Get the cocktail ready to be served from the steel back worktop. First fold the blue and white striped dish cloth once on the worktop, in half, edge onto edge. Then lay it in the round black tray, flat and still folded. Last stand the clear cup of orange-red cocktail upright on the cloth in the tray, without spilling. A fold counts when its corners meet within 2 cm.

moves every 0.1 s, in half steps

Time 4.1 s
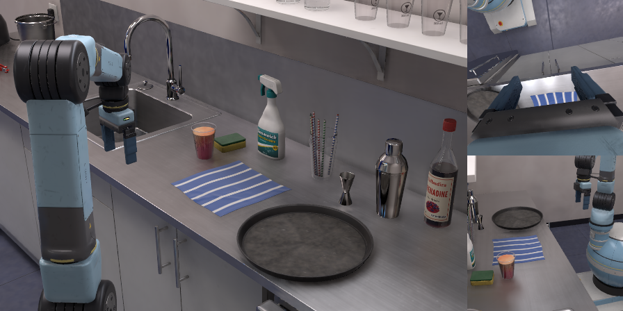C525 R425687643500600500435500576094e419594537

R500498500500500500493
R527506513500490500500
R570518532500472500486
R601526546499462502500
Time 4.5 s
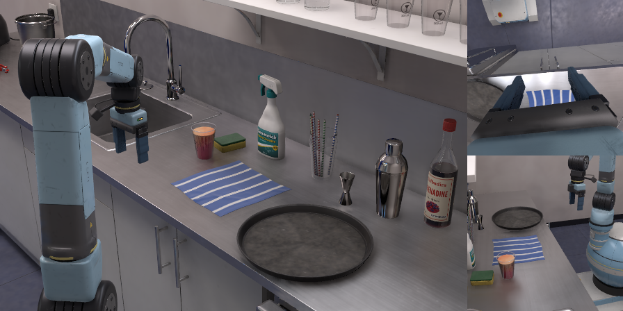C525 R435689647500600499426500567080e420594541

R608528549499458502491
R608528549502458501500
R607528548502458501493
R607528546502458501500
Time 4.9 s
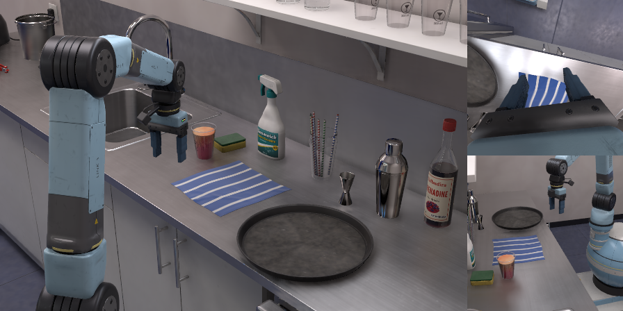C525 R458696658498600499409498541066e426598556

R607528548500458500493
R607526548500458500500
R607528548499458502493
R609528547502458501500
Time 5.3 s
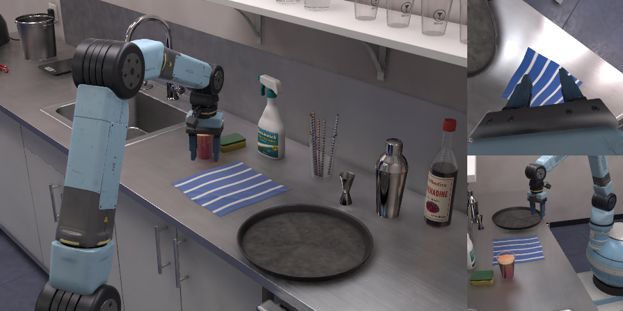C525 R481702668497600498401497510052e437604572

R608528549502458501494
R607528548502458501500
R607528548502460501493
R607528548502460501500
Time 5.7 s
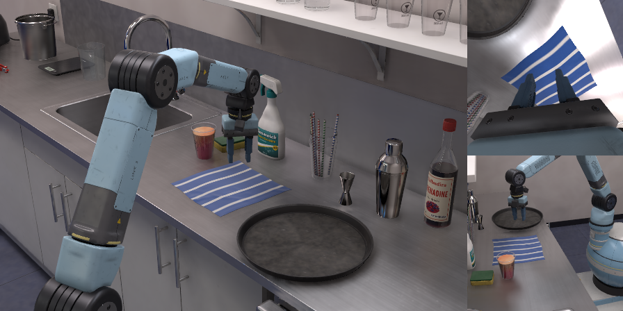C525 R504709679496600498402496480039e452614586

R607528548500458500495
R605534547500460500500e571572560
R603542545502462501496
R600552544502466501500
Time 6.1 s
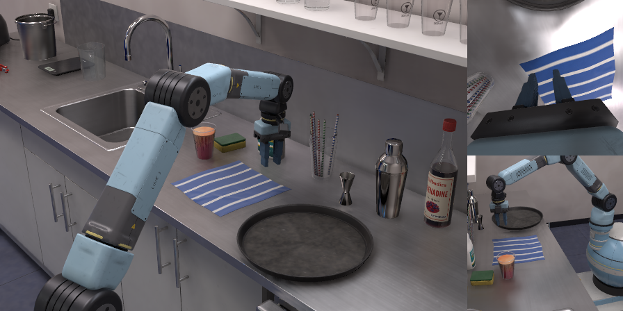C525 R527718689496600497412495452030e468630598

R596558542502468501500
R568544532500476500500
R532520512
hold
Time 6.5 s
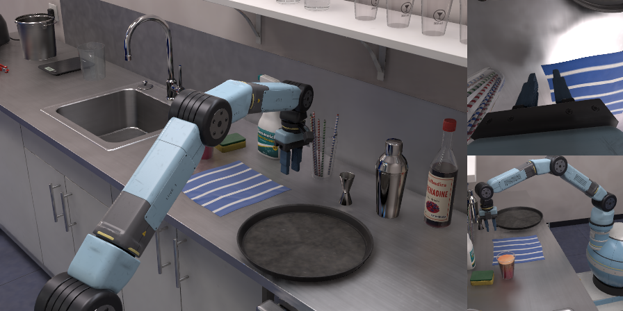C525 R539725694495600496420494440030e480645606

hold
hold
hold
hold
R498492499
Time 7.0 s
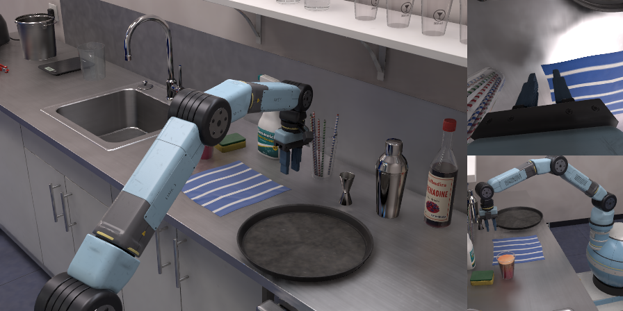C525 R539725694496600496420494441030e480645606

hold
hold
hold
R495528503
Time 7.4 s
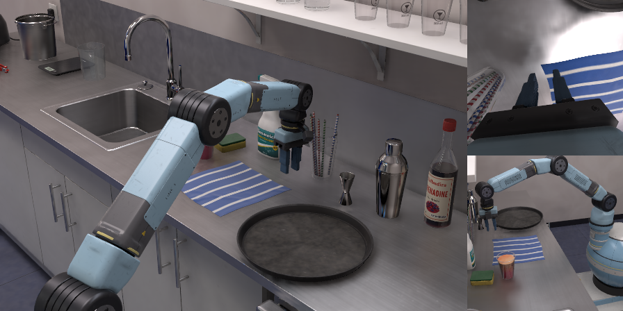C525 R539725694496600497420495441030e480645606

R492560506
R491566508
R494550506
R495536503
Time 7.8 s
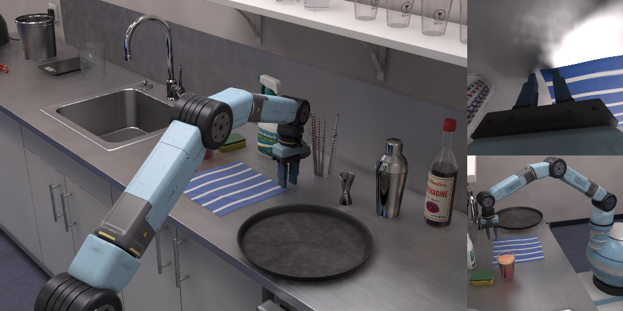C525 R537739696496600496420494441030e481648608

R498524499
R501508498
R500500500
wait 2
R497498497500500500492
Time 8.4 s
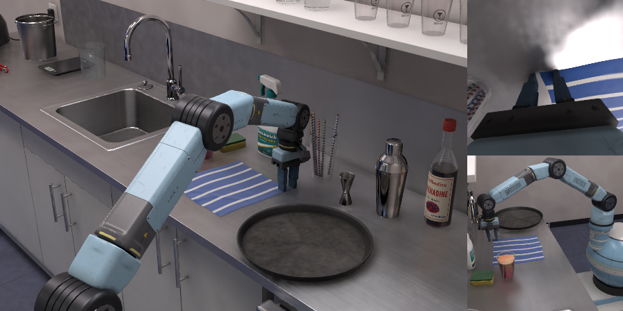C525 R537741695496600497420495441030e481649609

R494498494500500500484
R490498493
R490498493500500500480
R490498493
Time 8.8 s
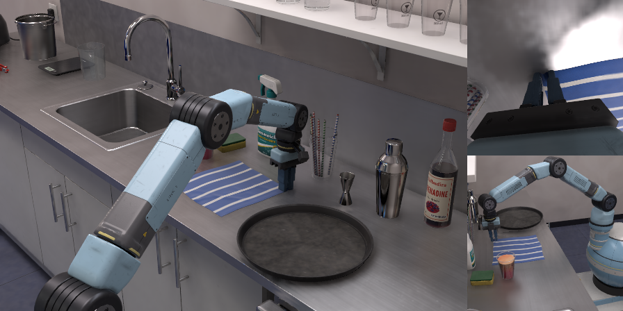C525 R536741694496600497420495441010e480647608

R492498493500500500495
hold
R497498497
hold
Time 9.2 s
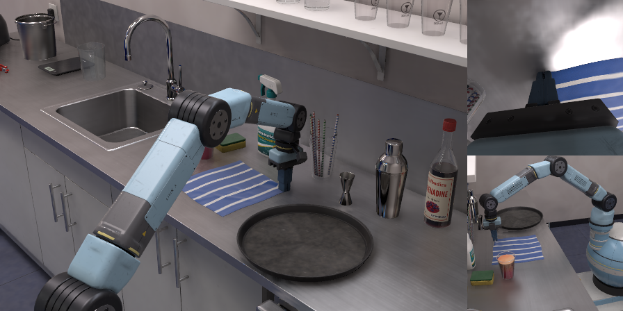C525 R535741694496600497420495441003e479646607

R497494497
R488468492504500495500
R478438485507500492500
R469422478507500490500
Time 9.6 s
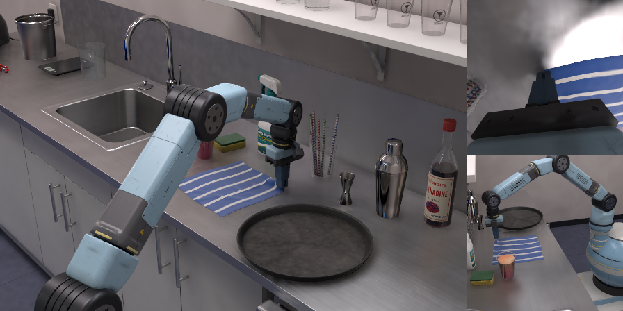C525 R532735692499600499420499441003e476640604

R467430473507500490500
R456438467510500488500
R447450461510500487500
R440464456511500485500
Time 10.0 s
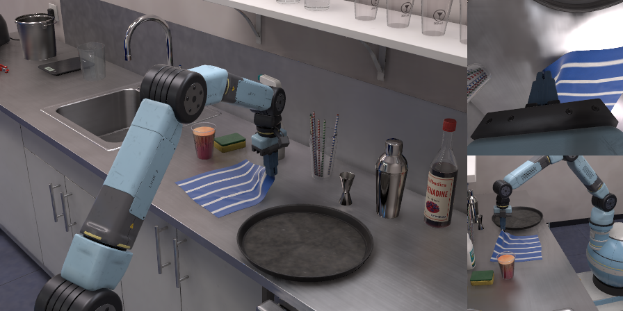C525 R524722685508600506420510441003e465624593

R439476454512500483500
R439486454514500481500e425440445
R438494456515500479500
R438504456515500479500
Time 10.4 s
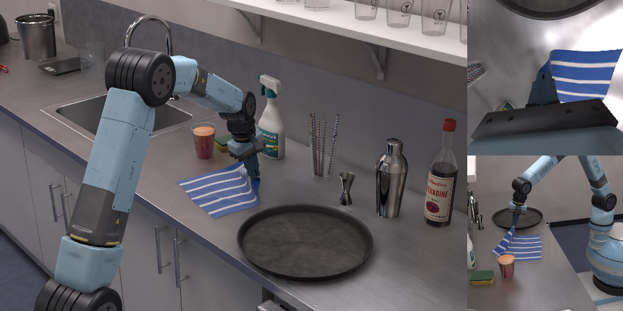C525 R511720676521596516422527443003e450611581

R440512456515500479500
R440522456515500479500
R444528457515500478500
R449530463513500479500
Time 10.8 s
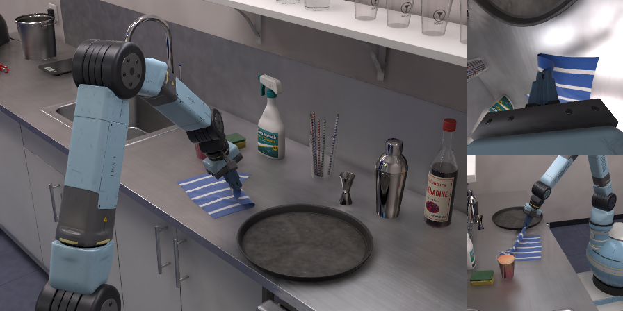C525 R499725667536589527428545447003e435604573

R452528466512500483500e444490493
R464520474510500488500e464494495
R483508486e484498499
hold
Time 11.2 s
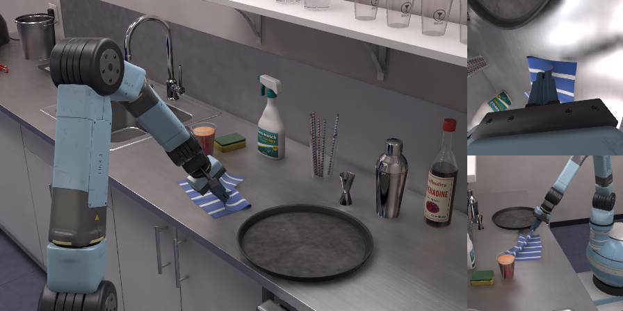C525 R491729662544584533433555450003e427603572

hold
hold
hold
hold
R502498501
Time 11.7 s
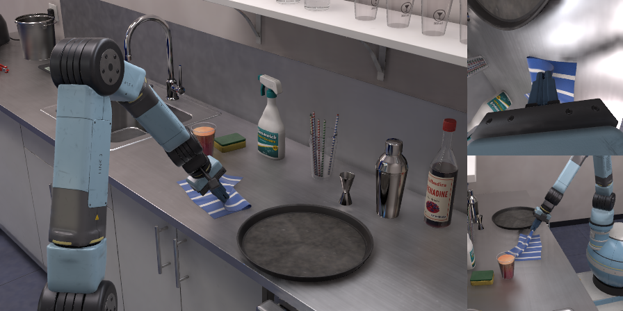C525 R491729662544584532433555450003e427603572

hold
hold
hold
hold
R483510486503506497500
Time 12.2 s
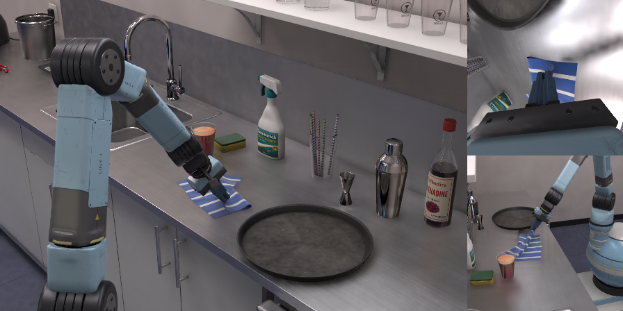C525 R492730662544584532432555451003e427603572

R468524473505514491500e444506518
R461528471505514489500e438508523
R472532477505512491500e450512526
R479532485504508495513
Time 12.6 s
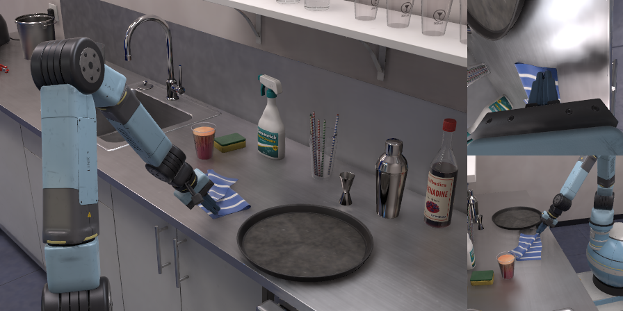C525 R485737656553579531432561459003e416604576

R492520491
hold
hold
hold
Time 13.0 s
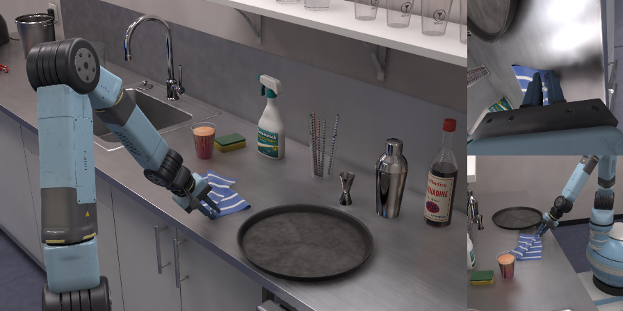C525 R484738656553579531432562460015e413606579

hold
R494470506499502504500
R491440514496502507500
R500438525492500512504
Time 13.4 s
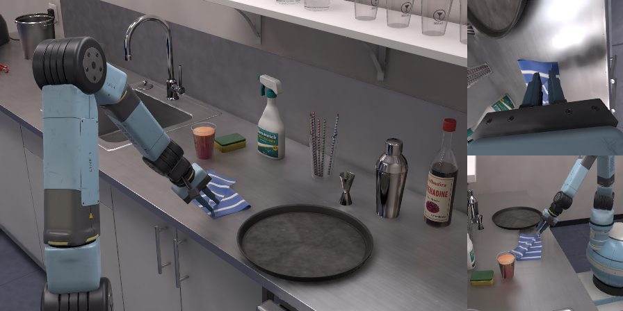C525 R483730658551581529430559460016e418603573

R509466545488500517500e546500500
R519488560489500522500e540516533
R521496574487500523505e544526554
R530496585485500529500e559536567
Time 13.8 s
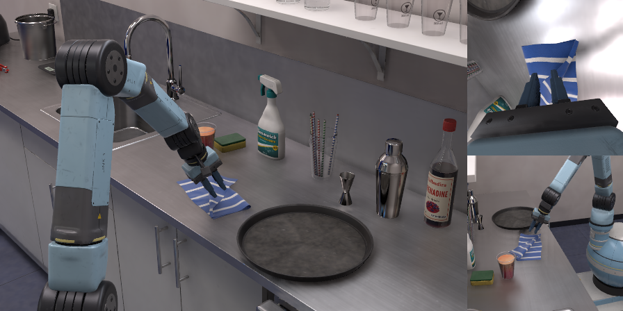C525 R488728671537590520422543455023e428605577

R531496596484498533503e572548577
R534496599482498532500
R534496599482500532503
R534496599482500532500
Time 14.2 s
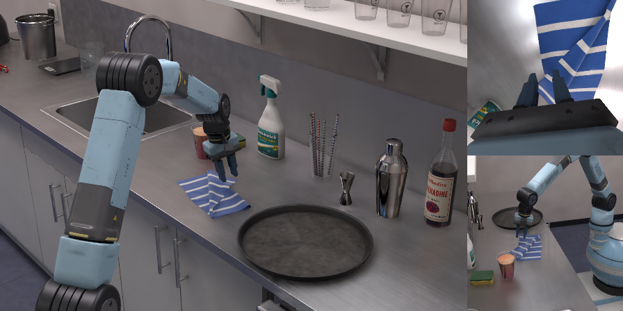C525 R495728693514599507415516451029e444618595

R533494596484500533503
R530494591484500531500
R528494578486500525500
R515496547491500514500
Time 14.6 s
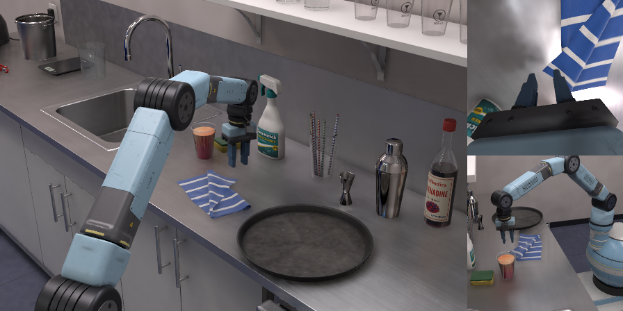C525 R501727711494600496414492450032e459639613

hold
hold
hold
R492540498
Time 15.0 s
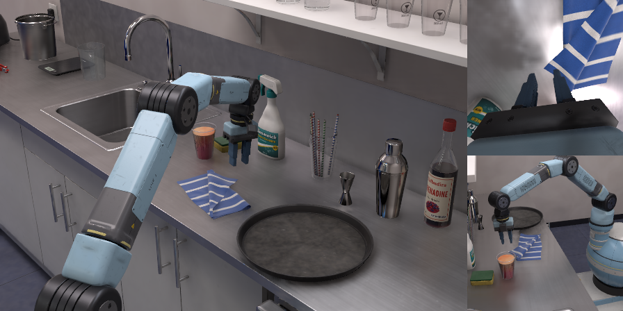C525 R501727711493600496414492450032e461642615

R486576498
R488572498
R494538498500500500492
R494514498
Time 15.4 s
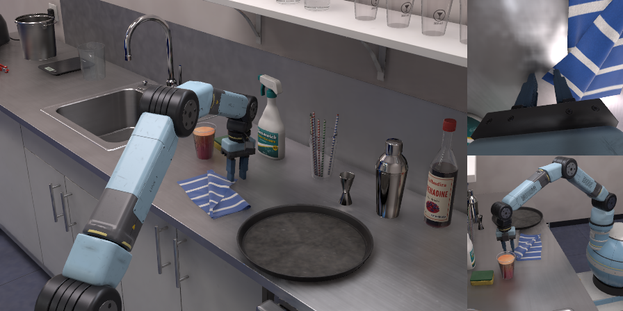C525 R499741711493600495414492450029e461645617

R493504496500500500484
R490500493
R487500494500500500492
R487500494
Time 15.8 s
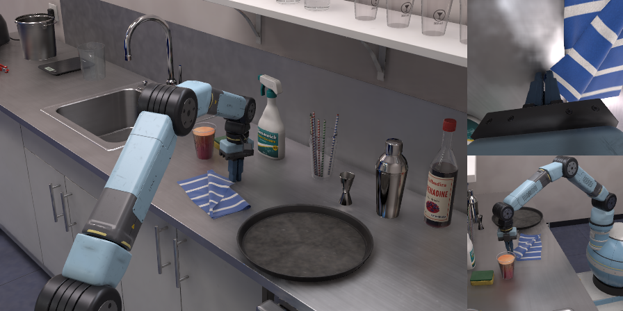C525 R497741710493600496414492450008e460644616

R489500495499500502495
R494500494
R493500496
R495500496
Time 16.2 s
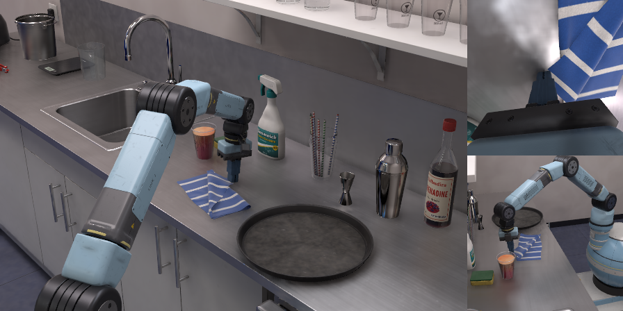C525 R496741709492600496414491450002e460643616

R494496498501500498500
R485478495505506489500
R471458493511514478500
R463448491512518474500
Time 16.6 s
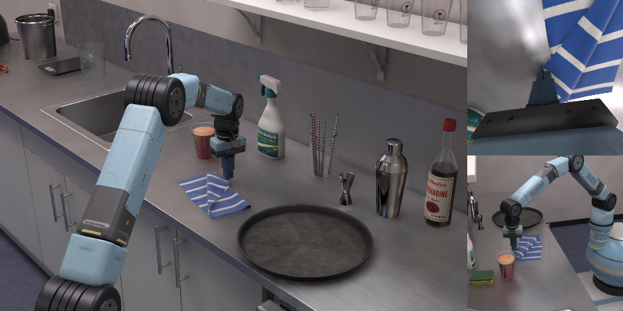C525 R492735708503600501410503456002e454636613

R461456492510518474500
R459466491510520474500
R456472493510520474500
R456482493508522475500
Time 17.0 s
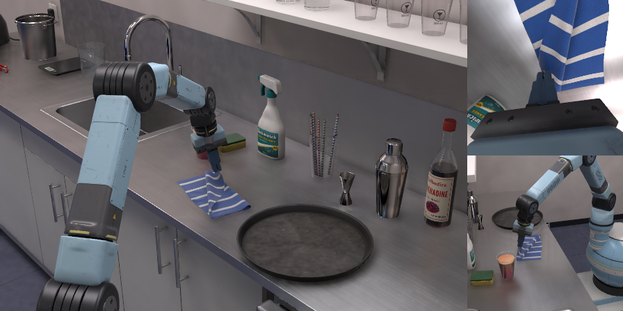C525 R483730707522597506407523470002e438627608

R454490494505522476500
R451498497505524476500
R449502501504524474500
R446506504504522474500e408516519
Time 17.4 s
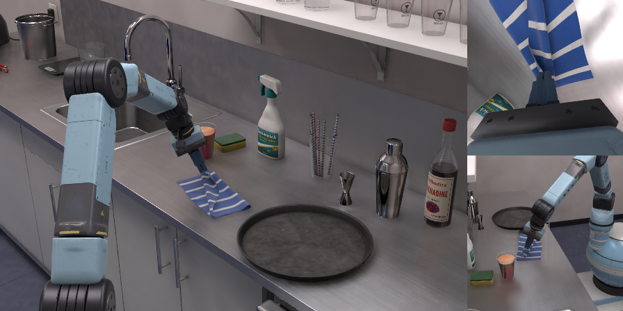C525 R473730707540592505409540488002e422625608

R446510506502522473500
R444514505501524475500
R448514507501522477500
R468506503501514484500
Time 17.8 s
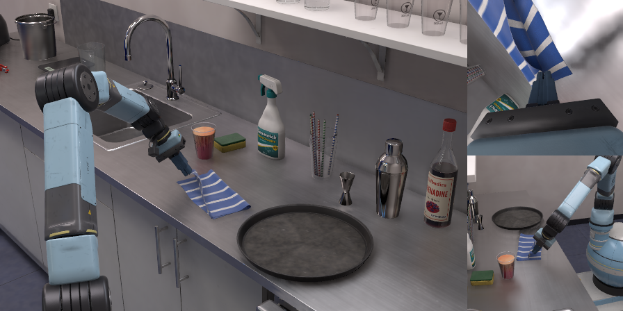C525 R462733708555584498416555502002e404631614

R487500500
hold
hold
R500498500
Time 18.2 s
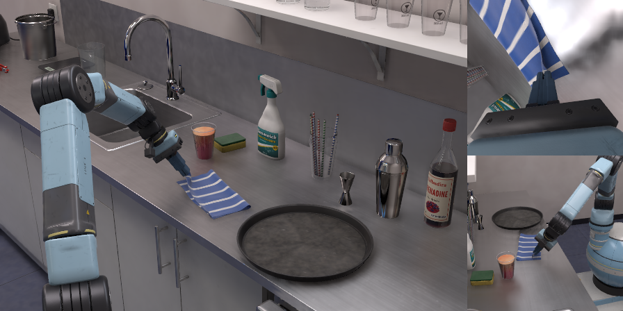C525 R461733708556583498417556503002e401633614

hold
R496504499
R489514496501502496500
R481520494500504494500
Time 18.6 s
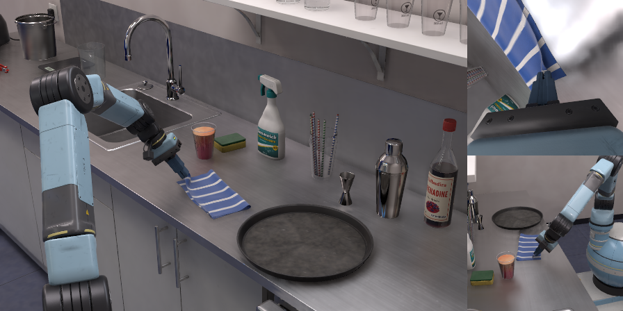C525 R460735708558582497418558504002e400633615

R479522493500504492500
R485516495500504494514
hold
hold
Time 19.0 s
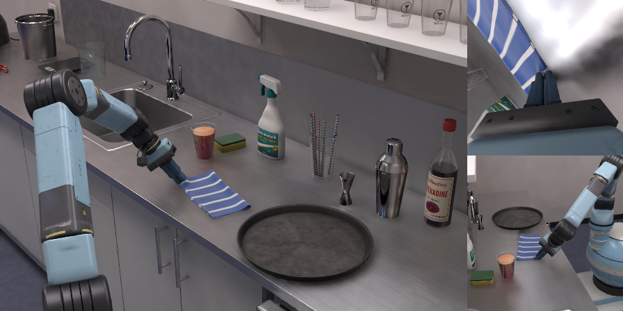C525 R457738707560580496421560505010e396636616

hold
hold
hold
hold
hold
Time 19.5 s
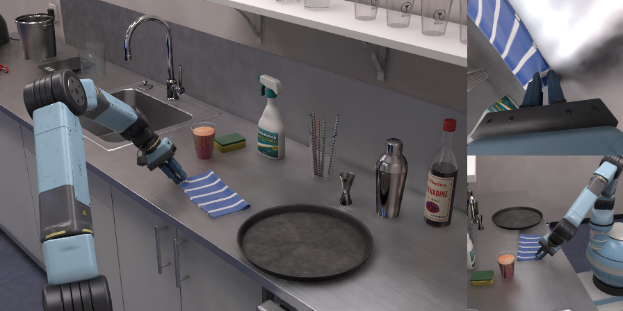C525 R457738707560580496421561506015e396636616

R499460489503506505500
R505426476505516510507
R530434451513530519500
R551474430516542528510
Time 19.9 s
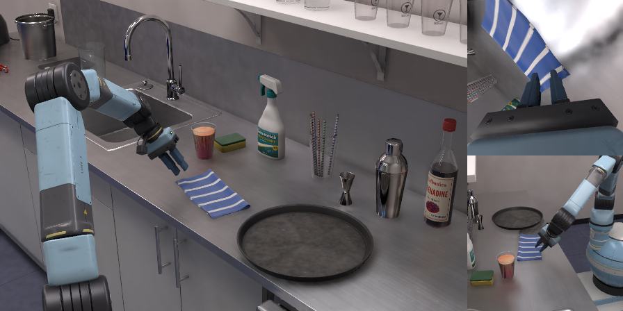C525 R460728702554584493418554518022e401629610

R569490415520548531500
R566494416521548532505
R566494416521550532500
R568494416519550533505
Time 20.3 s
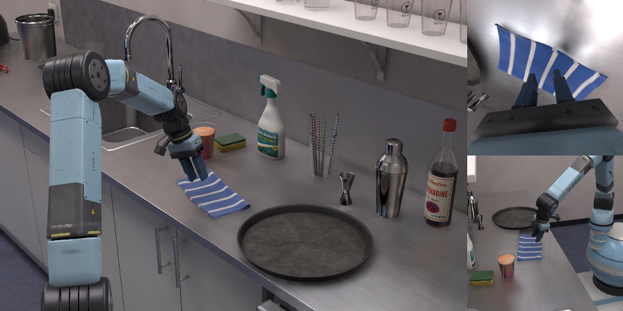C525 R474727684530595492421529554032e415618600

R567494418519548533500e565466451
R567492420521548532505e562470450
R566492422521550532500
R565492426518546529500
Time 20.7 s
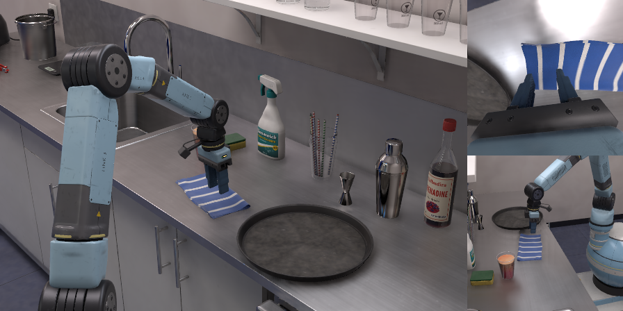C525 R489726667505600501443502582042e429611589

R540494454511528518500
R514496483504510508500
hold
hold
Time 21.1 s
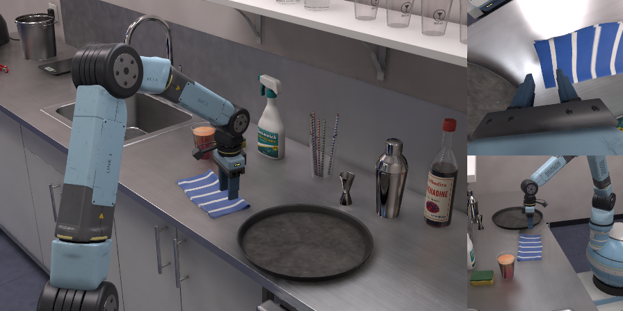C525 R494726661497600506454493588042e434610585

hold
R498496499
hold
R498496499
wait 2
R499528502500498500496
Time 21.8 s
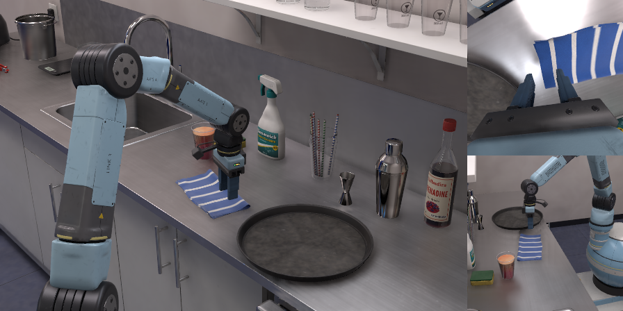C525 R494726661497600506454493588042e434610585

R501558504500498500495
R503564505
R501548503
R501534503
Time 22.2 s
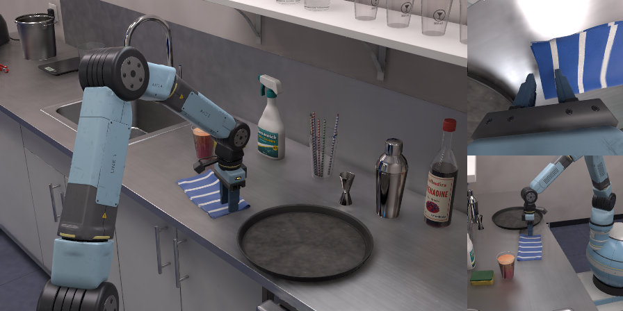C525 R494738662497600506453493588037e436614591

R499524502500500500492
R497510501
R494502505500500500491
R493502508
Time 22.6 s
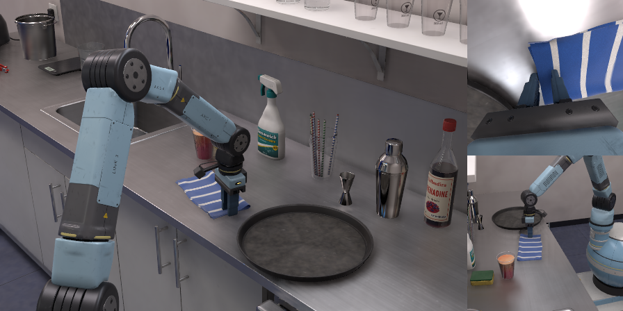C525 R494741663497600505453494588021e437615593

R493502510502498501490
R493502510502500501490
R495502509500500500494
R495502509
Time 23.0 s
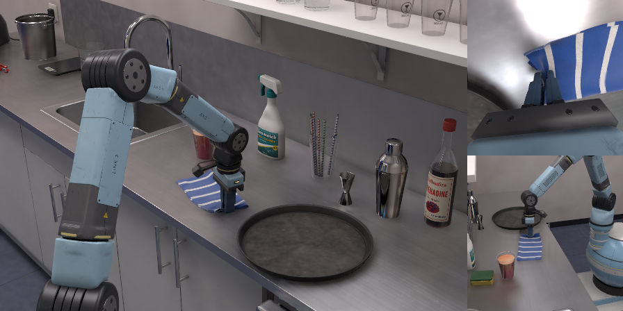C525 R493741665497600506453493588011e437615593

R496502507
hold
hold
R498502499
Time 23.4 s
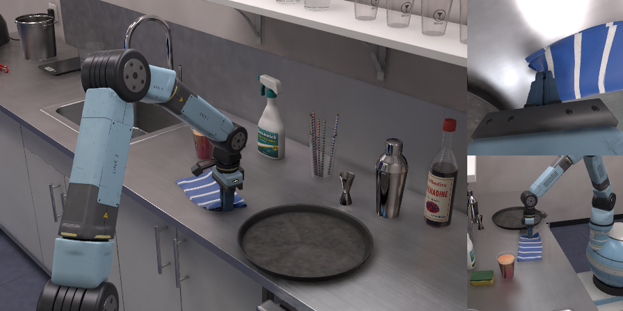C525 R492741666497600506452493588005e437616594

hold
hold
R498502499
hold
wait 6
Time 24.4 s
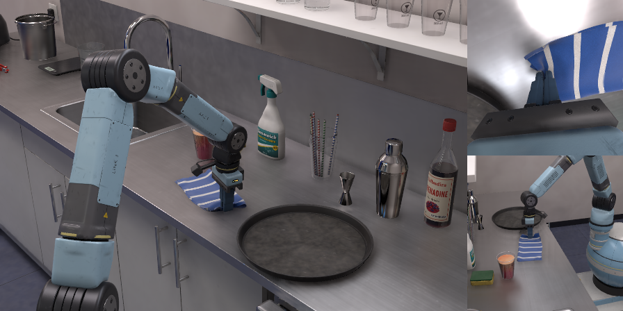C525 R492741666497600506452493588005e436616594

hold
hold
hold
hold
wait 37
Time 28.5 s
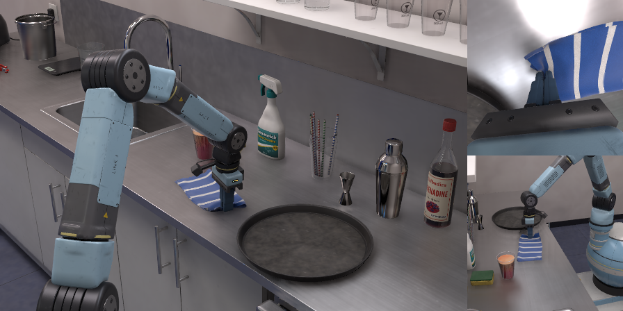C525 R492741666497600506452493588005e436616594

R499498497502500501500
R502478494507500504500
R504454489512500508500
R506440487516500509495
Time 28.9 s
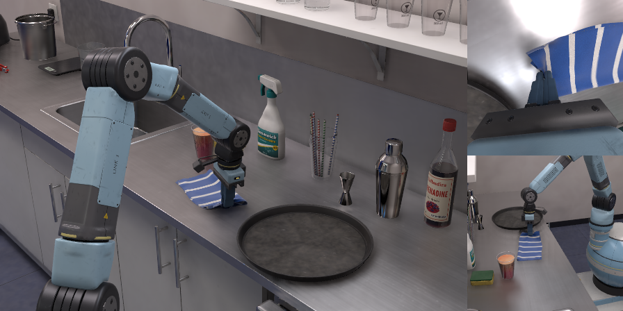C525 R493735665493599512453486587004e438613589

R505440489517500507500
R504462493511500505500
R499484497
hold
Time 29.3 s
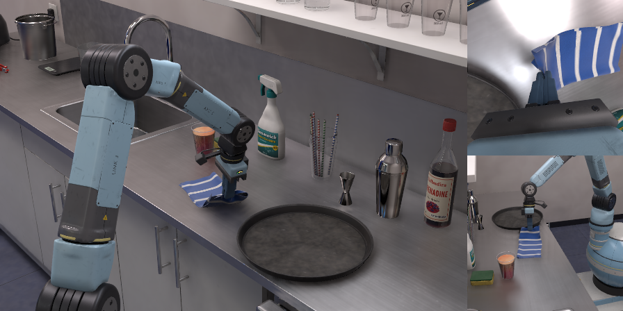C525 R493728664490598519453479586003e439609582

hold
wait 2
R527496473500496500500e508500496
R554496448500490500500
R566496437502488501500
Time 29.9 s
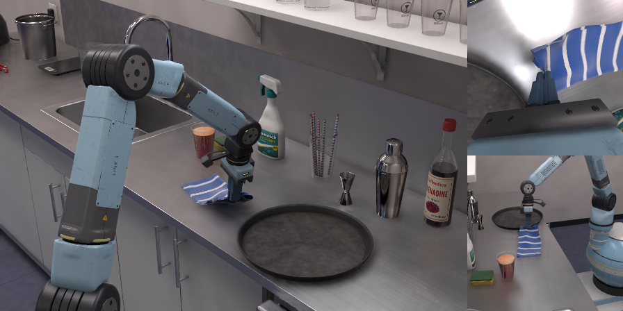C525 R499728659490598518450479584003e441609581

R563496438502488501500
R565496439500488500500
R565496439500486500500
R565496439499488502500
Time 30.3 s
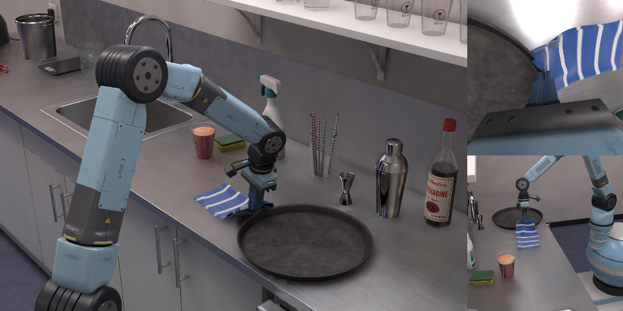C525 R513728645487598518443478579003e449609577

R565496439502490501500
R563500438502492501500
R562502436500494500500
R564504436500494500500e533510496
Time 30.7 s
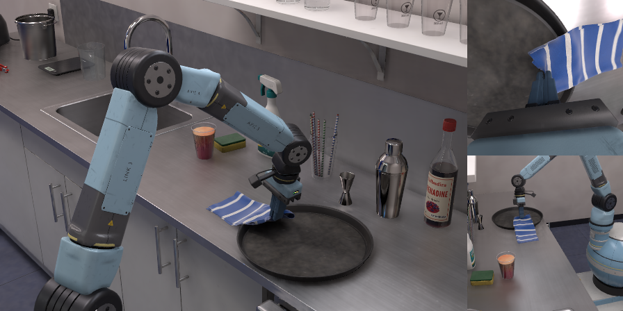C525 R527729632486597518438477575003e456609573

R564504436502494501500
R563504438502494501500
R563504438501496503500
R561508439505496506500
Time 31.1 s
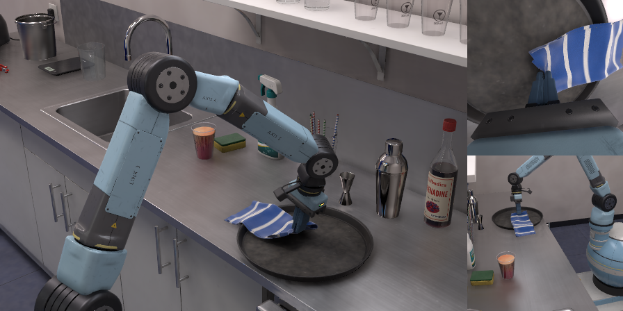C525 R541730619484597518436475572003e465612571

R561512439510496509500
R560514441513496510500
R557514445513498512500
R544512453515498513500
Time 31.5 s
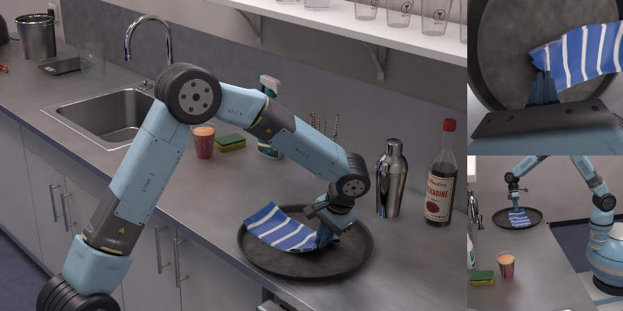C525 R554733606476594526436465568003e478617567

R532512466517498514500
R523512474518500516500
R521510479518500516500e550530486
R512506489513500512500
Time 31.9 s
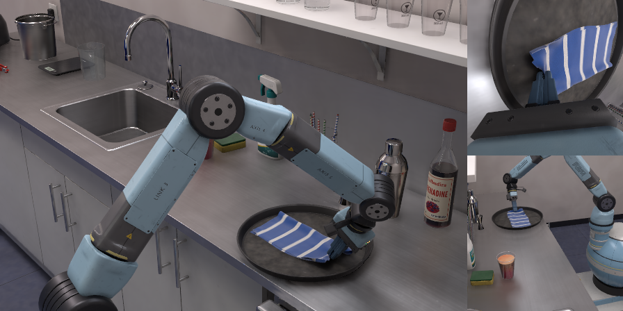C525 R560737600465586537441450563003e489623563

hold
hold
hold
hold
R498496499500500500514
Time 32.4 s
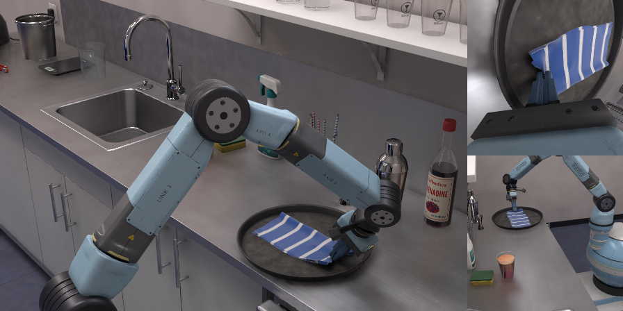C525 R560737600463585539442447561003e491624563

hold
hold
hold
R501494496499500497506
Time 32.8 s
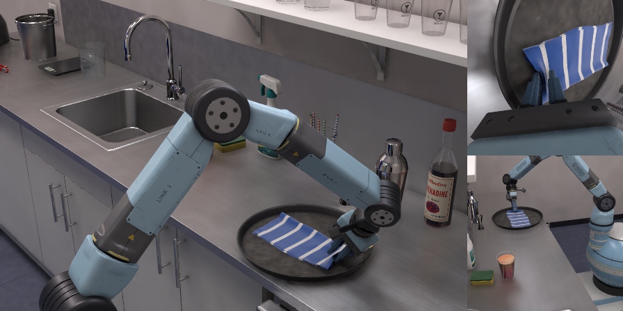C525 R560737600464585539442447561021e491624563

R508474488497500497500
R516450482494500494509
R514444483485500487500
R507448492477500478509
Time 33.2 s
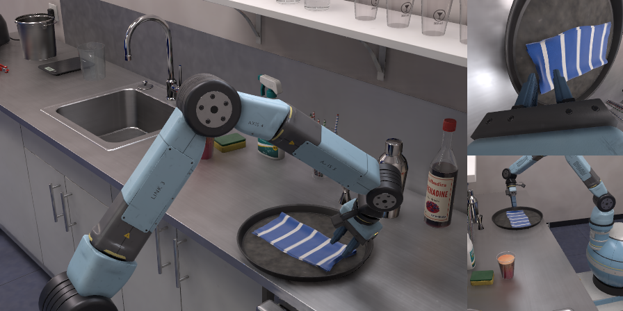C525 R563728597470590532438456565036e487620562

R504450495473498473500
R501454496474498475500
R501472498484500484500
hold
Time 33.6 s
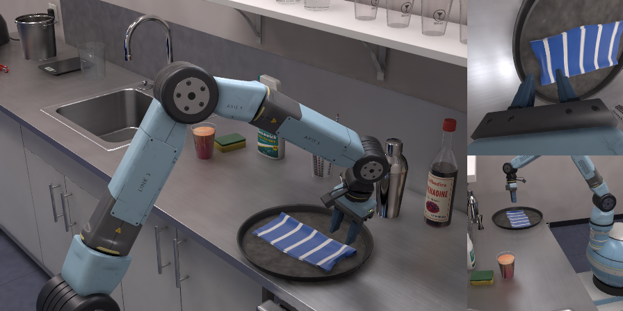C525 R564721596483597518433476570040e476614564

R500498500
hold
hold
hold
R471490539502500494504
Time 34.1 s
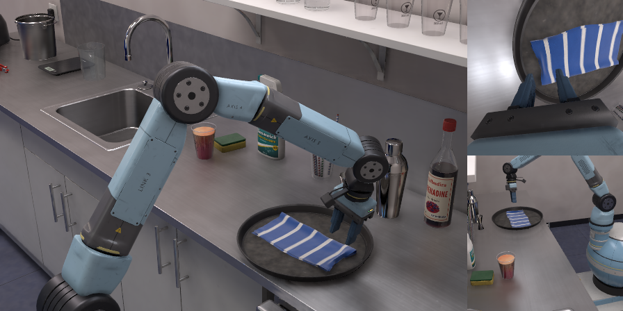C525 R564721597483597518433476570040e476614565

R443484581505498489508
R429480601508496488500
R434484597508498488504
R432482598508498488500e442480511
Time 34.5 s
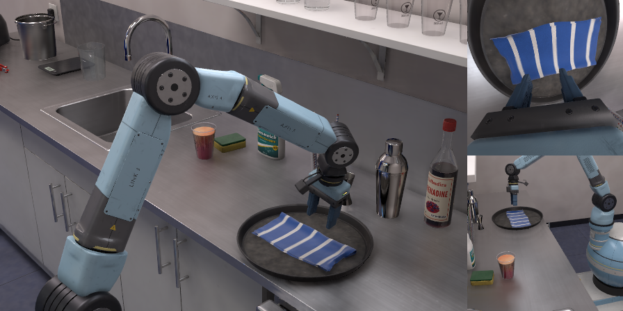C525 R551718616491597522430478568052e464609566

R432480598508498488504
R431482600508496488500
R432480598509496486505
R432482598509498486500
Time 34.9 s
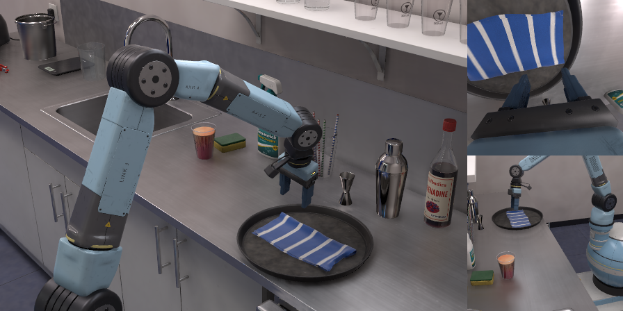C525 R536715637500596527427481565061e453606568

R432480596508498488504
R432480598508498488500
R434480599508498488504
R434480599508496488500
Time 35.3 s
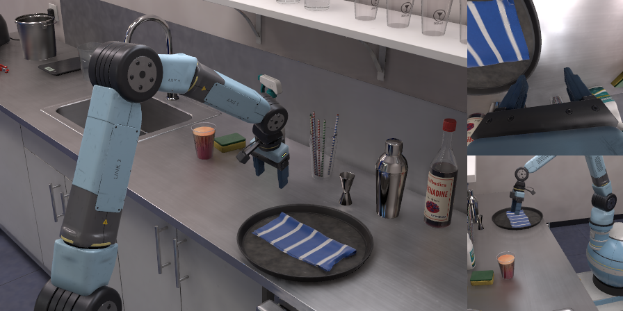C525 R522711658508594532424485563069e445605571

R432482598510496488504e462504528
R430482597510498488500
R432480598509498486504
R434480599509498486500
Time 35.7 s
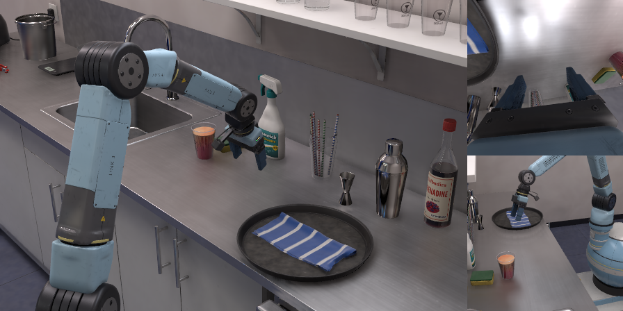C525 R508708680516591538422488561077e437606577

R432480598508498488505
R434480599508498488500
R432482598508496488504
R432480598508496488500
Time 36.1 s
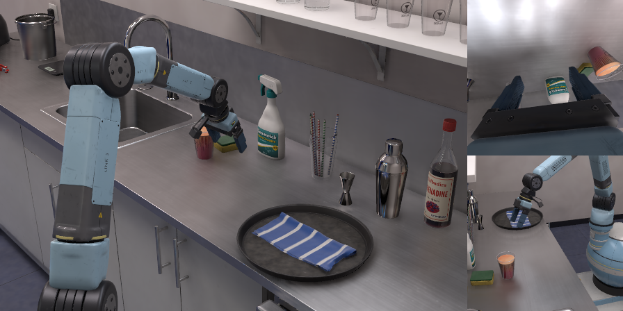C525 R493704701523587543419492559086e429610586

R432480596508498488504
R432484598509498486500e445532554
R435488601510498487500e446538559
R440496605508498488500e453548565
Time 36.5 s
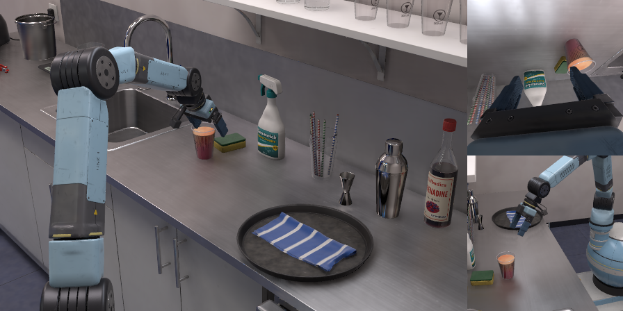C525 R479701723530582549418496557090e418617598

R448504605507498490504e459556571
R454518607507496490500
R463526599507498492500
R476518564
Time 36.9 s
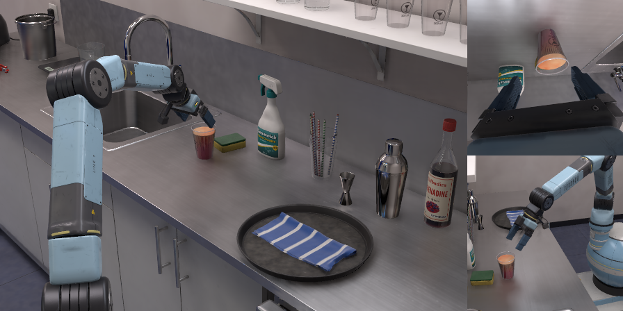C525 R469705745535577553417500556094e411630613

R491504522
hold
hold
R501498498
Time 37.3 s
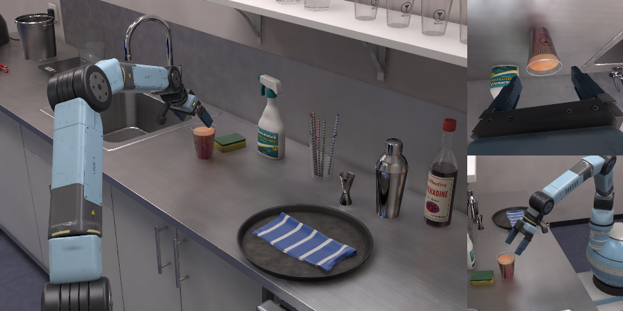C525 R468706748536577553417500556094e410632615

hold
R501498498
R501498498
hold
hold
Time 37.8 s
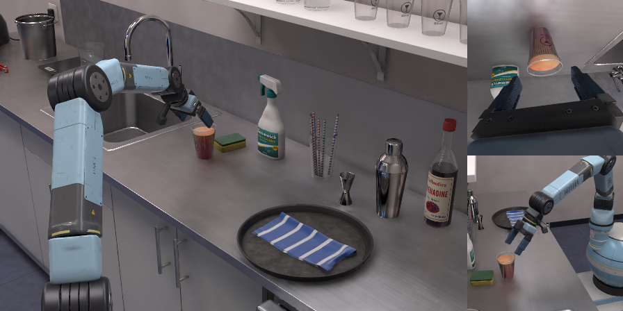C525 R468706748536577553417500556094e411632615

R512524514
R522548530
R527558536
R520542529501500498496
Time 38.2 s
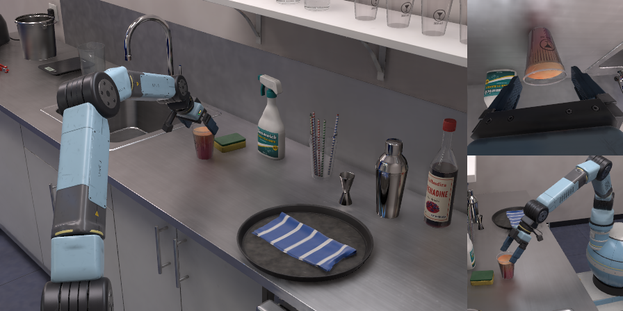C525 R473716754536577553417500556094e414639621

R516534522
R509524518
R508510509
hold
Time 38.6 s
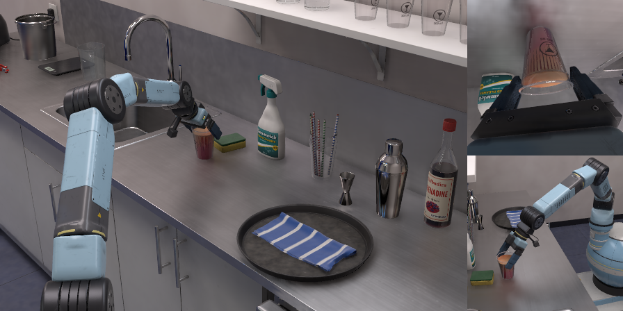C525 R475721757536577553417500556090e416644626

hold
R498498499500498500496
hold
hold
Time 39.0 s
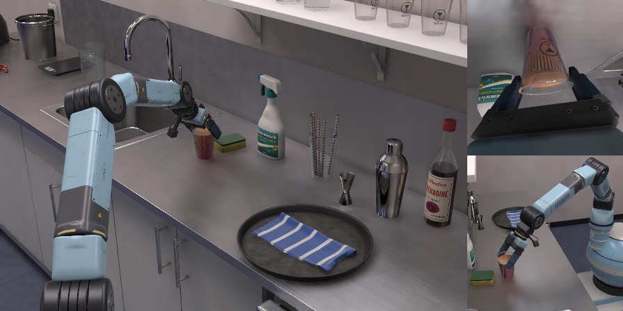C525 R475721757536577553417500555086e416644626

hold
R498496499500500500496
hold
R500496500500500500496
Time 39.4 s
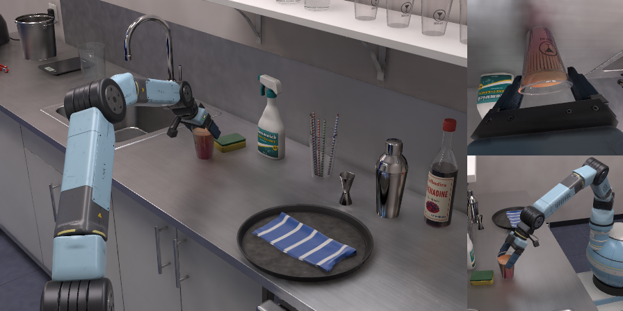C525 R475721757536577553417500555079e416644626

hold
R501496498500500500497
hold
R499498497500500500496
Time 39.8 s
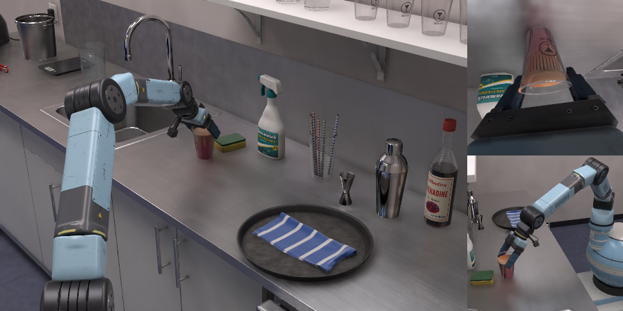C525 R475721757535577553417500555077e416644626

hold
R498498499500500500496
hold
R500498500500500500506
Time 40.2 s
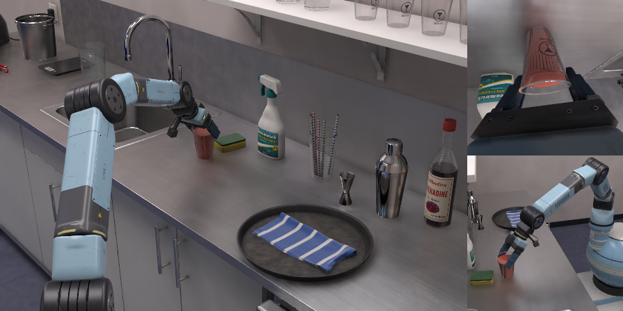C525 R475721757536577553417500555076e416644626

hold
hold
hold
R498490499
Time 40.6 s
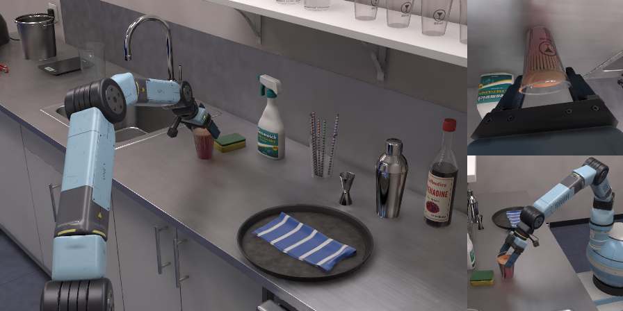C525 R475721757535577553417500555076e416644626

R499480497500502500506
R501462498
R501450496
R504448487
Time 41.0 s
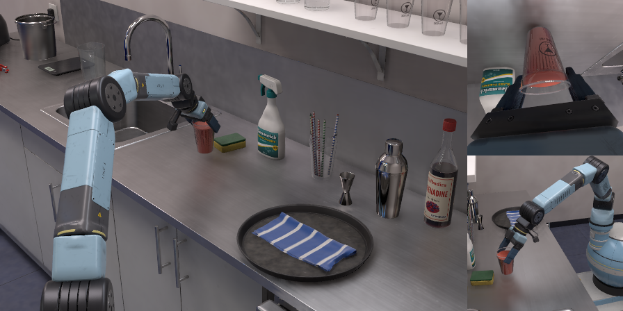C525 R475714756536577553417500556075e417642624

R508456473
R521470452
R531480434
R538488420
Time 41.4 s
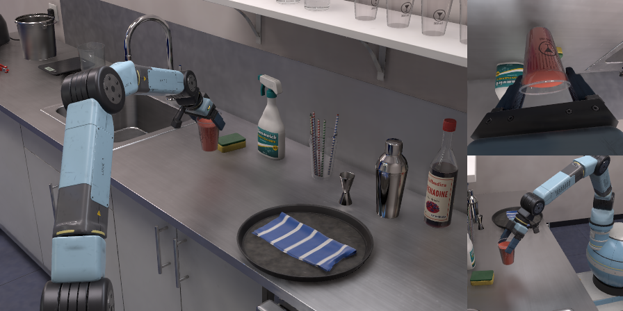C525 R481709745536577553417500556075e418634617

R540492412
R544494407500500500500
R543494409
R541496410
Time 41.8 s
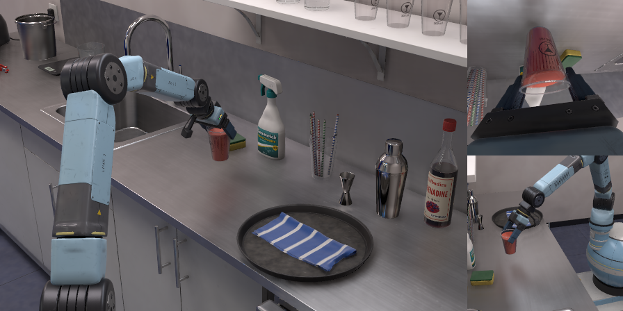C525 R490708726536576554417500556075e422622604

R543496409
R543494409
R543494409
R543494409
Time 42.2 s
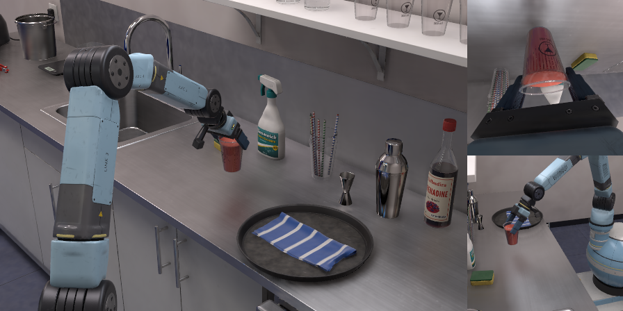C525 R499708707536577553417500556075e428613592

R543496409
R543496409
R541496410
R541494410
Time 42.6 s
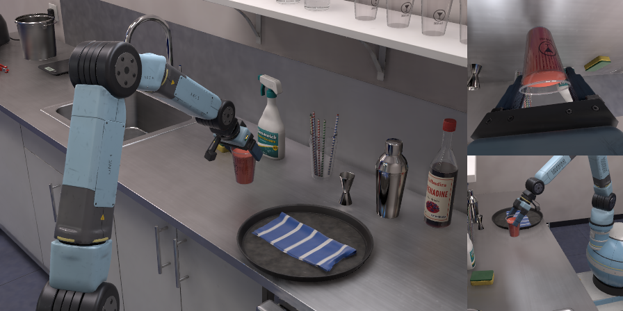C525 R509709688536577553417500556075e434606578

R543494409
R543494409
R543496409
R543496411
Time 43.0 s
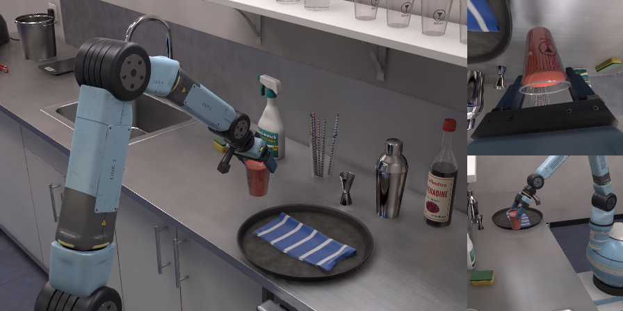C525 R518708668536577553417500556075e441602564

R542496413e519486445
R540496412e509488450
R543496411e506490454
R543494409e505490456
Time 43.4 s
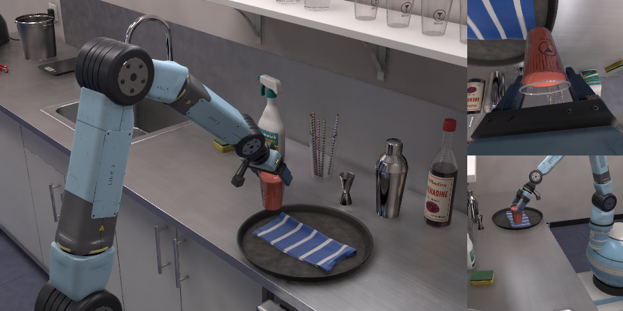C525 R527709649536577553417500556075e444599553

R543496409e508492454
R543496411e509494457
R542496413
R538498420
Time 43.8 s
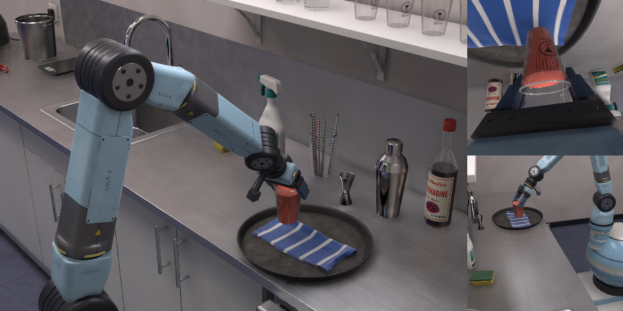C525 R537708631536577554417500556075e445598543

R532506430
R524514451
R514520469
R505526485
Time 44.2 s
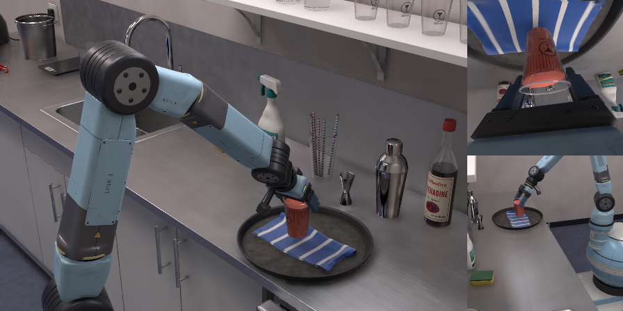C525 R541713621536577554417500556075e448598540

R500528492
R499522497
R498516499
R498512499
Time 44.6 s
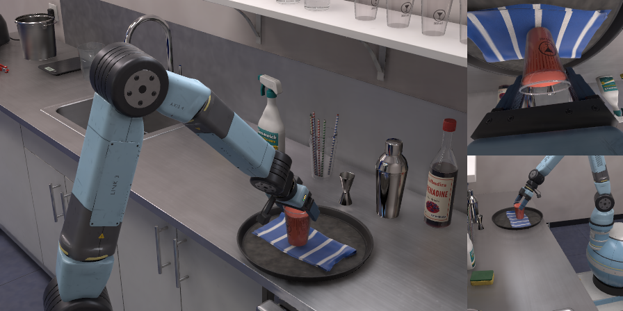C525 R541718621536577554417500556075e452599540

R501508498
R498502499
R498498499
hold
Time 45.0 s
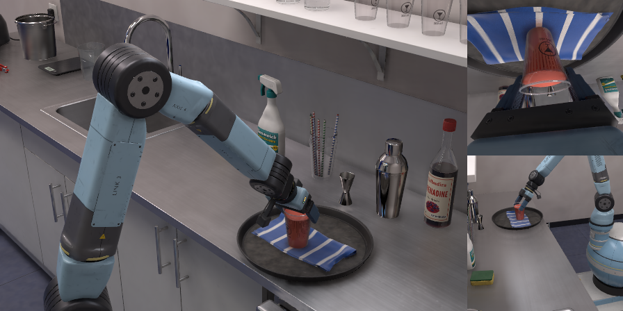C525 R541719621536577554417500556075e454599540

hold
hold
hold
hold
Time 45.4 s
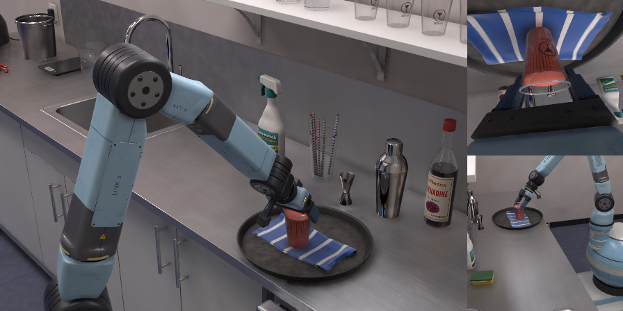C525 R541719621536577554417500556075e454599540

hold
hold
hold
hold
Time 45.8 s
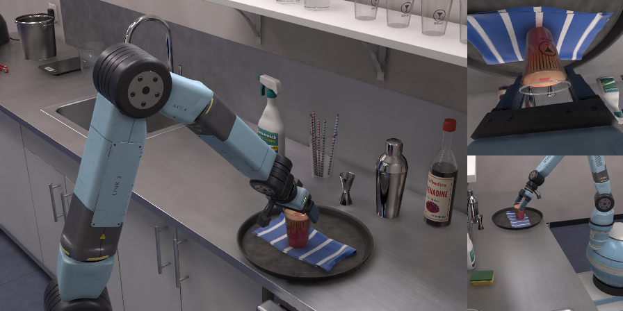C525 R541719621536577554417500556075e454599540

hold
R498496499500500500510
R500498500
R500498500500500500507
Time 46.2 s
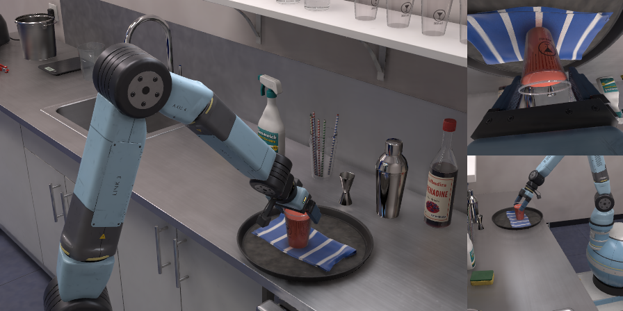C525 R541719621536577554417500556085e454599540

hold
R498496499500500500508
hold
hold
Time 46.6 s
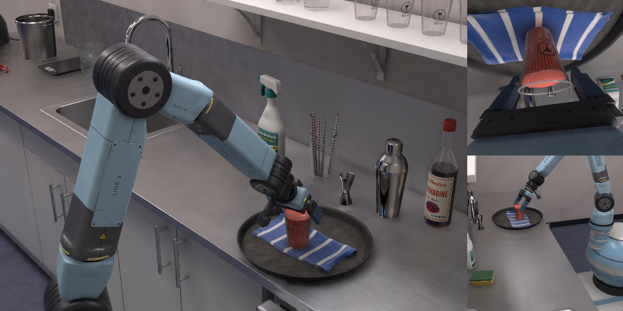C525 R541719621536577553417500556093e454599540

hold
hold
R490476484
R474444463
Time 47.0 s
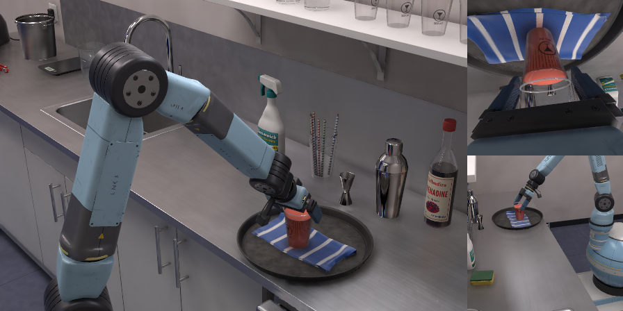C525 R540716619536577553417500556093e452599539

R462420446
R462418442
R463418442
R463418444
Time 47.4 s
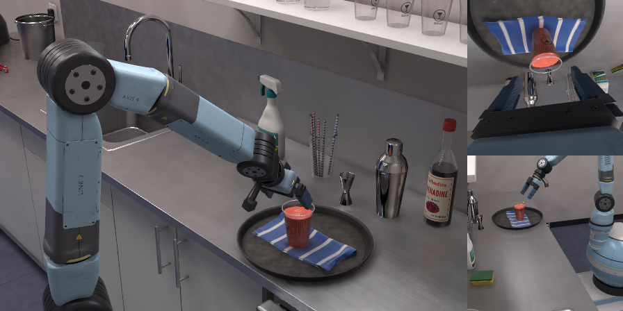C525 R532699607536576554417500556093e431594531

R471440458
R486472479
hold
R500498500
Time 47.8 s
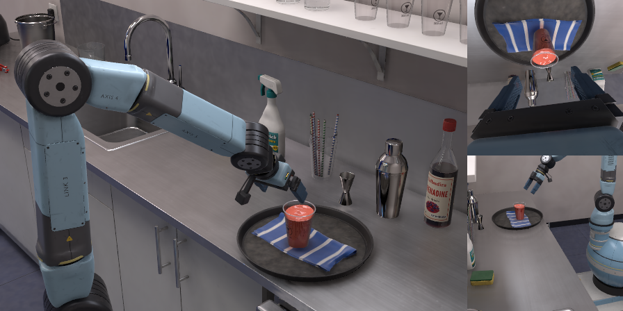C525 R529693603536577553417500556093e421593528

hold
hold
hold
hold
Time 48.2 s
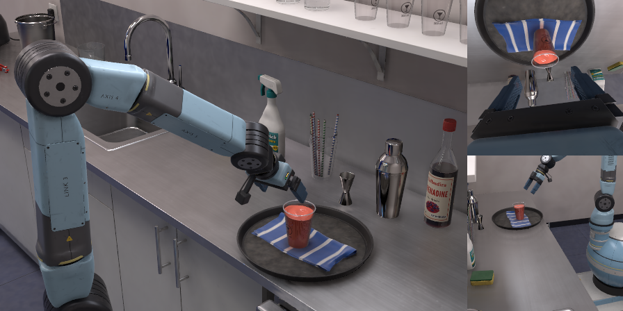C525 R529693603536577553417500556093e421593528

hold
hold
hold
hold
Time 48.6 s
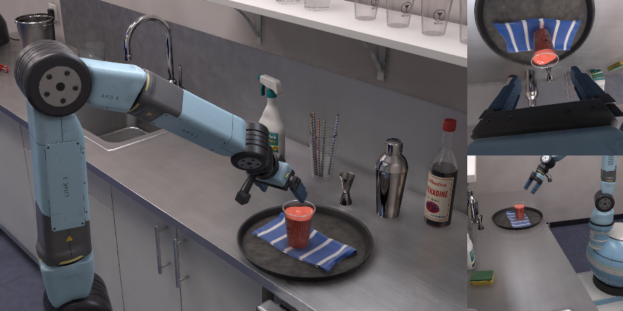C525 R529693603536577553417500556093e422593528

hold
hold
hold
hold
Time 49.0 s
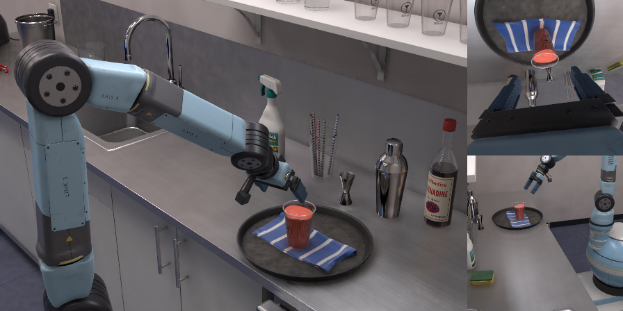C525 R529693603536577553417500556093e422593528

hold
hold
hold
hold
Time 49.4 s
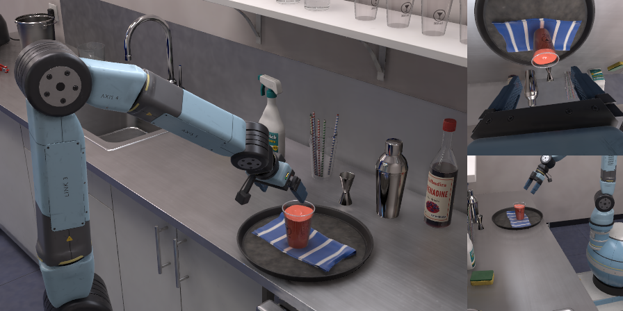C525 R529693603536577553417500556093e422593528

hold
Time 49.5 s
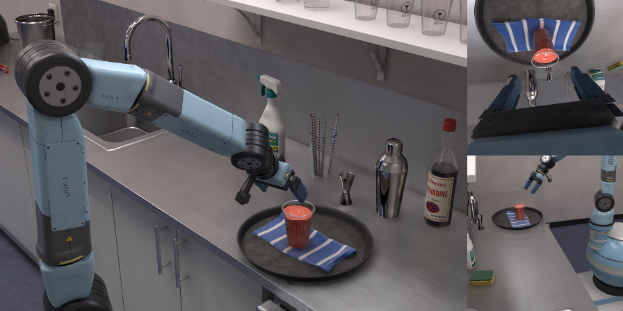C525 R529693603536577553417500556093e422593528

hold
hold
hold
hold
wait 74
done
